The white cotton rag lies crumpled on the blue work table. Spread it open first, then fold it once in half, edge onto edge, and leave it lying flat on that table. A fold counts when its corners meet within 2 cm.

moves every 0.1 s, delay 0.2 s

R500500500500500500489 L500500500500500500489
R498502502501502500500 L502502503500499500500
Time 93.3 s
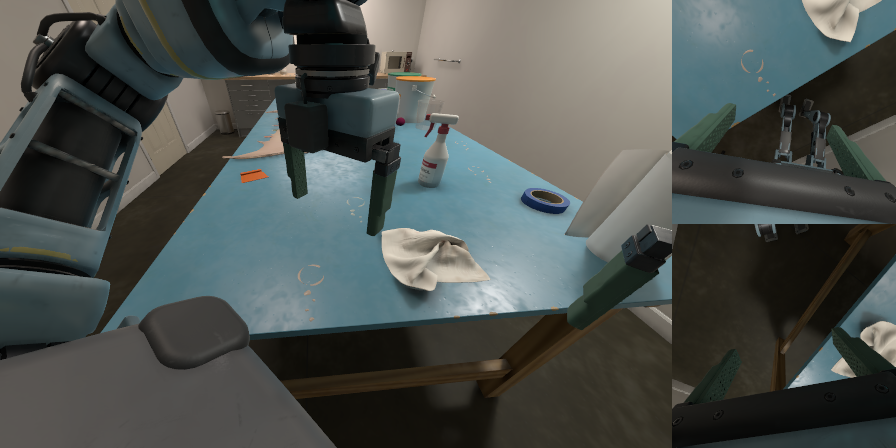C538 R565547265500600500424500565110e606506202 L498540308499600500576500435110e430508331

R496505505503504501481 L504506507500497500481
R493510511507508501500 L509512514500494500500
R490514517511513502489 L513518521500491500489
R486518522514517503500 L517522527500488500500
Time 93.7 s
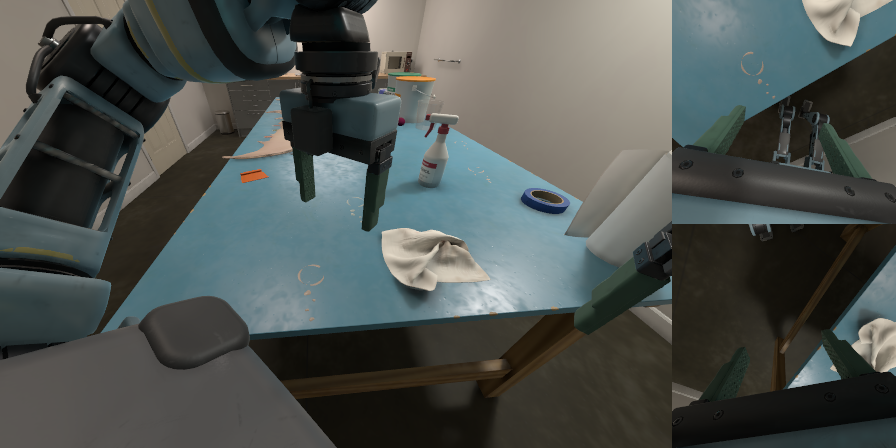C538 R563549267500600503427498568087e606506202 L500542310499600500578500438089e430509331

R484521525516519503488 L520526531500486500490
R483523526517520503500 L521527533500486499500e511510505
R482524527517521503489e494499511 L521528533500486499489e512509505
R482523527517521503500 L521528533501485499500e514510505
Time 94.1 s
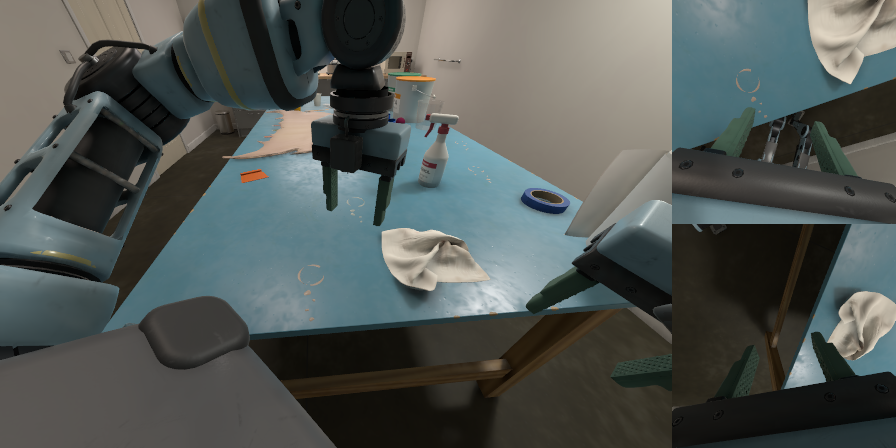C538 R557557276500597524446480582064e607508204 L507552322499600499588501453068e434513334

R482522526517521502489 L521528533501485500490e516511505
R483524526517521503500 L522528534500486500500e518511504
R483524526517520503488 L522528534500486499490e520512504
R483523527518521503500 L522528533501485499500e520512503
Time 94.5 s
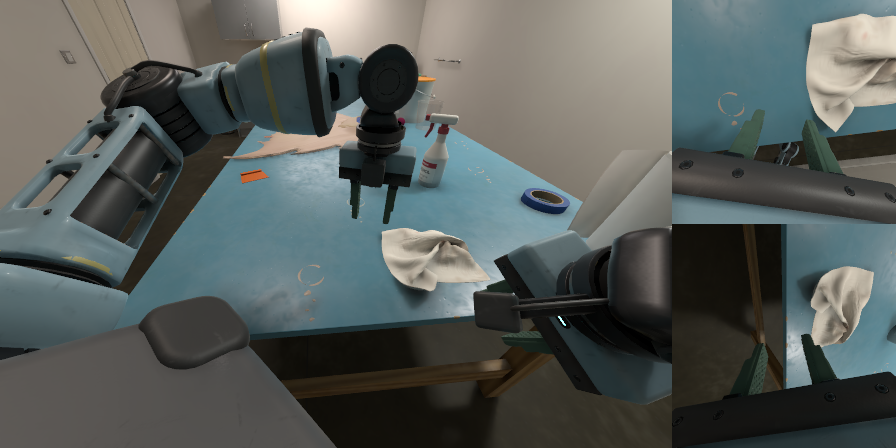C538 R550567288508588546474457586042e603507210 L516564336499600499596501473047e440518336

R482522527518521503500 L521528533501485499500e522511502
R483522525516520503500 L520527531500487500500
R485519523515518502500 L519523528500488499500
R488516518512514502500 L515519522501490499500
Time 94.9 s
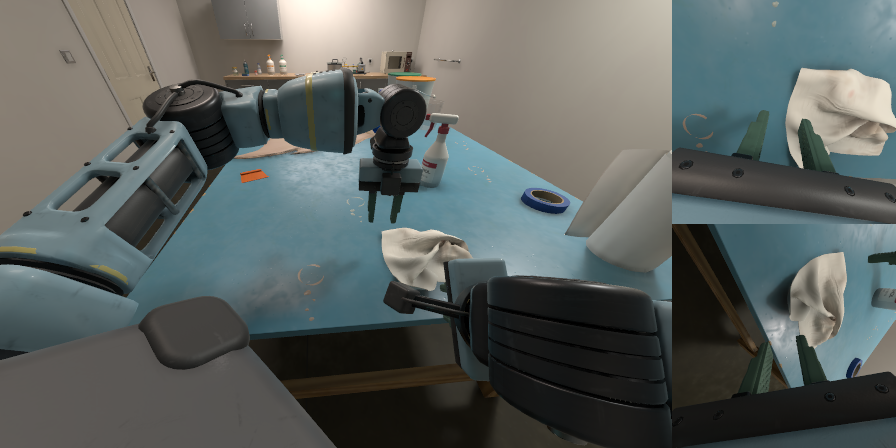C538 R542577299522575563501435576030e595511225 L525576350499600499600501494037e449523337

R491511512509510502500 L510512515501493500497
R496505506505506501500 L506506508500496500500
R499502502 L503502503
hold
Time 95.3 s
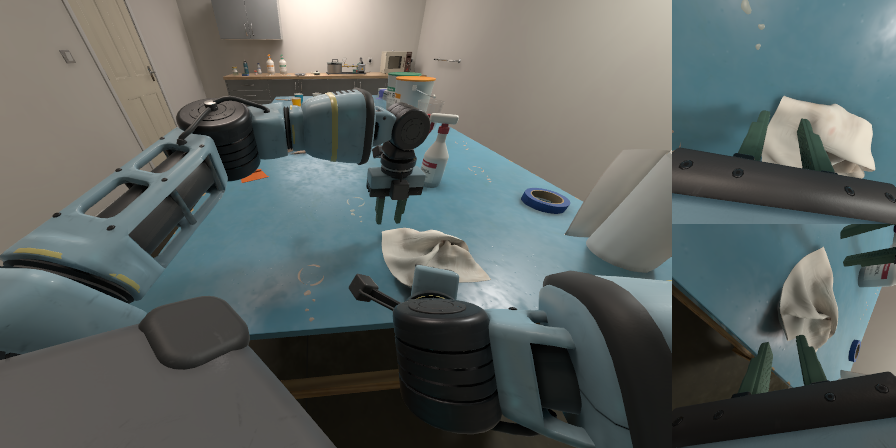C538 R538583306532565569517424563030e585518238 L531583359499600500600501507034e457527337

hold
hold
hold
R502502504498500501500 L498507500
R504505509497501502500 L497516501501499499500
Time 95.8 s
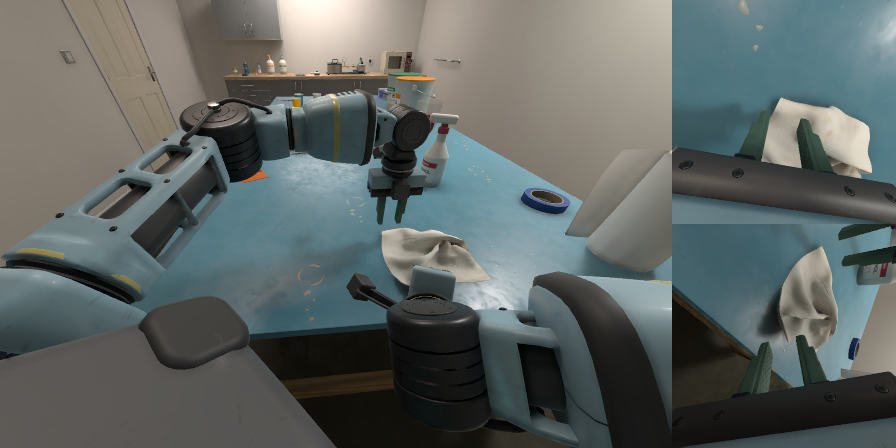C538 R538583307533564569517424563030e584518239 L531583359500600500600500508034e458528337

R506509514497501503500 L496524501
R507512516497501503500 L497525501500499500500
R506511513 L498521500e500506501
R503508508499500501500 L499512500
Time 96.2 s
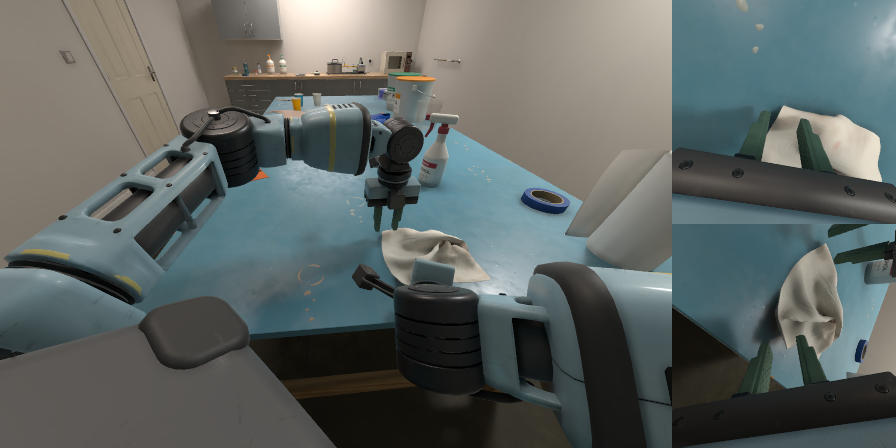C538 R540586311531568566520427565030e585520239 L530591359500600500600500509034e456531338

R501503504 L500505499
R501501501
hold
R500500500500500500470
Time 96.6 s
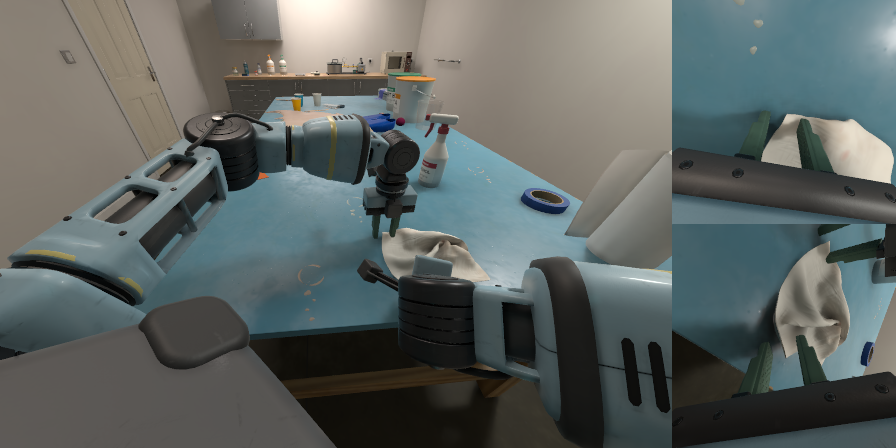C538 R541589314531569565521428567030e585523240 L529595360500600501600500509034e456533338

hold
R500500500
hold
hold
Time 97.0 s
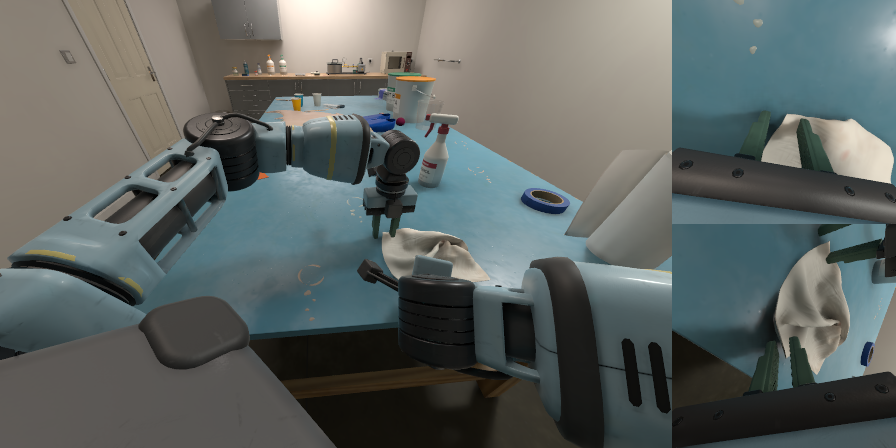C538 R541589314531569565521428567007e585523240 L529595360500600501600499509033e456533338

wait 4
L499503500
hold
hold
L500503500500500500492
hold
hold
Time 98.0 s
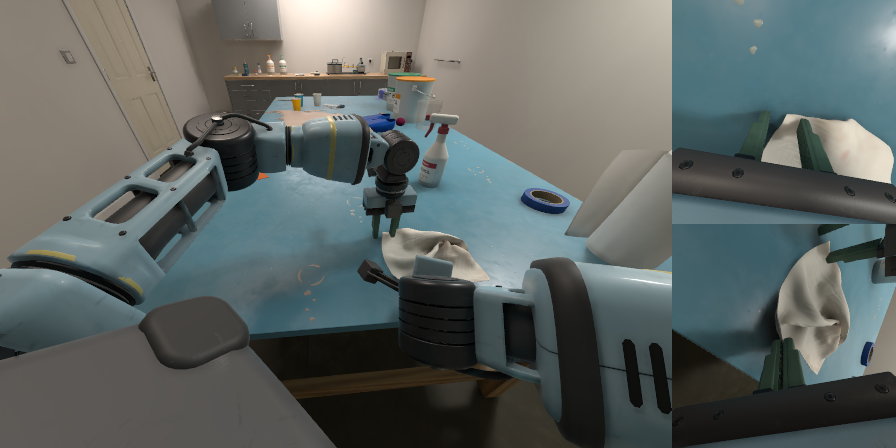C538 R541589314531569565521428566002e585523240 L529595360501600501600499509034e456533338

hold
L499504500499500501492
hold
L498504500
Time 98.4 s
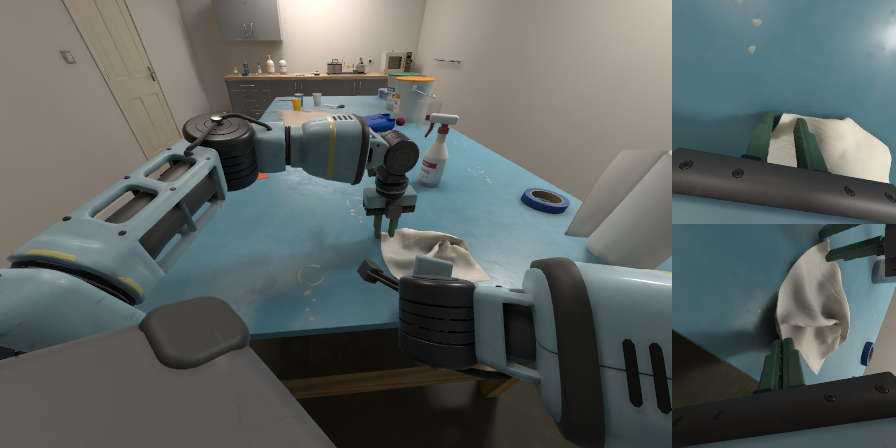C538 R541589314531569565521428566002e585523240 L530595360501600501600499509026e456533338

L498504500500500501500
L498504500500500501491
L498503500500500501491
L498504500500500501495
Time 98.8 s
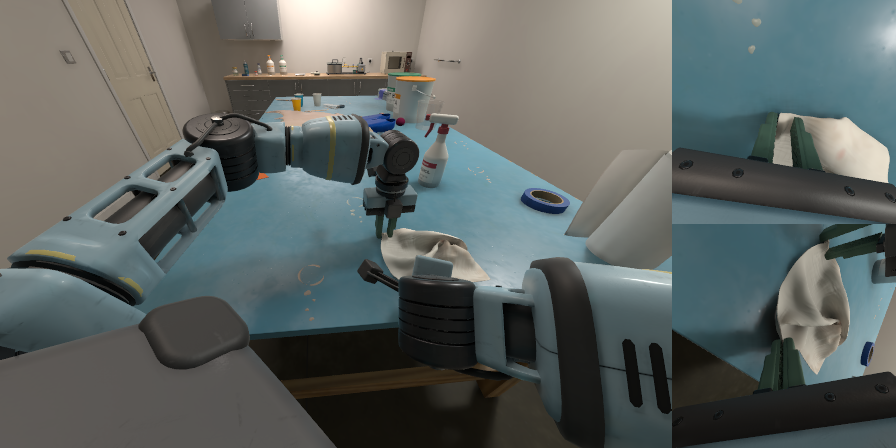C538 R541589314531569565521428566002e585523240 L530595360501600501600498509012e456533338

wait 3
L499503500
hold
L499503500499500501490
hold
hold
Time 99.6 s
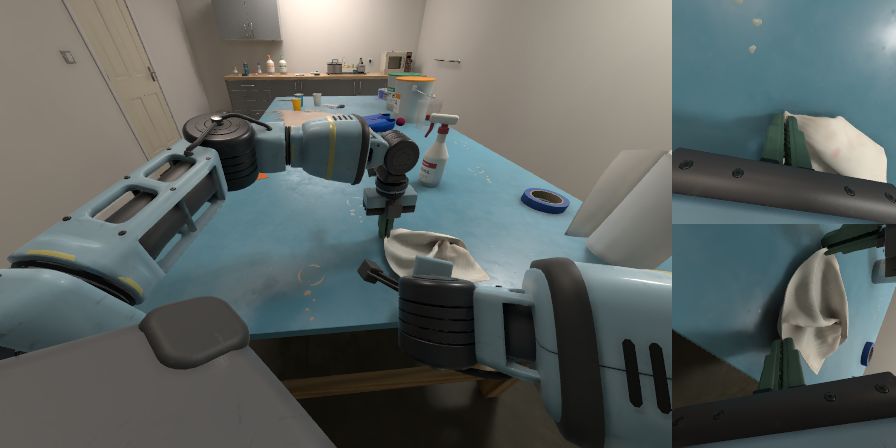C538 R541589314531569565521428566002e585523240 L530595360501600501600499509004e456533338

hold
hold
R501495501499501501500 L501497501501499499500
R502487501499502503500 L503489502503499498500
R504476501498504506500 L506476504505499496500
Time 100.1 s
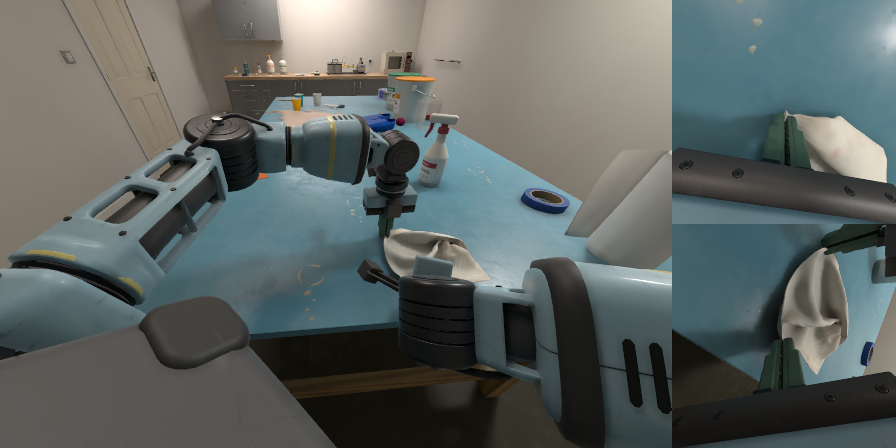C538 R541589314531570565521429567002e585523240 L530595360501600500600499509002e456533338

R507468500497505508500 L510464505506499494500
R509461501496506509500 L513456506507498492500
R510458502495507510500 L515453507508498491500e496478495
R513457504495508510500 L518454508508498490500
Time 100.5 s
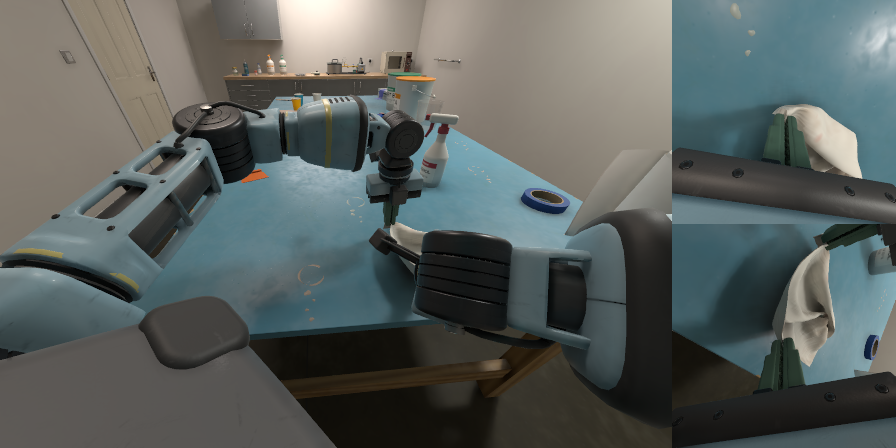C538 R543578314528575560532433567002e588520237 L533583361508599508599491511002e455529338

R517458504496507510500 L521455509508498490500
R521460506496507509500e504487489 L525457510508499491500
R523462507495507509500 L528458511508499491500
R524463508495508509500 L530460512508498491500
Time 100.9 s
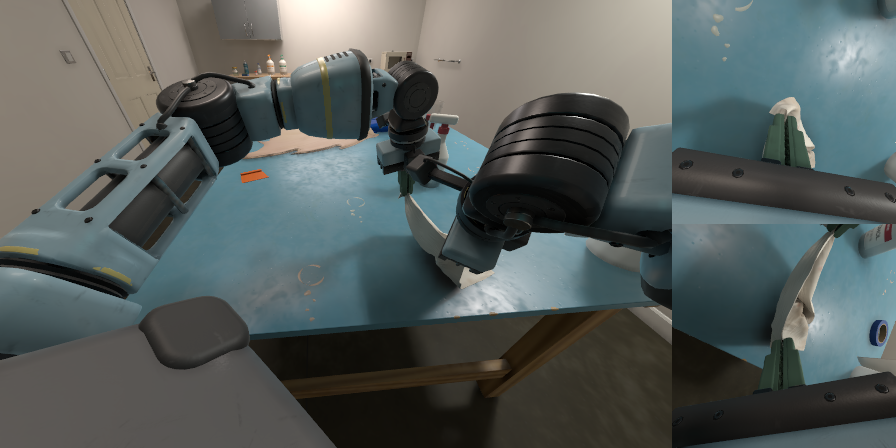C538 R550559316522582552549444567002e590514232 L541564365522596520596476512002e455521336

R526466508495509509500 L531462512508498490500e520486490
R529468509495509509500 L534464512509498490500
R531470510495509509500 L534466513509498489500
R531473510495509508500 L534471513508499490500
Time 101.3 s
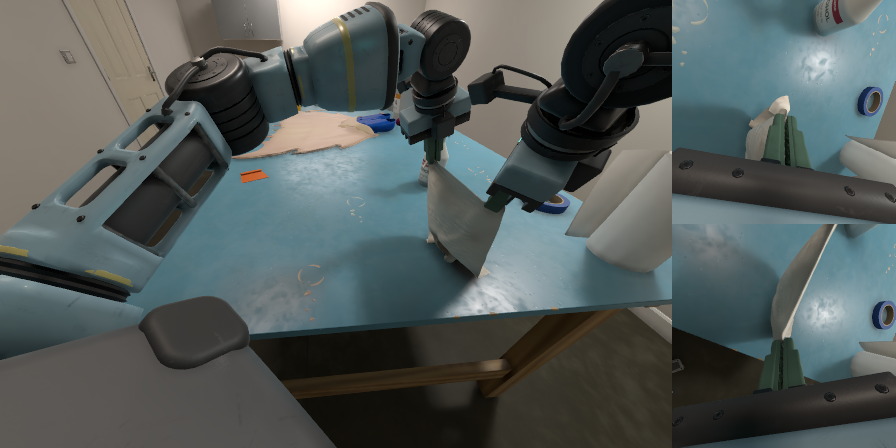C538 R560544319516589543564457564002e590510230 L554546370534589531592462510002e463515332

R528478510495508507500 L530476513507499491500
R521484507496506505500 L523483510506499493500
R513490504497504503500 L515489507504499495500
R506495502 L507494503502499497500
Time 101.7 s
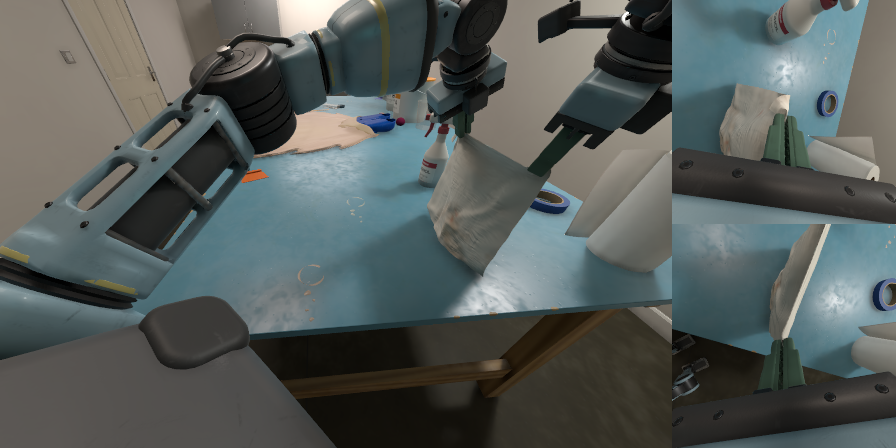C538 R573533323509593535576470558002e585508233 L568534375544580541586449507002e474513327

R502498500499501500500
hold
hold
R500501500
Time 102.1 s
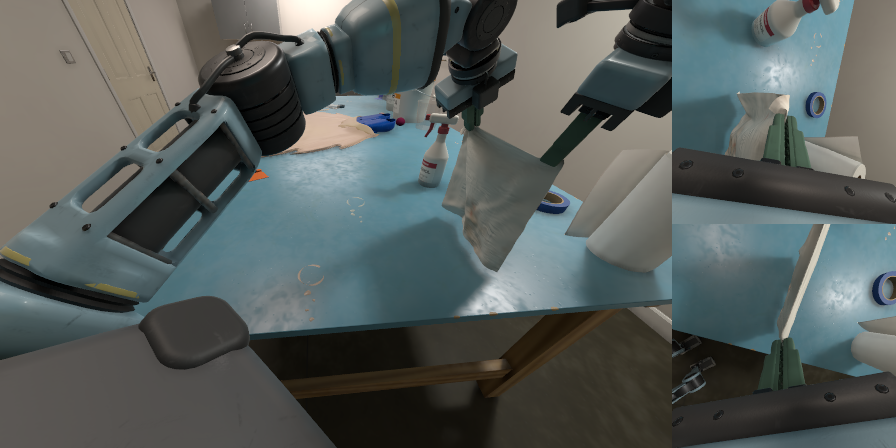C538 R576531324508594533578473557002e582507235 L571532376547577544583445506002e477512325

hold
hold
hold
hold
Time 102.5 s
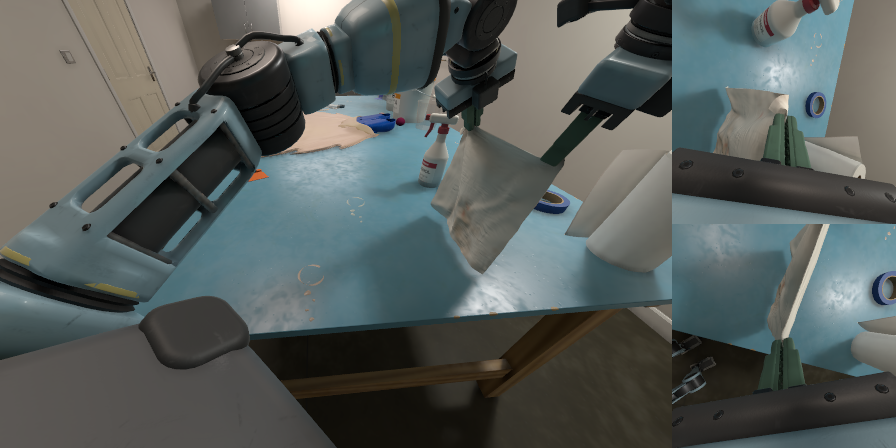C538 R576531324508594533578473557002e582507235 L571532376547577544583445506002e477512325

hold
hold
hold
hold
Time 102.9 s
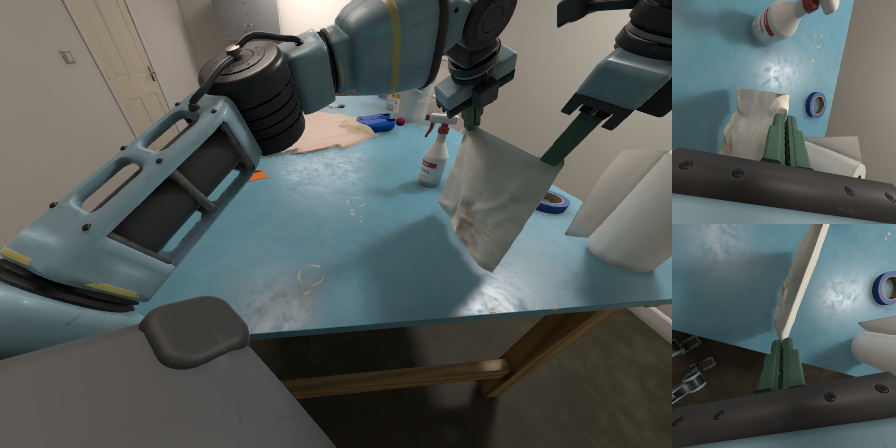C538 R576531324508594533578473557002e582507235 L571532376547577544583445506002e477512325

hold
hold
hold
hold
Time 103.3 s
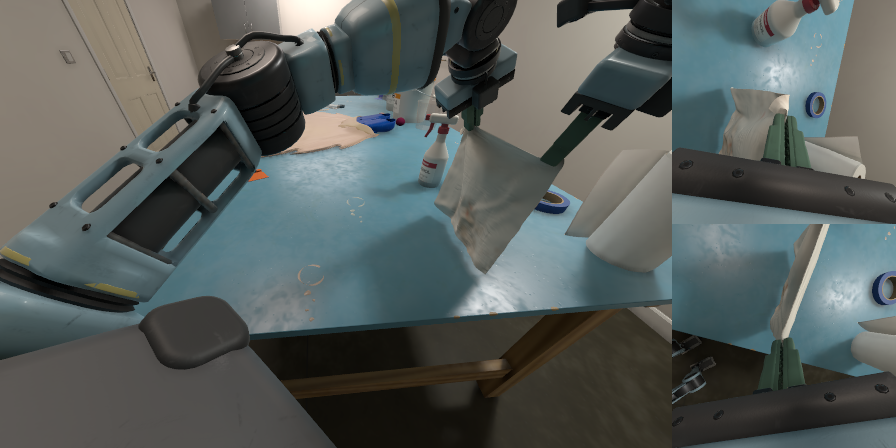C538 R576531324508594533578473557002e582507235 L571532376547577544583445506002e477512325

hold
hold
hold
hold
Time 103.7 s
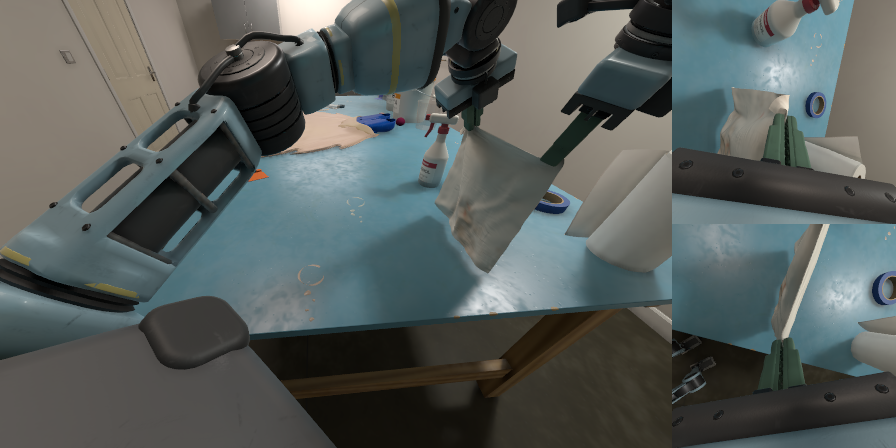C538 R576531324508594533578473557002e582507235 L571532376547577544583445506002e477512325

hold
hold
hold
hold
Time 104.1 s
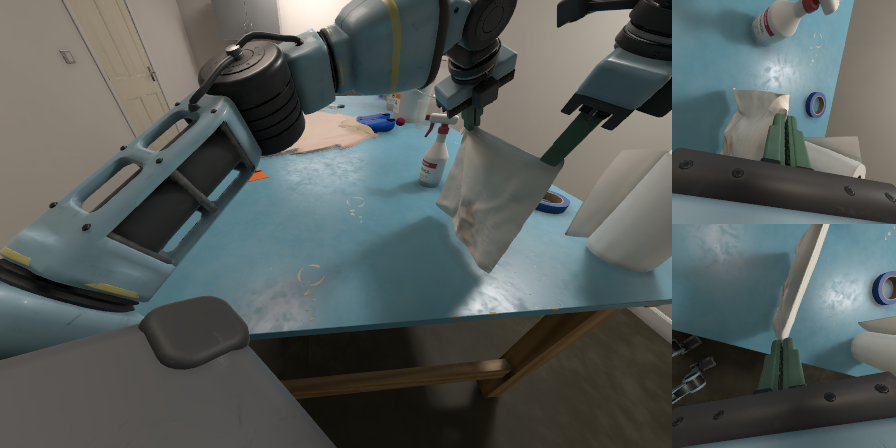C538 R576531324508594533578473557002e582507235 L571532376547577544583445506002e477512325

hold
hold
hold
hold
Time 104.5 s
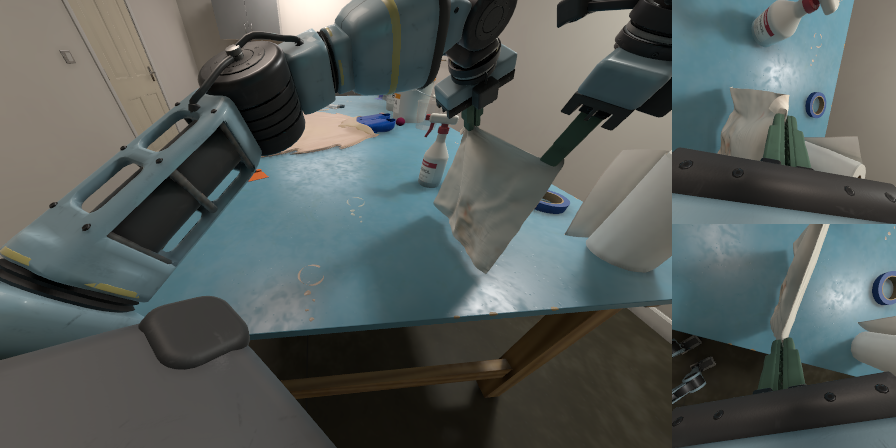C538 R576531324508594533578473557002e582507235 L571532376547577544583445506002e477512325

hold
hold
hold
hold
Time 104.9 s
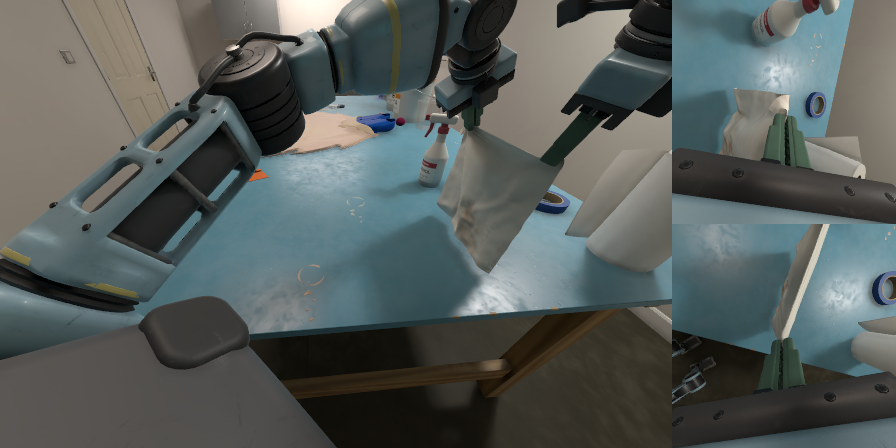C538 R576531324508594533578473557002e582507235 L571532376547577544583445506002e477512325

hold
hold
hold
hold
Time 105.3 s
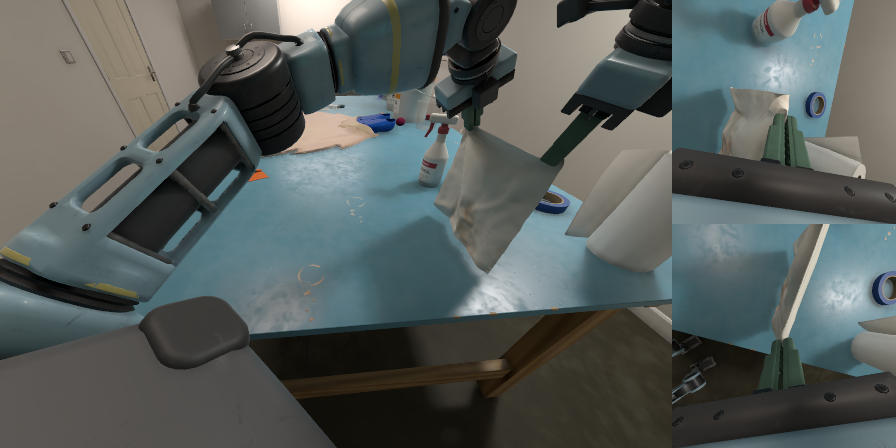C538 R576531324508594533578473557002e582507235 L571532376547577544583445506002e477512325

hold
hold
hold
hold
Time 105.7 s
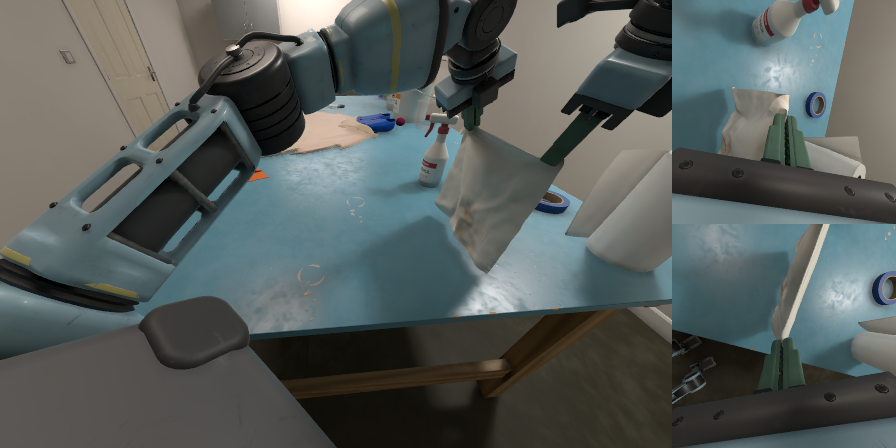C538 R576531324508594533578473557002e582507235 L571532376547577544583445506002e477512325

hold
R495506499 L494506501
R489513498 L488511500
R482522498500500500500 L480519499499500502500e475501511
R476528497500500501500 L473526498497500504500
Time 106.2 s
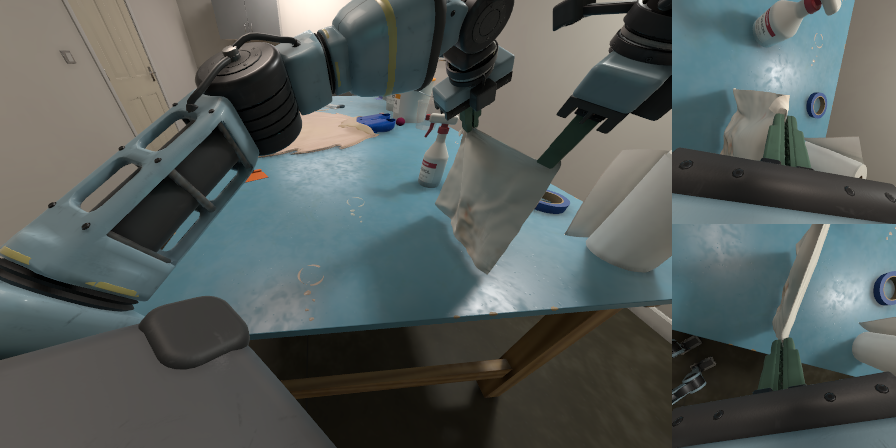C538 R574532324508594533578473557002e582508235 L569533376547577544584445506002e475513326

R471533496500501502500 L468530498495501506500
R467534496500501502500 L466533498493501508500
R466535496500500503500 L465534498491501510500
R466534496500500503500 L465535497491501511500
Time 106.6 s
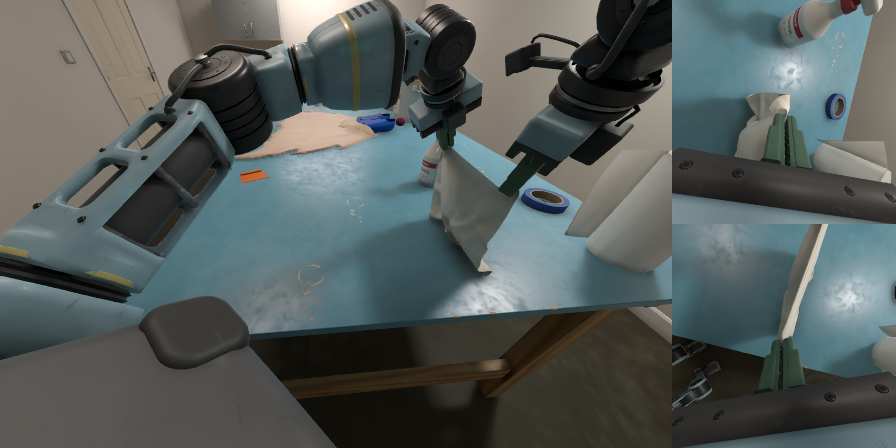C538 R564544323507594534579474556002e586511234 L558544375543581539587451508002e464514331

R466535495500501504500 L465534497491501511500
R465534495500501504500 L464534497490501512500e485507505
R465535495501500503500 L464534498490501512500
R466534495501500503500e495512509 L465533498491501511500
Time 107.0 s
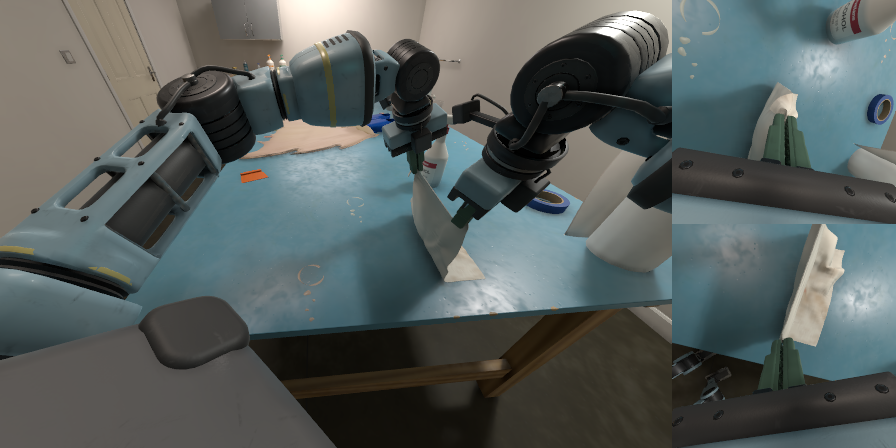C538 R550558322503594535580477555002e587517236 L544558373530591527593466512002e456519335

R466535495500500504500e494510508 L465534497491501511500
R465535495500501504500e492512510 L465534497491501512500
R466534494500501503500e491515511 L465533498491501512500
R467533494500500503500 L465533497491501511500
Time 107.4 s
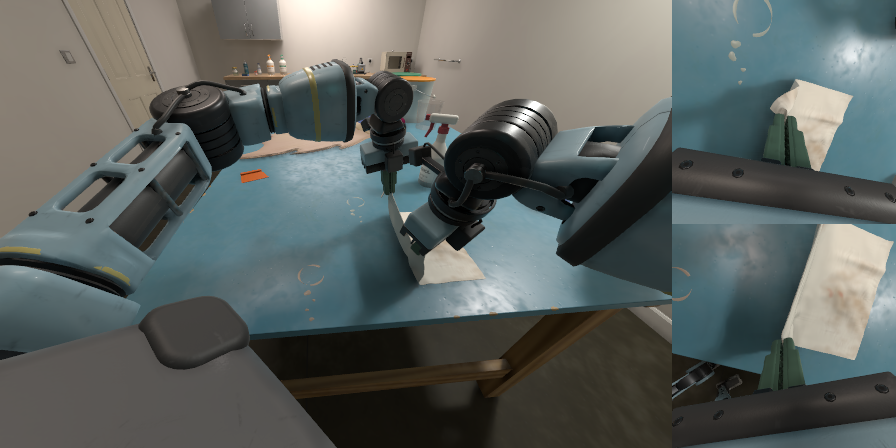C538 R536572321498593536582480554002e585522240 L530572372516598514598482514002e451523337

R468531494500500503500 L467530498493500509500
R470527495500500502500 L470526498495500506500
R475524495 L475522498497500504500
R480519495 L479517499
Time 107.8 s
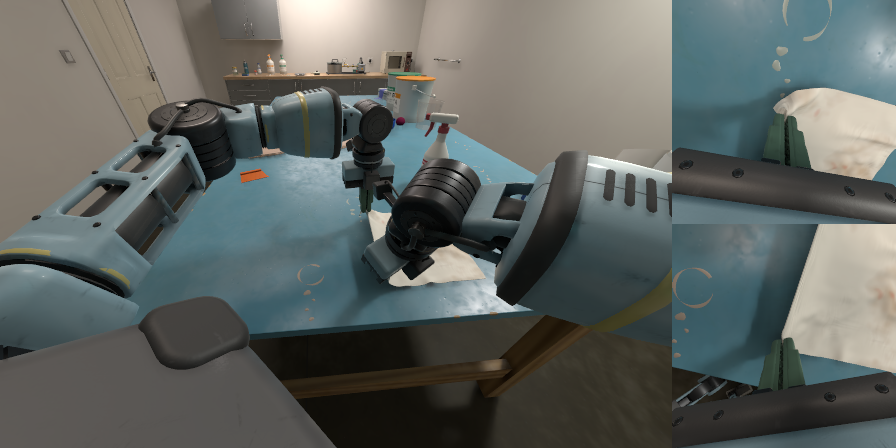C538 R522584319495593537583483553002e581528244 L517584371502600502599498514002e446529339

R485513495 L485512499
R490509496 L490508500
L494504500
hold
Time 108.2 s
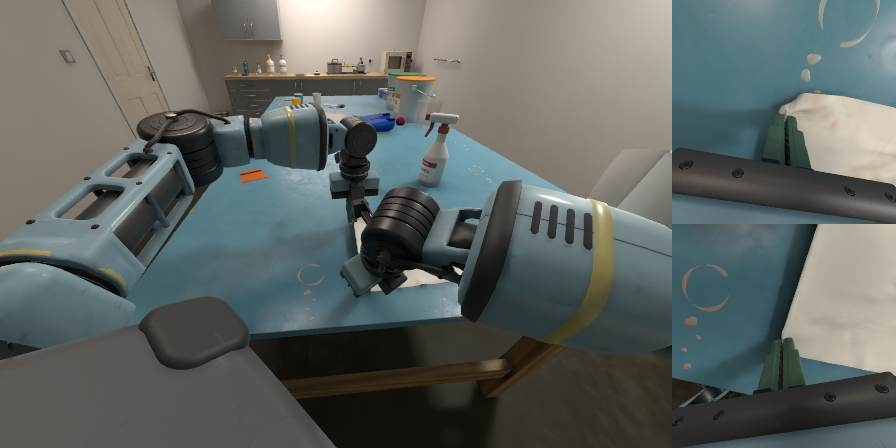C538 R515591319495593538583483553002e576531248 L509591370500600500599500513002e440532339

hold
L499500501
R500500500500500500500 L500500500500500500500
hold
hold
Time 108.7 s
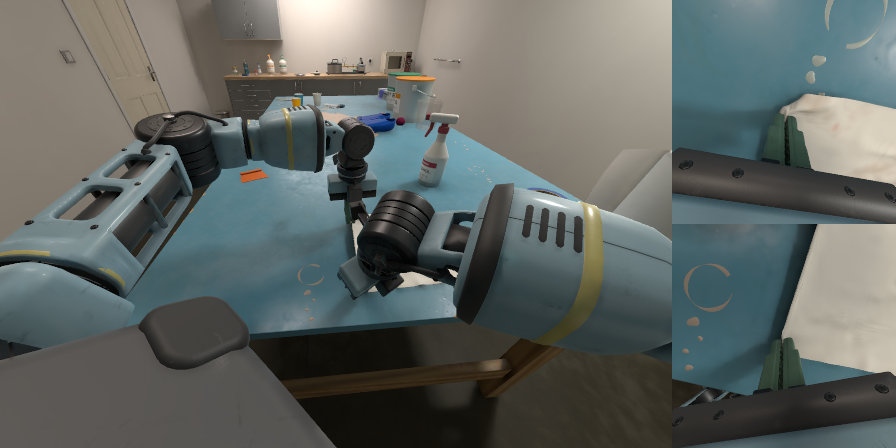C538 R514592319495593538583483553002e575532248 L508592370500600500599500514002e438532339

hold
R500500500500500500500 L500500500
hold
hold
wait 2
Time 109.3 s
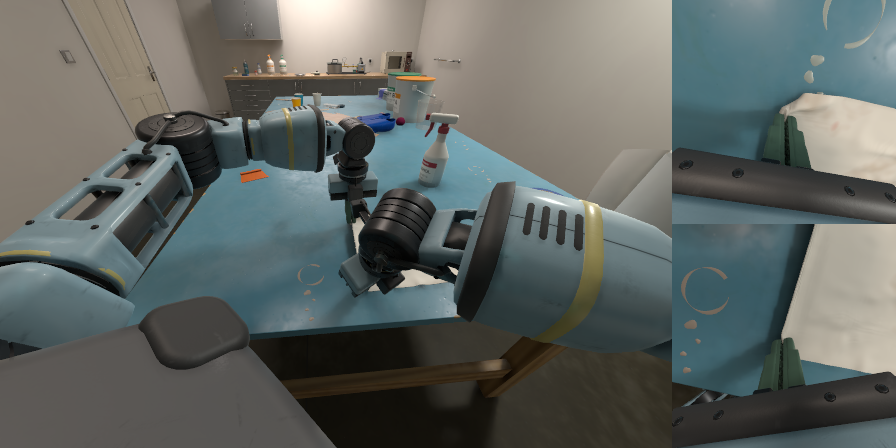C538 R515591319495592538583483553002e575532248 L509592370500600500599500514002e439532339

hold
R500500499500500500510 L500500500500500500510
R498501497499500500500 L499500501500500500509
R497502496499499500500 L498500501
R497502497499499501500 L498500500500500501500
R499501499499500501511 L499500500500500501511
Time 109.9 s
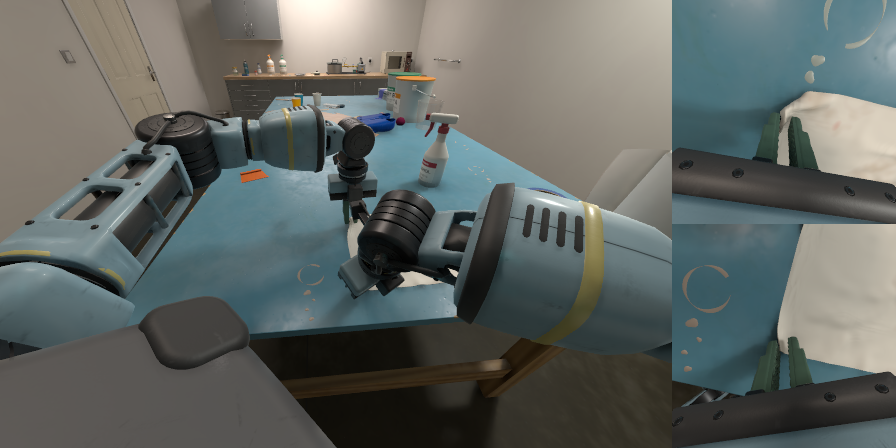C538 R515591319495593538583483553012e575532248 L509592370500600500599500514012e438533339

R500499499500500500500
R498499499500500500506 L500499499500500500510
R497495499 L499495499
R495491499 L497490499
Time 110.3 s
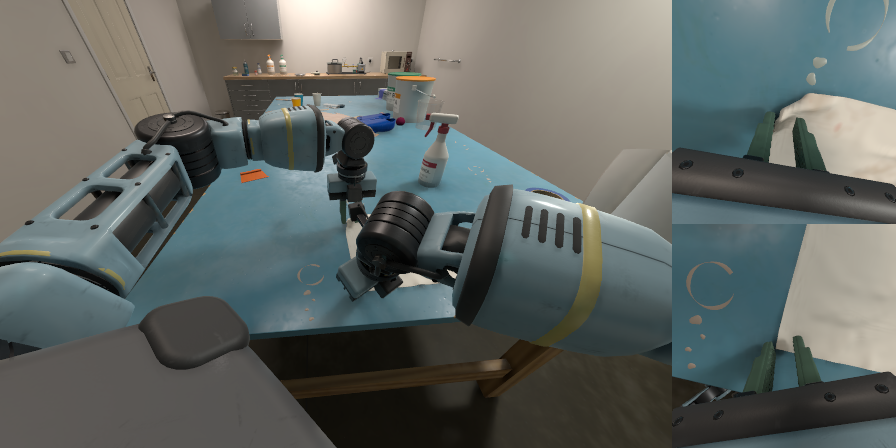C538 R514592318494593537583484554023e575532248 L508592370499600500599501514023e438532339

R495485500500504501500 L496485499500501500500
R495481500499509502500 L496481499
R497480501498514505500 L498481499500501500500
R500482502497519507500 L500482498500502500500
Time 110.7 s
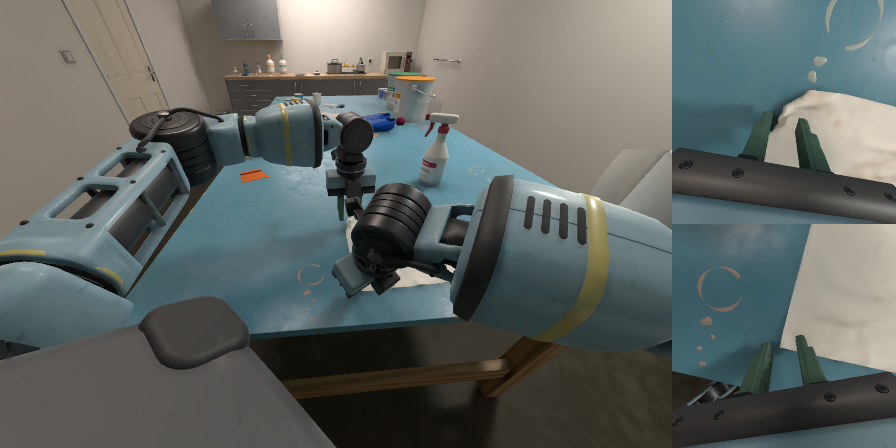C538 R512588317494593537584485552029e574530248 L507588370499600500599501513030e437531339

R501485502497522507500 L502485498
R502489502497521507500 L502489498500502500500
R502493502498517506500 L502493499
R502495502499512504500 L502495499
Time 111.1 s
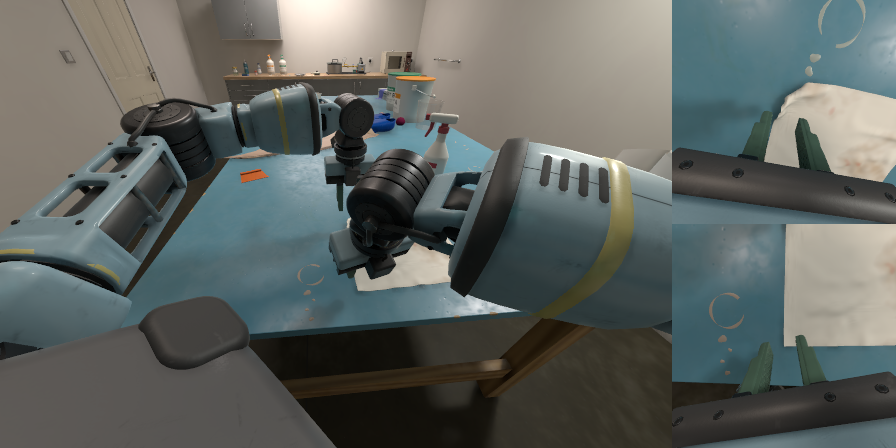C538 R511580318496594535596494528029e572527249 L507580369500600500599500511030e437529339

R501497501499506502500
R500499500 L500499500
hold
hold
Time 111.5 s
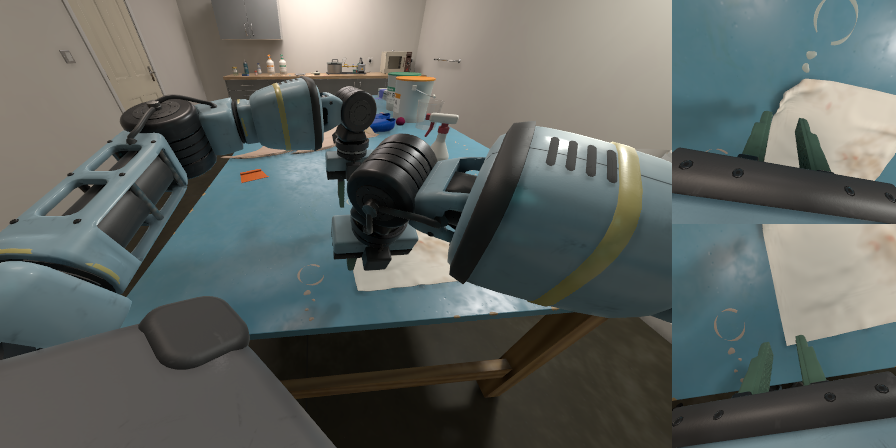C538 R512578319496594533600501510029e572526249 L508578368500600500600500510030e437528339

R500506501500499499500 L500506500
R501513501 L499513500
R501521502501499499500 L498522500499499500500e498505501
R501526502501499500500 L498527500
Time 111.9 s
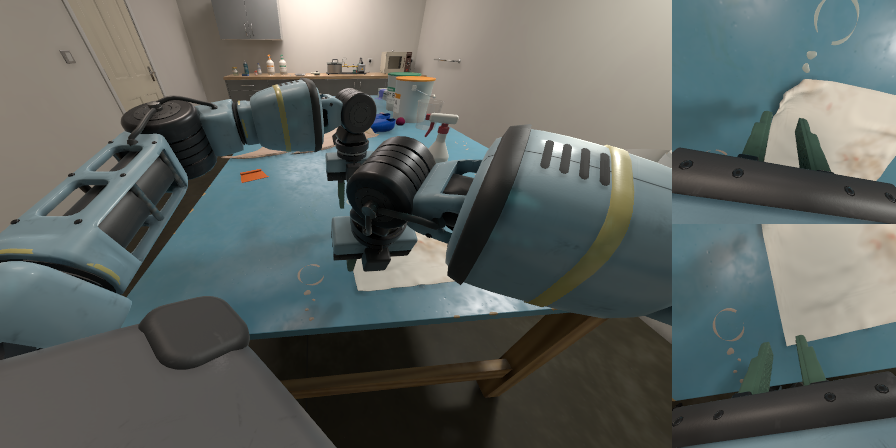C538 R512580319496594533599500510029e571526249 L507579369499600500600500510030e437528339

R501526501 L498526500500499499500
R500521501500499500503 L498523500500499499503
R500514500 L499516500
R500508500 L500509500
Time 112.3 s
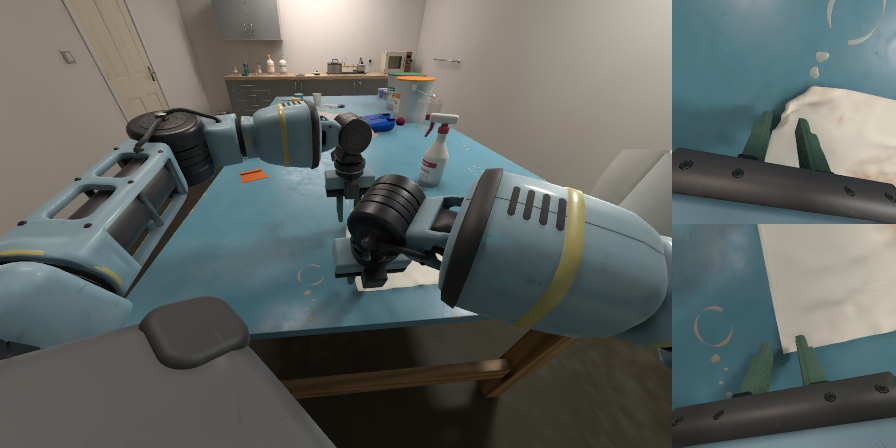C538 R513590319496594534599500511029e572532250 L507590369500600500599500511031e436532339

L500504499
R500501500
L500500500
hold
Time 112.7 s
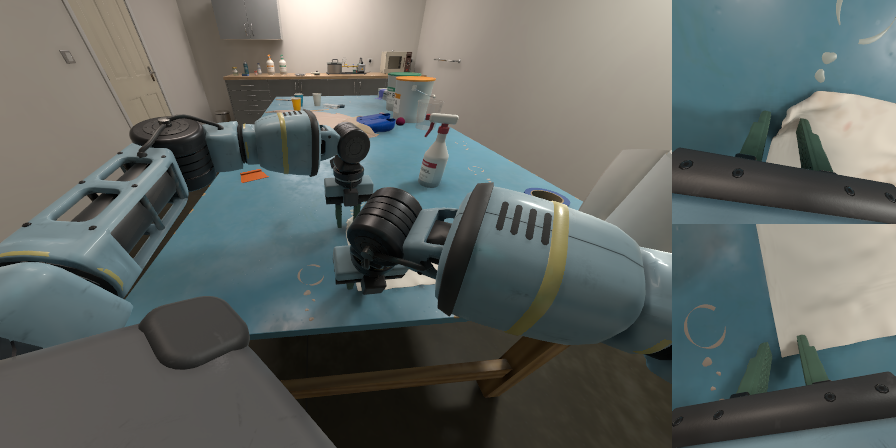C538 R513593320496594534599500512032e572534250 L506594368500600500599500511033e436534339

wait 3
R500502501 L500502500
R500503501 L500503500
R500503501 L500504500
R500502501 L500503500
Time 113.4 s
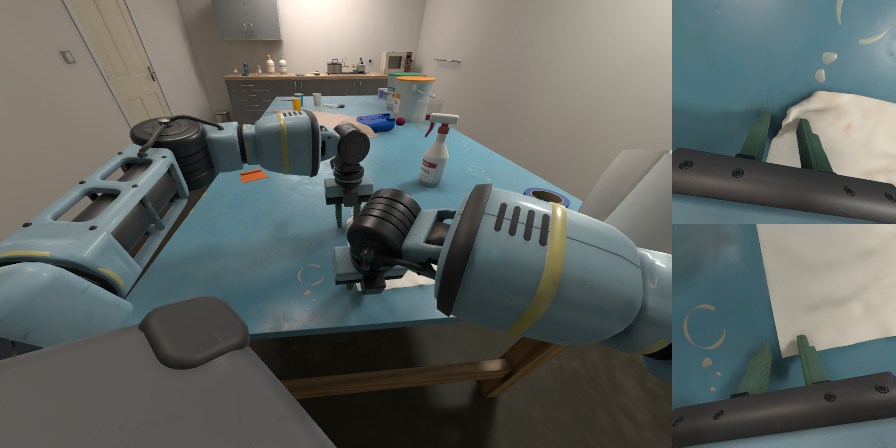C538 R513594320496594534599500512032e572534250 L506594368500600500599500511033e436534340

R500503501 L500503500
R500503501500500500492 L500503500500500500492
hold
hold
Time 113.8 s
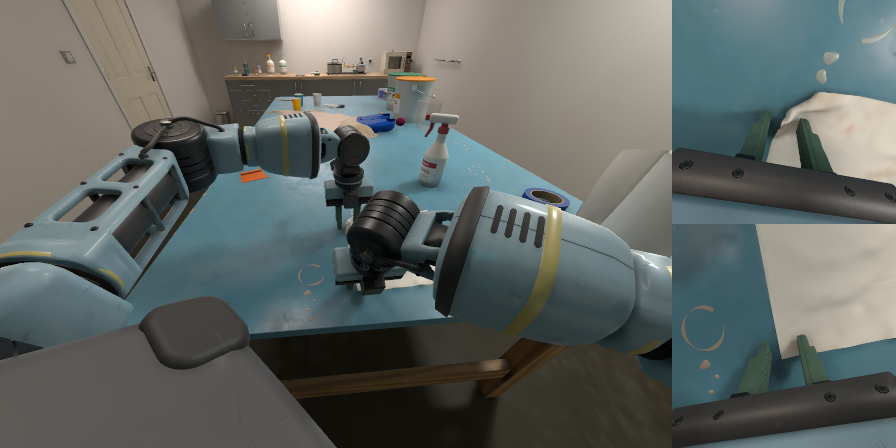C538 R513594320496594534599500512032e572535251 L507595369500600500599500511032e436535340

hold
R499503500500500500492 L500503501500500501491
hold
hold
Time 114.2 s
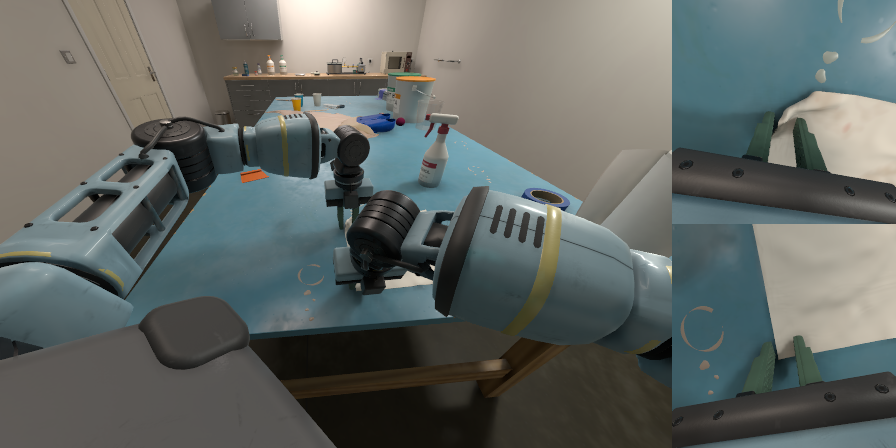C538 R513594320497594534599499512018e572535251 L507595369501600500599499511018e436535340

L499504500
R499503500499499501492 L499504500499500500492
R499504500499500501492 L499504500499500500492
R499504500500500500495 L498504501500500501495
hold
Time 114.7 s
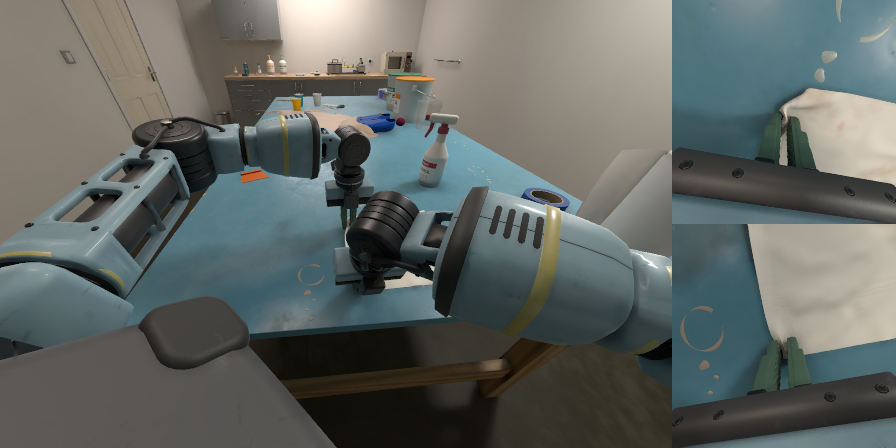C538 R513594320497594534599499512007e572535251 L507595369501600500599499511006e436535340

hold
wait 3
R501500501 L500500501
R503495501 L503495501
R508486502 L507487501
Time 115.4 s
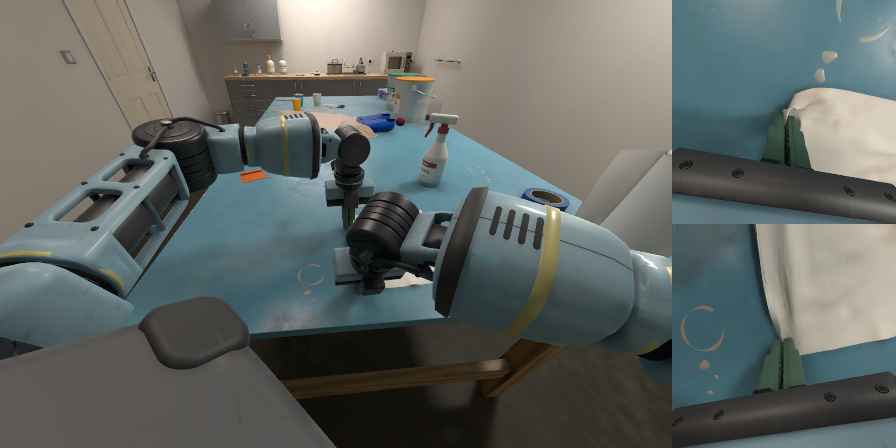C538 R513594320497594535599499512002e572535251 L507595369500600500599500511003e436535340

R512478502 L512479500
R518472503 L518472501
R523470504 L524470502
R530470505 L530471503
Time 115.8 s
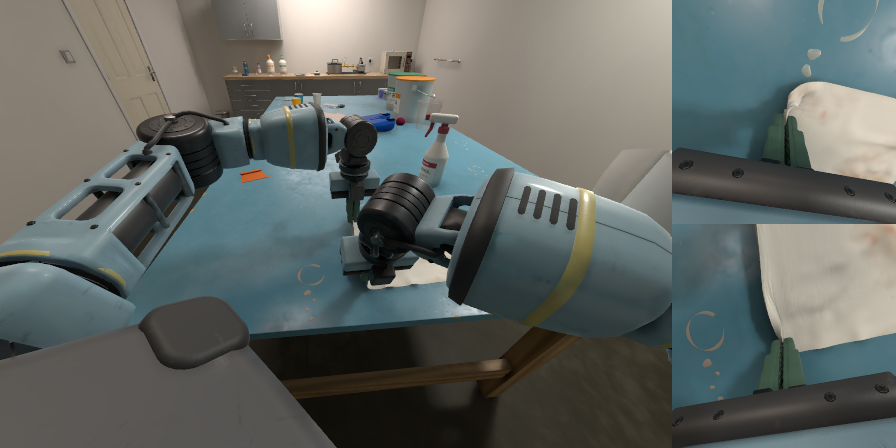C538 R516588321496594534599499512002e574532249 L511588369500600500599500511003e439533340

R534473505 L534473504501500499500
R538477505501500499500 L538478504503500497500
R541483506501501497500 L541484505505499496500e535491491
R539490505501501497500 L539490505506499495500e532494492
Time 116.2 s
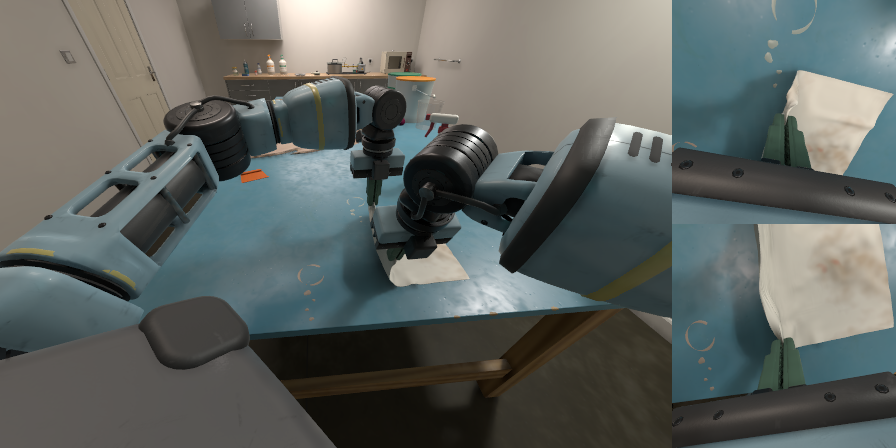C538 R530575323497594534599499512002e579527245 L524576370501600501599499511003e452528338

R534494505501501497500 L535494504506500495500e525496492
R525497504501501497500 L525498503505500495500
R516499502501501498500 L516499502
R508500501 L507500502501500498500
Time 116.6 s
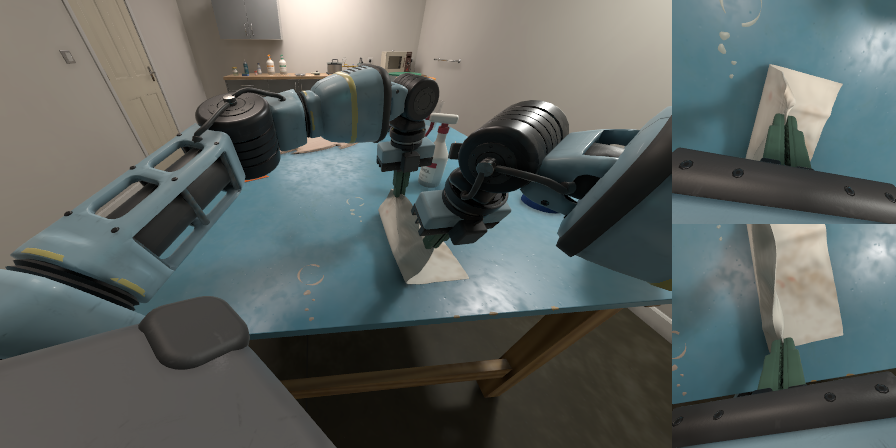C538 R545571325501593536599495511002e585525240 L540572372507599509599492511003e466525334

L503500501501500499500
L500500500
hold
hold
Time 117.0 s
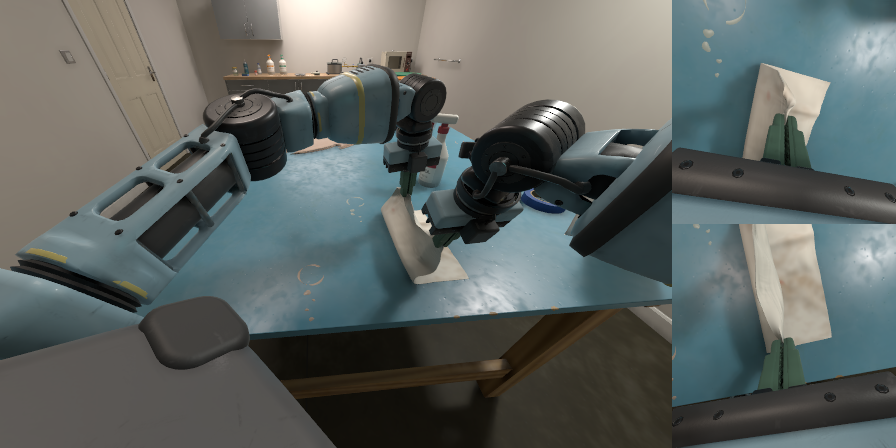C538 R549571325502593536599493510002e587525239 L543572373510599511599489512003e469526333

hold
hold
hold
hold
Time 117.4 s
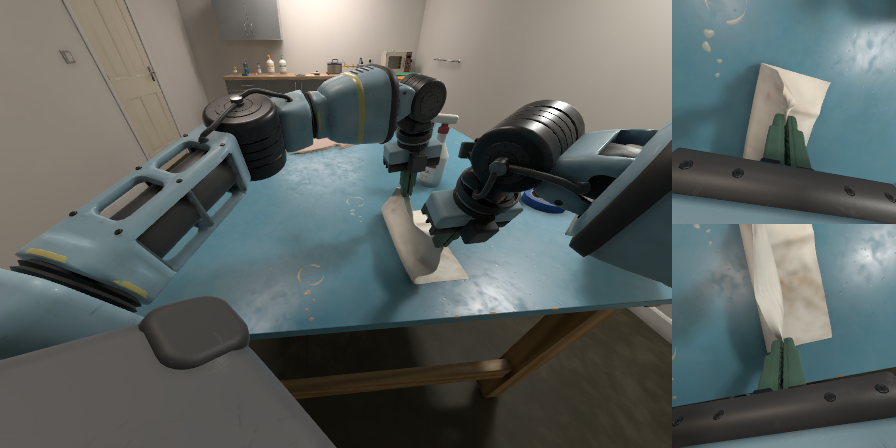C538 R549571325502593536599493510002e587525239 L543572373510599511599489512003e469525333

R504503501498500500500 L504502501501500499500
R508506502495500500500 L508506503502500497500
R514512503492500499500 L514511504504500495500
R519517504490500499500 L519515505506500494500
R523522504490500499500 L522519506505500494500
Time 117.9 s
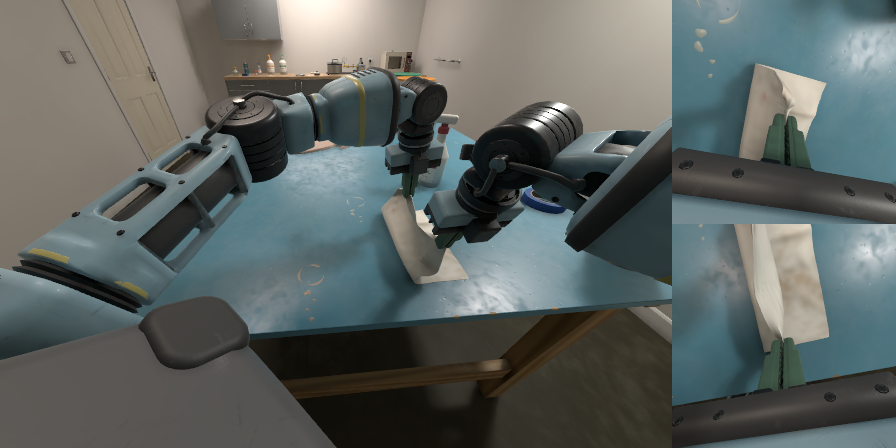C538 R551573326502595532599494511002e586526240 L545573373513598513598486511003e469526334

R524524504493500499500 L524522505504500495500
R522525504496500499500 L522525504
R519525503 L519525502
R515522502 L514522502501500499500
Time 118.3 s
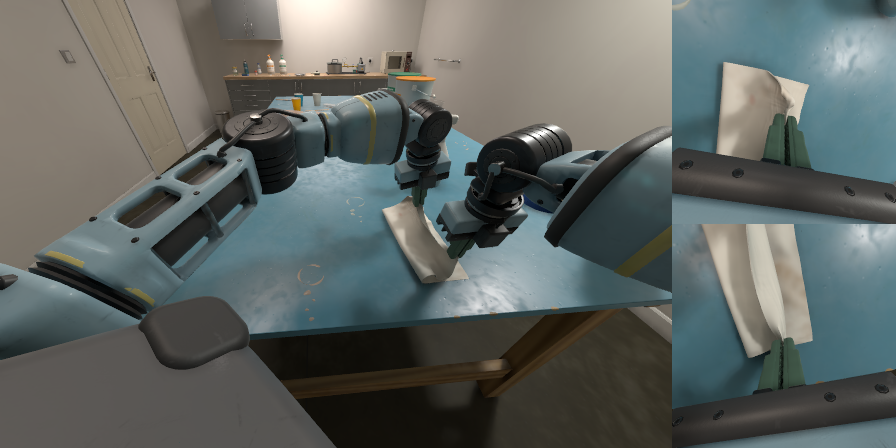C538 R560582327504598520599494511002e583531243 L555582375520596520597478510003e473531333

R511518501 L510518501
R506513500 L506513501
R503508500 L504508500
hold
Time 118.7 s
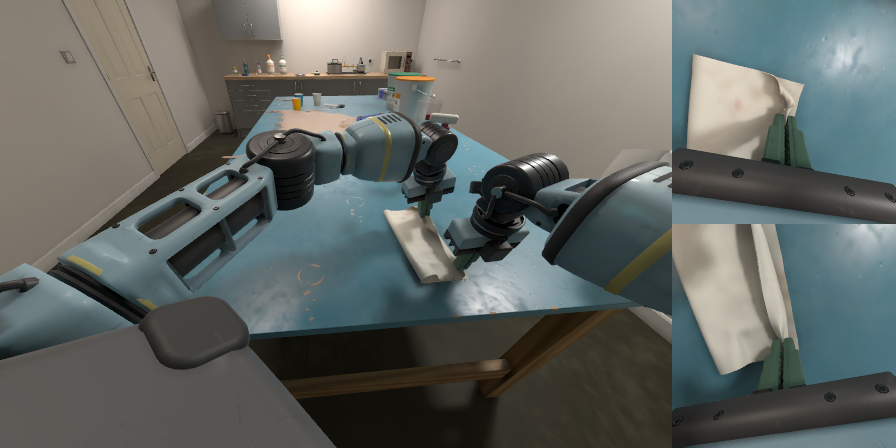C538 R566591328504598519599494511002e585536243 L560591376520596521597477510003e480537331

R501501500 L500501500
hold
hold
hold
hold
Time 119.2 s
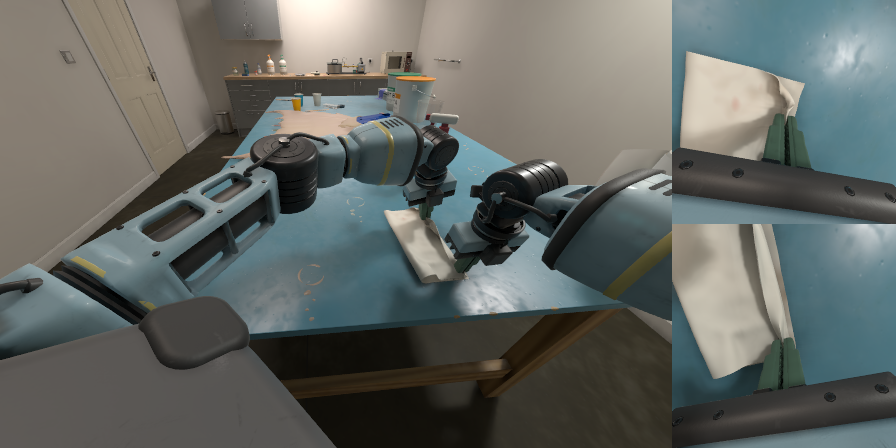C538 R567592328504598519599494511002e585537243 L561592376520596521597477510003e481538330

R499500500500500500510 L500500500500500500510
R499500500500500500509 L500500500500500500509
hold
hold
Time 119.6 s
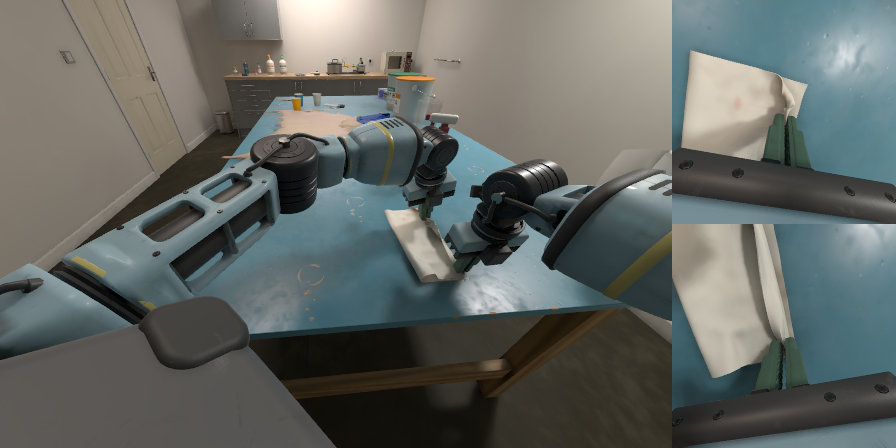C538 R567592328504598519599494511012e585537243 L561592376520596521597477510009e481538330

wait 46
R500500500500500500511 L500500500500500500511
R500499500 L500499500
R500498500500500500521 L500499500500500500515
R500493500 L499493500
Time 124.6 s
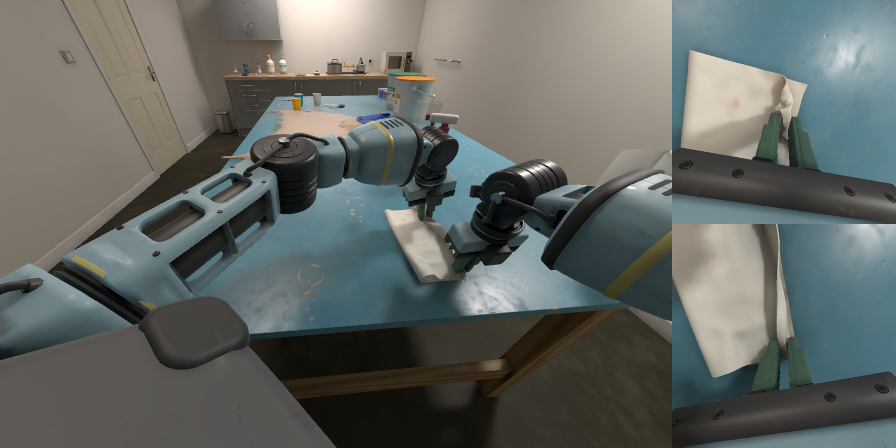C538 R567592328504598519599494511013e585537243 L561592376520596521597477510020e481538330

R498486500500500500512 L498486500500500500512
R496474500e498495500 L497474500e498484499
R495462500 L495462500
R495456499 L494455500
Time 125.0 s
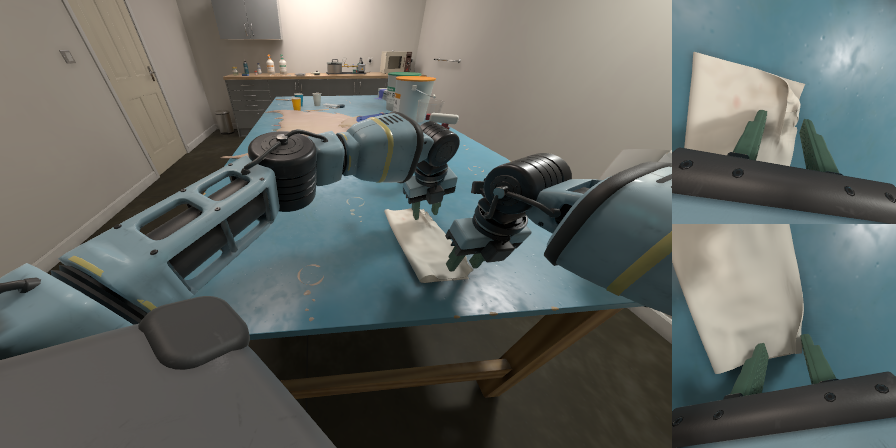C538 R567589328504598519599494511046e585536243 L560589376521596521597477510047e480537330

R494456499500500500504e490469500 L493456499500500500503
R494464499e490472500 L495464500
R496475500 L497475500
R499487500 L499487500
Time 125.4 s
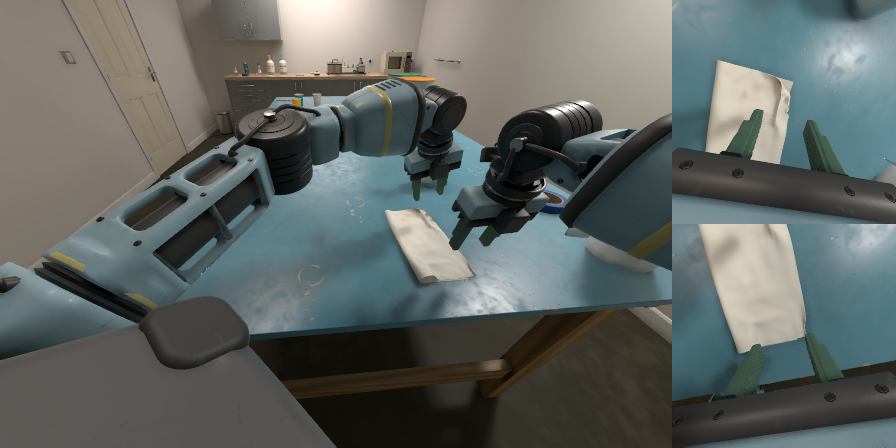C538 R564572328504598519599494511050e582528243 L558572376521596521597477510050e479528330

R500496500 L499496500
hold
L500500500
hold
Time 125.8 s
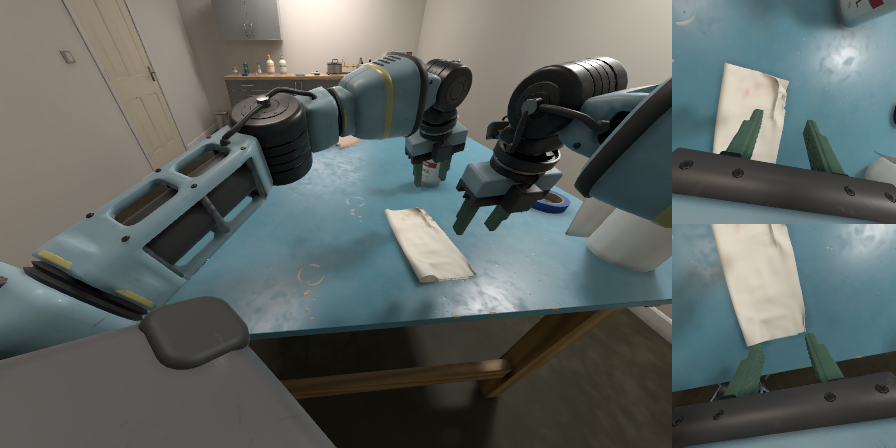C538 R563565328504598519599494511050e580523243 L557565376521596521597477510050e479525329

L501503500499497500500
L501506501499493499495
L502511503498488497500e500501500
L503515505497482495500
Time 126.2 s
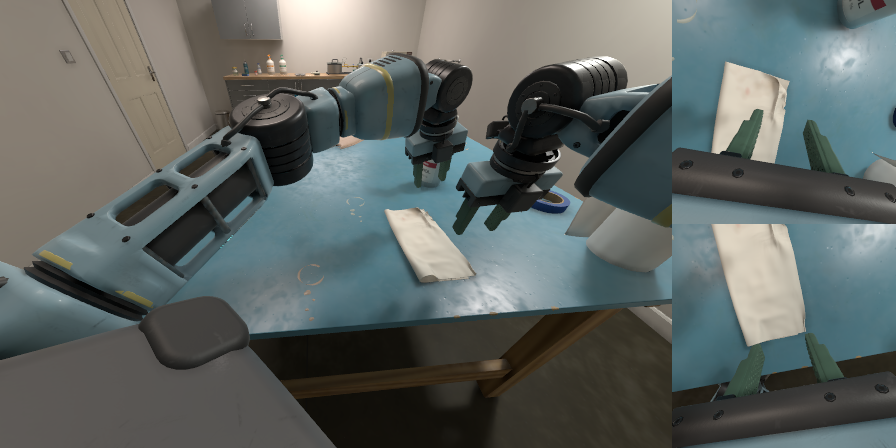C538 R563565328504598519599494511050e580523243 L557565376520596521596477513048e479525329

L504518506497477494500
L504521505497475494494
L504522506497474494500
L504522506497474494500
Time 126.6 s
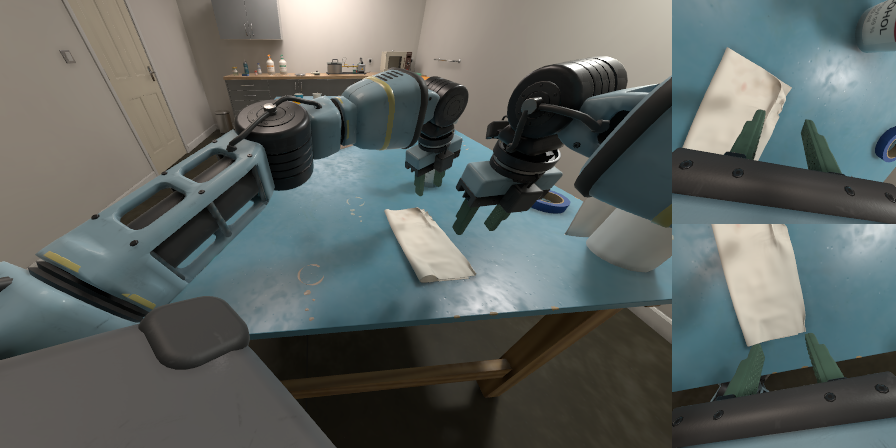C538 R563565328504598519599494511050e580523243 L558572378521595523587471540039e480527329

L504521505497476494500
L504521504497479495500
L503522504498485496500
L502522502499491498500
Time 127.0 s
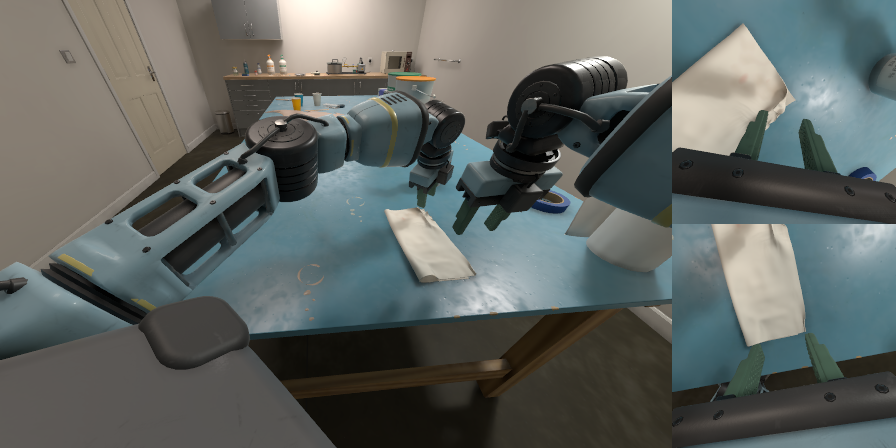C538 R563565328504598519599494511050e580523243 L560581380520594527564467570039e482532329

L501517501
L501511501
L500506501
hold
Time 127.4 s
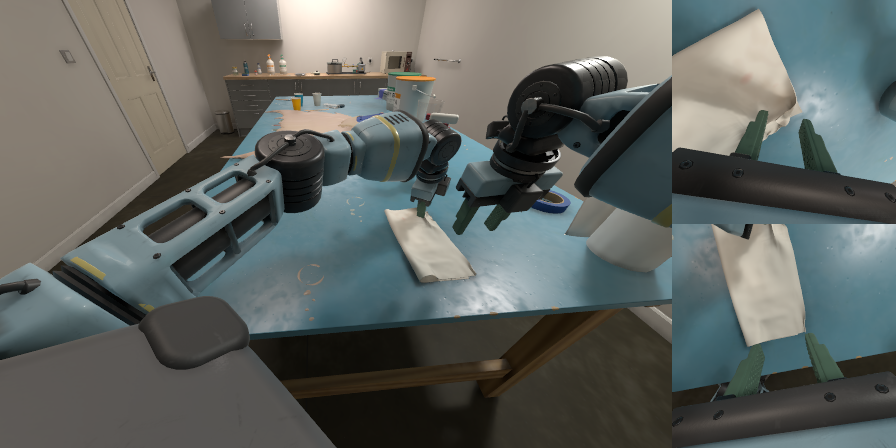C538 R563565328504598519599494511050e580523243 L561589381519594528554466577039e483537329

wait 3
L500501500
hold
L500501500
L500501500
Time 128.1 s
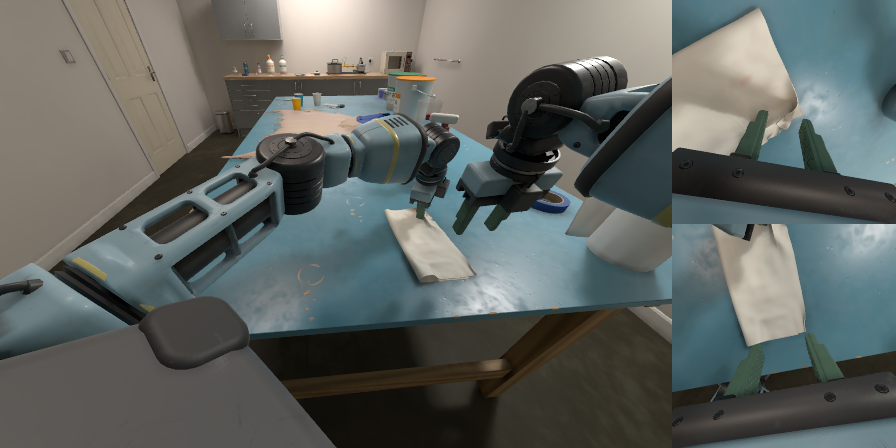C538 R563565328504598519599494511050e580523243 L561591382519594528554466577039e483538329

L500502501
hold
hold
hold
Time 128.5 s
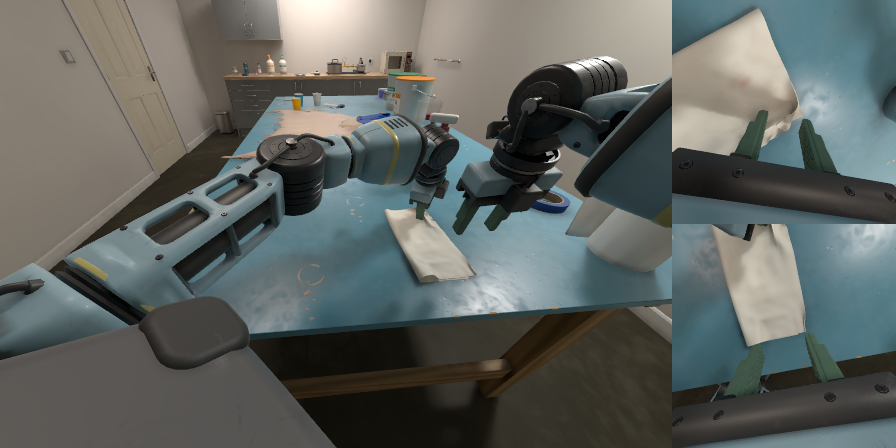C538 R563565328504598519599494511050e580523243 L561591382519594528554466577039e484538329

L502499501500500499500
L504499504501499499500
L506498507503499498500
L508496509504500497500
L508495511505500496500
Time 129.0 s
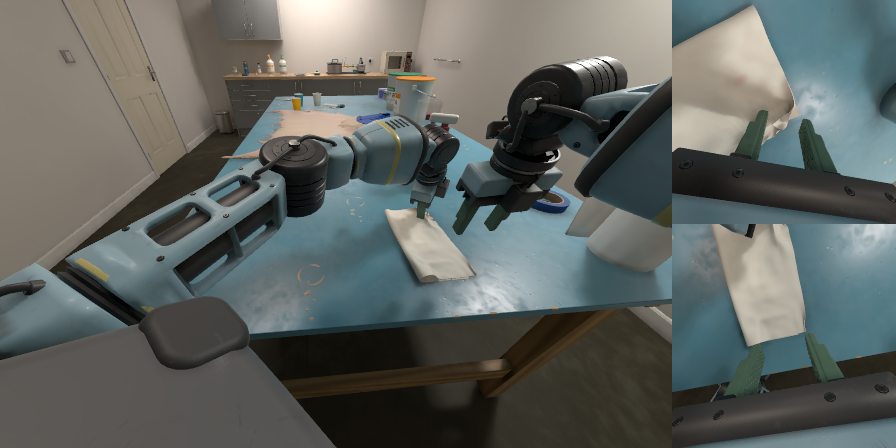C538 R563565328504598519599494511050e580523243 L562591383520594529553465577039e485538328

L508496511505500496500
L508499511506500496500
L508501511506500496500
L506502509505500497500
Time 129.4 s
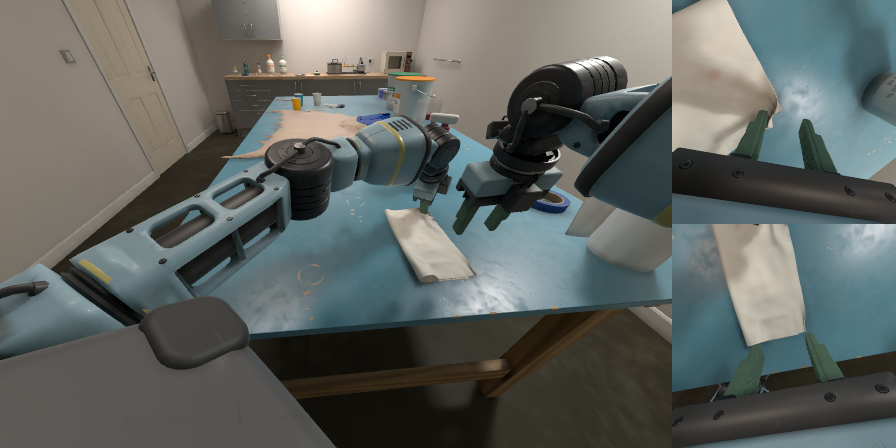C538 R563565328504598519599494511050e580523243 L566589387525590535551457574039e487539327

L505502506503500498500
hold
L501501501
hold
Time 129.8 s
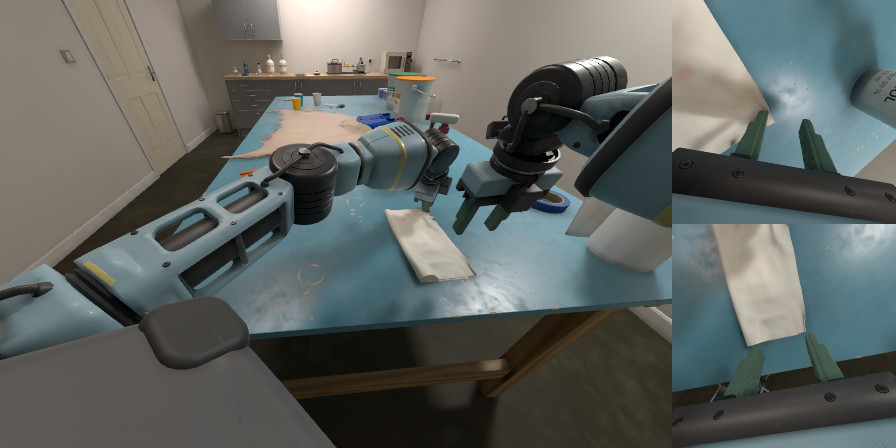C538 R563565328504598519599494511050e580523243 L568590391529587541549450571039e488541326

hold
L500500500
hold
L500501501
L500502501
L500503500
hold
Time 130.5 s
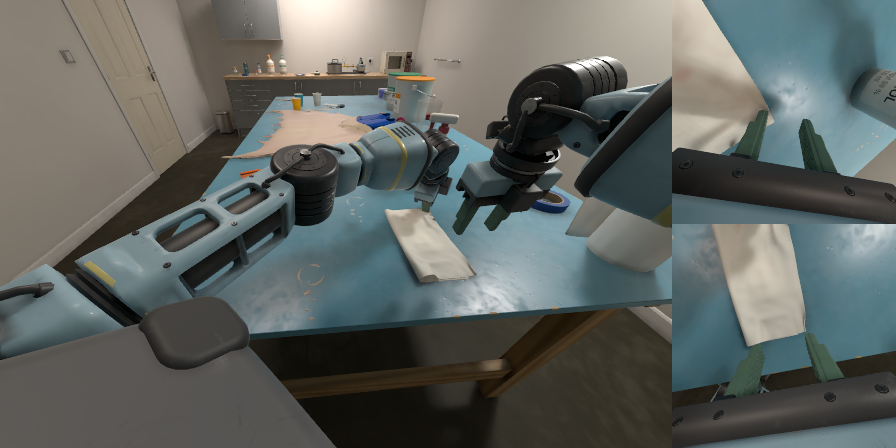C538 R563565328504598519599494511050e580523243 L568590391529587541549450571039e488541326

hold
L500503500
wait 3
R507505501500500501500 L500500500
R515510501 L499497499
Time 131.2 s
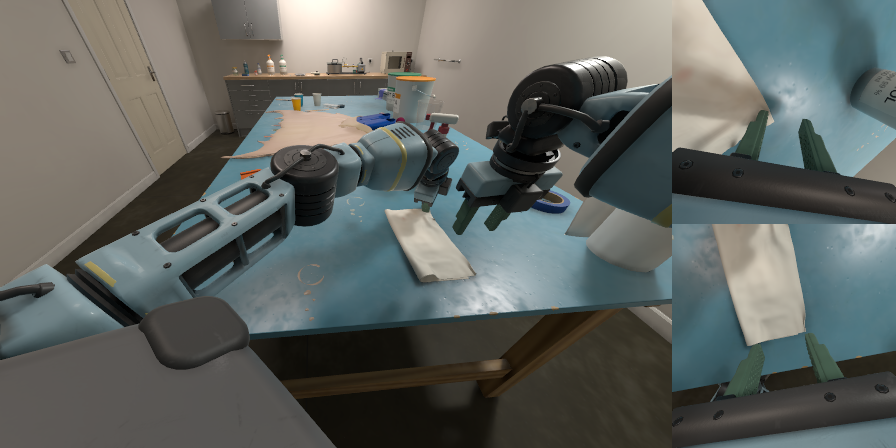C538 R563565328504598519599494511050e580523244 L568590391529587541549450571038e488541326

R525518502500501502500 L500492499
R532523502501501503500 L499487499
R536527502501501503500 L499484498
R536528502501501503500 L498481497
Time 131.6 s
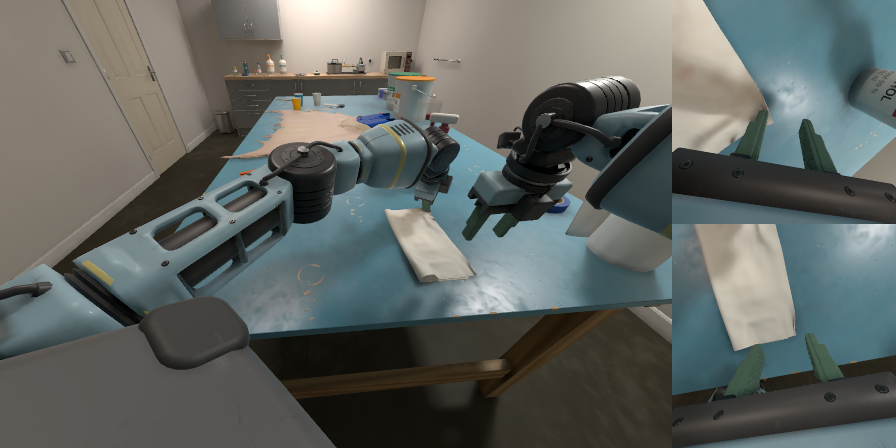C538 R571570328502598519599496511050e583526243 L568588391529587541549450571039e488540326

R527529502 L496474494
R517529502500500501500 L493468491
R507529501 L491463488
R500526500 L491465488e484476503
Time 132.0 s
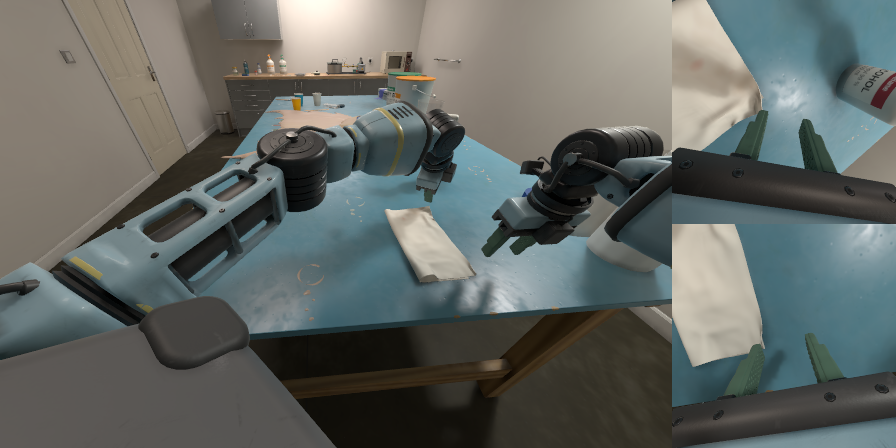C538 R584583329498598520600500510050e587534241 L566578389529587541549450571039e485536328

R496520499 L493474491
R494513499 L496484494
R492506499
R491502499 L500498500
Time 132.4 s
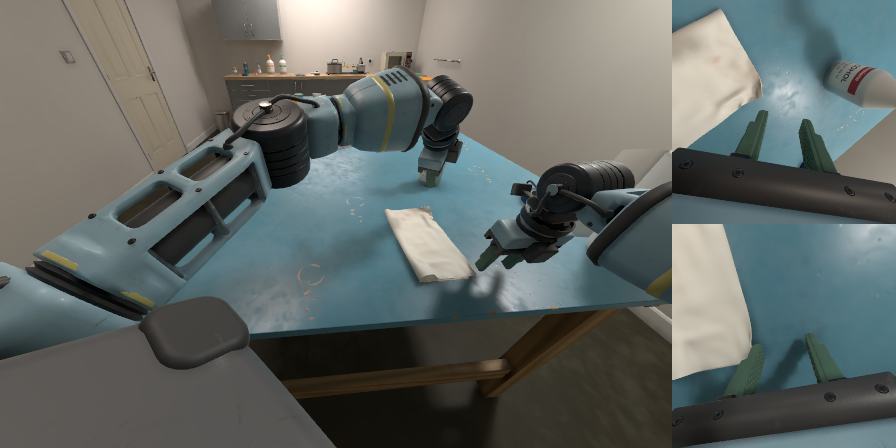C538 R584593329498598520599500510050e589539241 L563566384529587541549450571039e478526330

R492500500
R495500500
hold
hold
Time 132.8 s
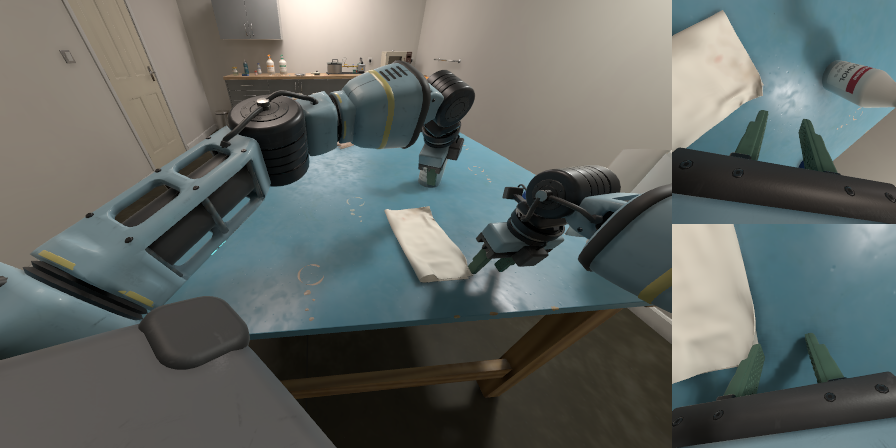C538 R581594329498598520600500510050e589540241 L563565384529587541549450571039e478526329

hold
R501495500
R502489500
R499476500
R494464499
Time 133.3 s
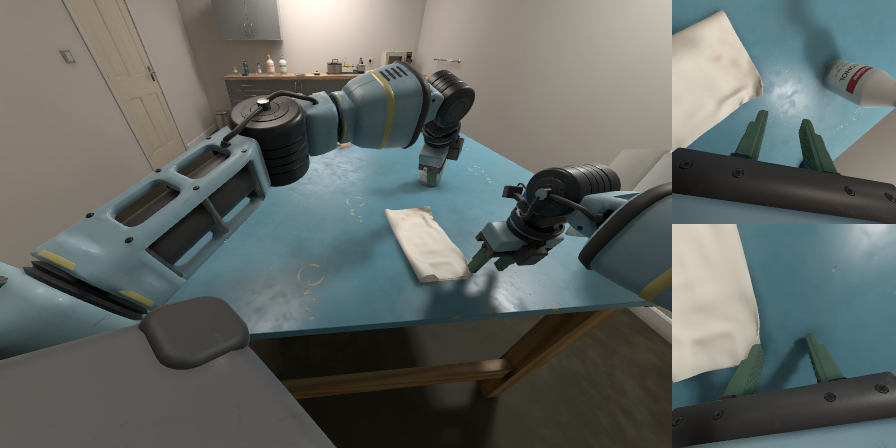C538 R580592329498598520600500510050e589540241 L563565384529587541549450571039e478526329

R488454499
R485451498
R487460498
R491473499
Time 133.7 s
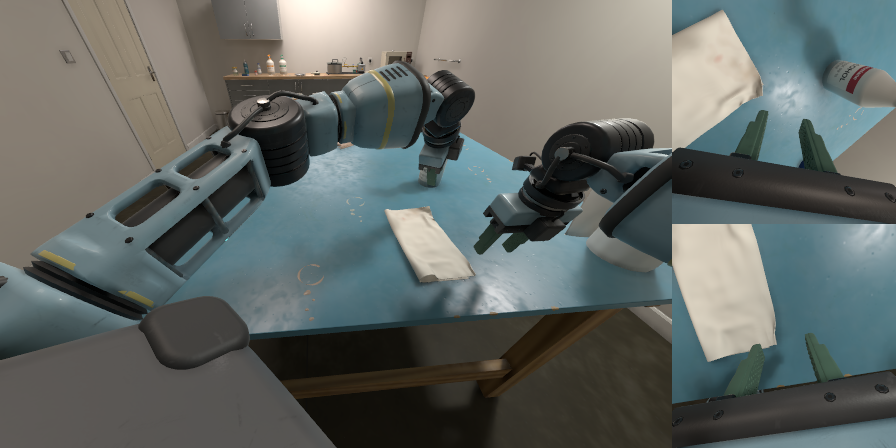C538 R577576328498598520600500510050e587532241 L563565384529587541549450571039e478526329

R496487499
hold
hold
hold
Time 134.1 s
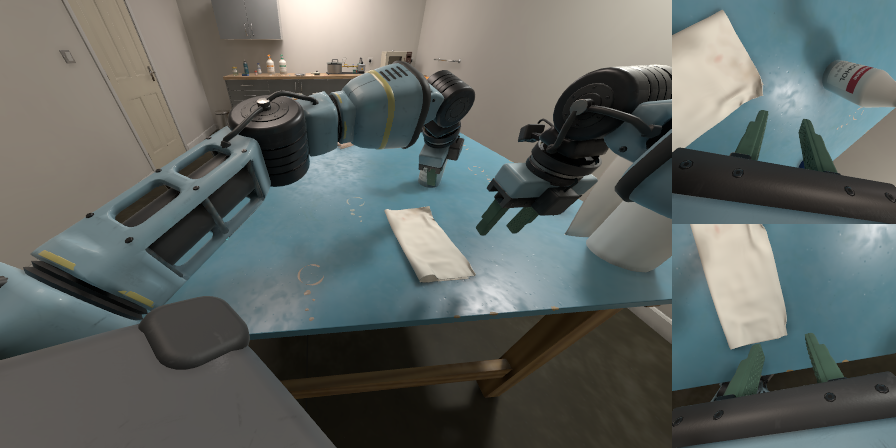C538 R574566328498598520600500510050e584526241 L563565384529587541549450571039e478526329

L501503499497498498500
L502507498493495495493
L503512497488491491500
L503514496484488488500
L504516494482486487500
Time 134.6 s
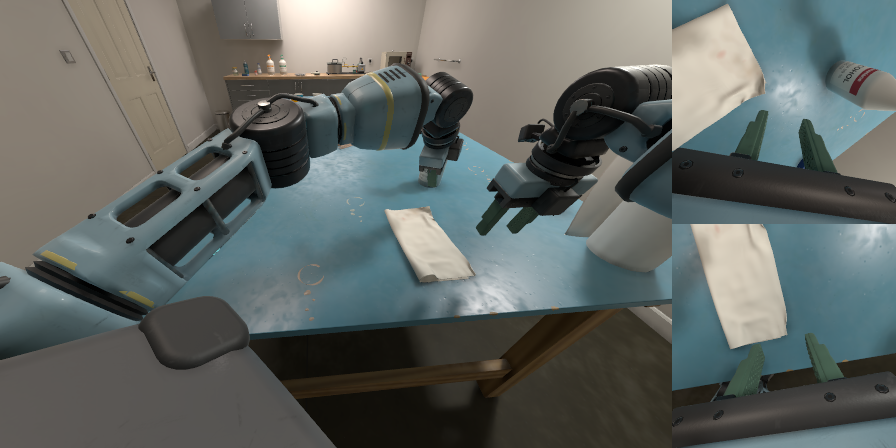C538 R574566328498598520600500510050e584526241 L563566383530588537545452575037e478527330

L504516494481485487493
L505517494481486486500
L504517495481486486500
L504518495482486487500
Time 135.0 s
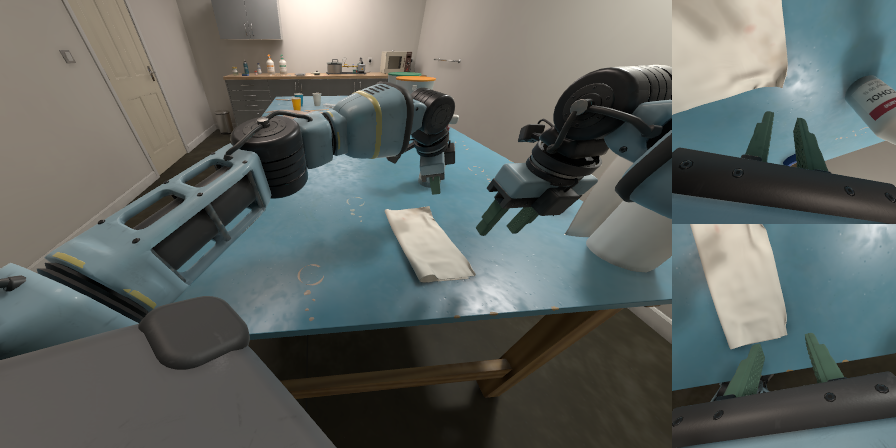C538 R574566328498598520600500510050e584526241 L565573381541589522520468592025e476533332

L504518496483487488500e490515506
L503520498487491491500
L502522501492494494500
L501521505
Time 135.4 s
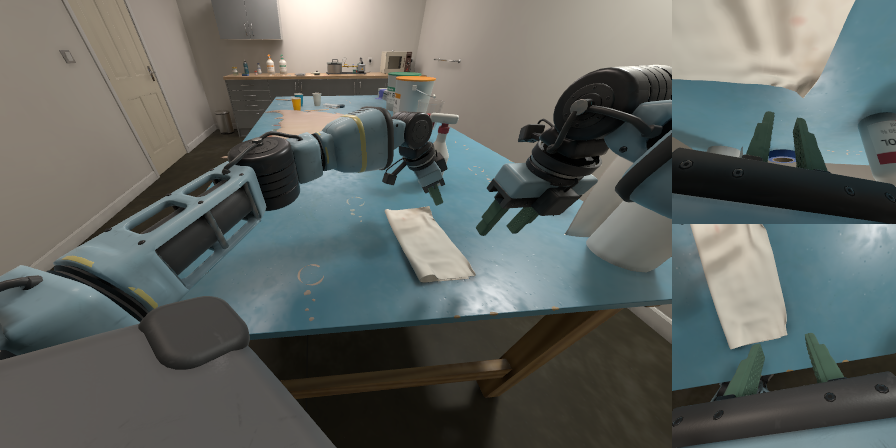C538 R574566328498598520600500510050e584526241 L567580379555583509496492600025e472540335

L500518509
L500512511
L500507512500500500500
L499505509
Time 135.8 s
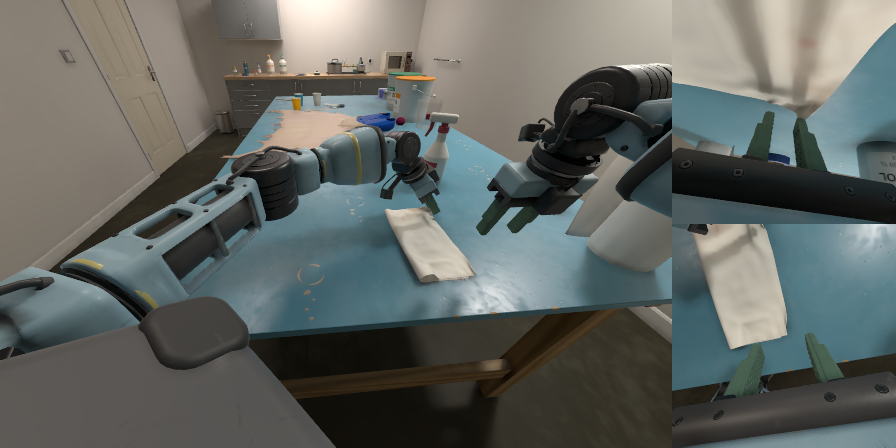C538 R574566328498598520600500510050e584526241 L568589381559581506491500600025e472546335

L499503506
hold
hold
hold
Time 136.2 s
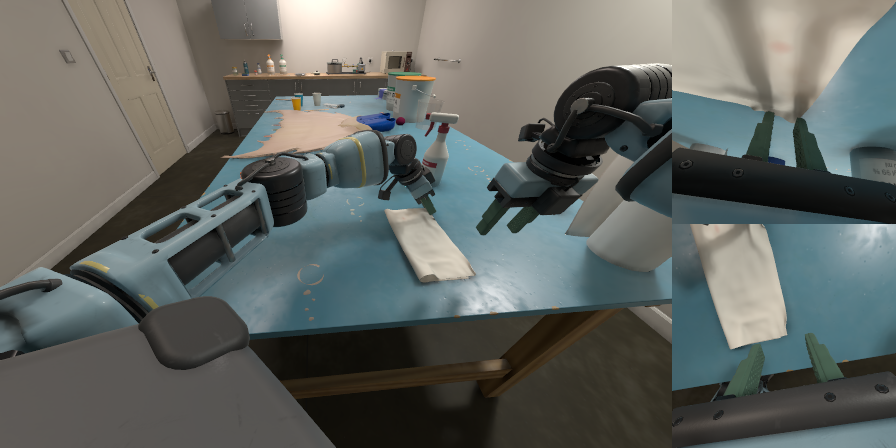C538 R574566328498598520600500510050e584526241 L567591385559581506491500600025e475548333

L500501500
L500502500
L500503500
L500503500
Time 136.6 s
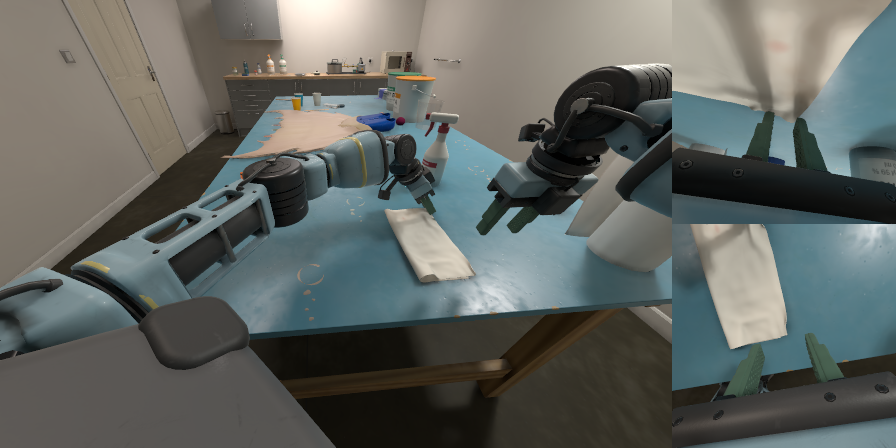C538 R574566328498598520600500510050e584526241 L567591385559581506491500600025e476548333

L500503500
L500504500
L500504500500500500497
L500504500500500500496
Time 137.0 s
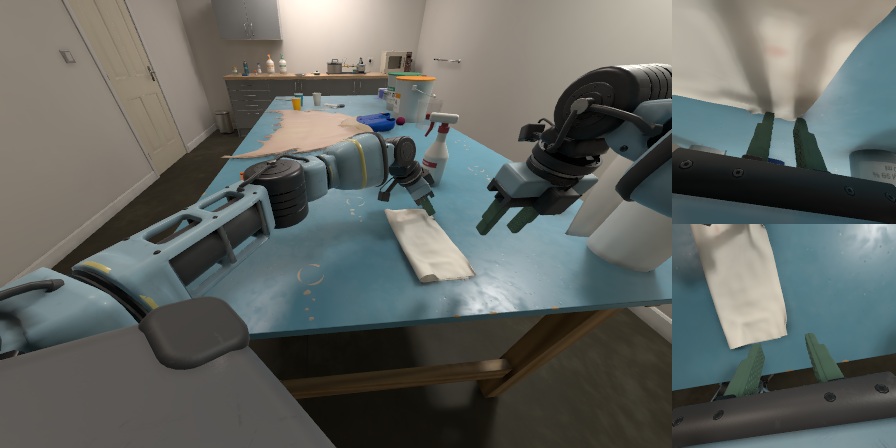C538 R574566328498598520600500510050e584526241 L567593385559581506491500600025e476548333

L500505500500500500496
hold
hold
hold
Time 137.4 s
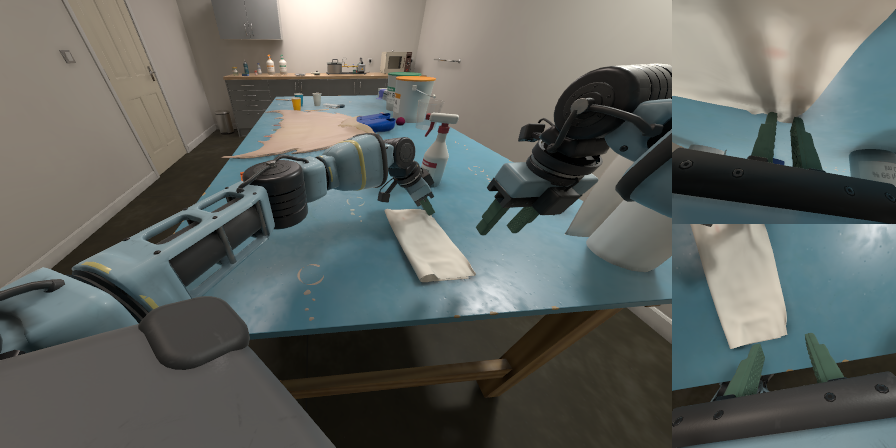C538 R574566328498598520600500510050e584526241 L567593385559580506491499600018e475549333

L500504500499500501494
hold
R500500501 L500505499
hold
hold
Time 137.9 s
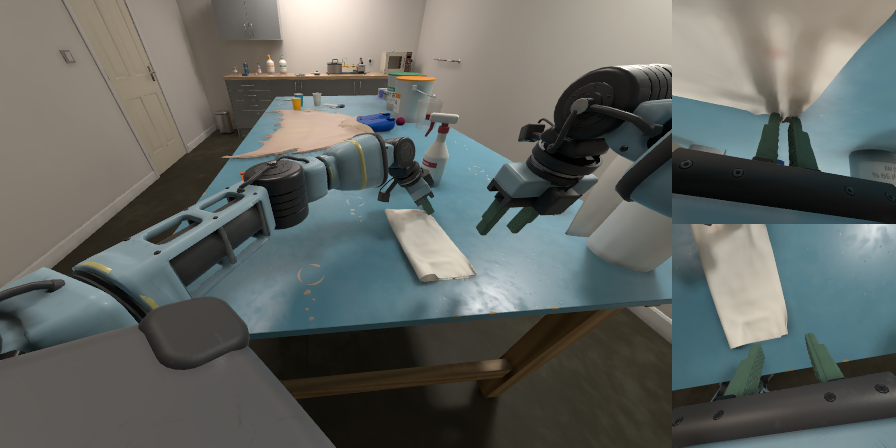C538 R574566328498598520600500510050e584526241 L567593385559580506491499600012e476549333

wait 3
L500501500500500501507
L500496500500500501518
L499485499
L496472499500500500509
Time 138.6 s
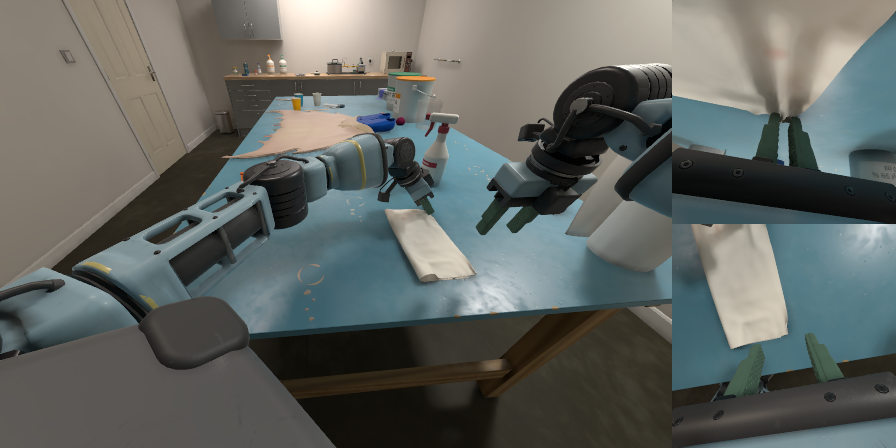C538 R574566328498598520600500510050e584526242 L567593385559581506491499600017e475549333

L491460500
L487455499
L487459499
L490470499e490484502
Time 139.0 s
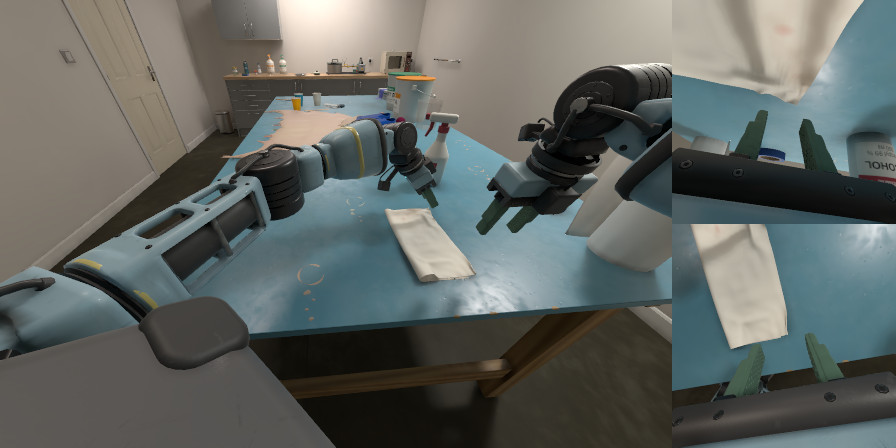C538 R574566328498598520600500510050e584526241 L565582385559581506490499600039e473543334

L495485500e497489501
L498496500
R500501500
hold
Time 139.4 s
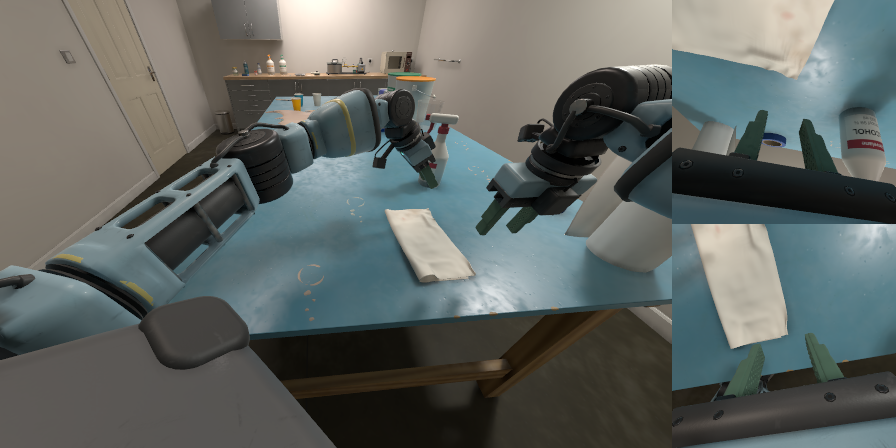C538 R574566328498598520600500510050e584526242 L561569385559581506490499600039e469537336

hold
hold
hold
hold
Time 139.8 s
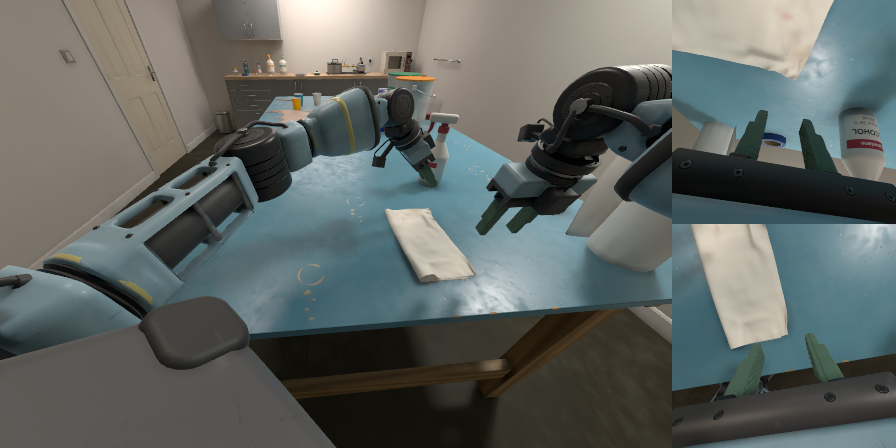C538 R574566328498598520600500510050e584526241 L561569385559581506490499600039e468537336

hold
hold
hold
hold
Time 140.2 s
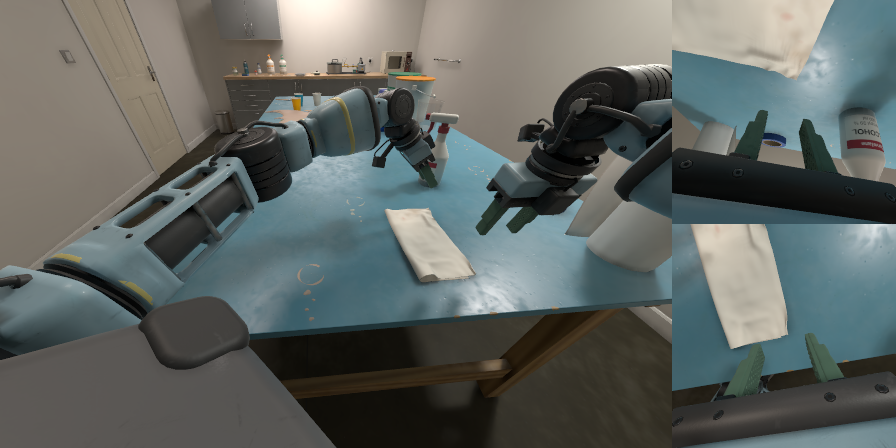C538 R574566328498598520600500510050e584526241 L561569385559581506490499600039e468537336

done
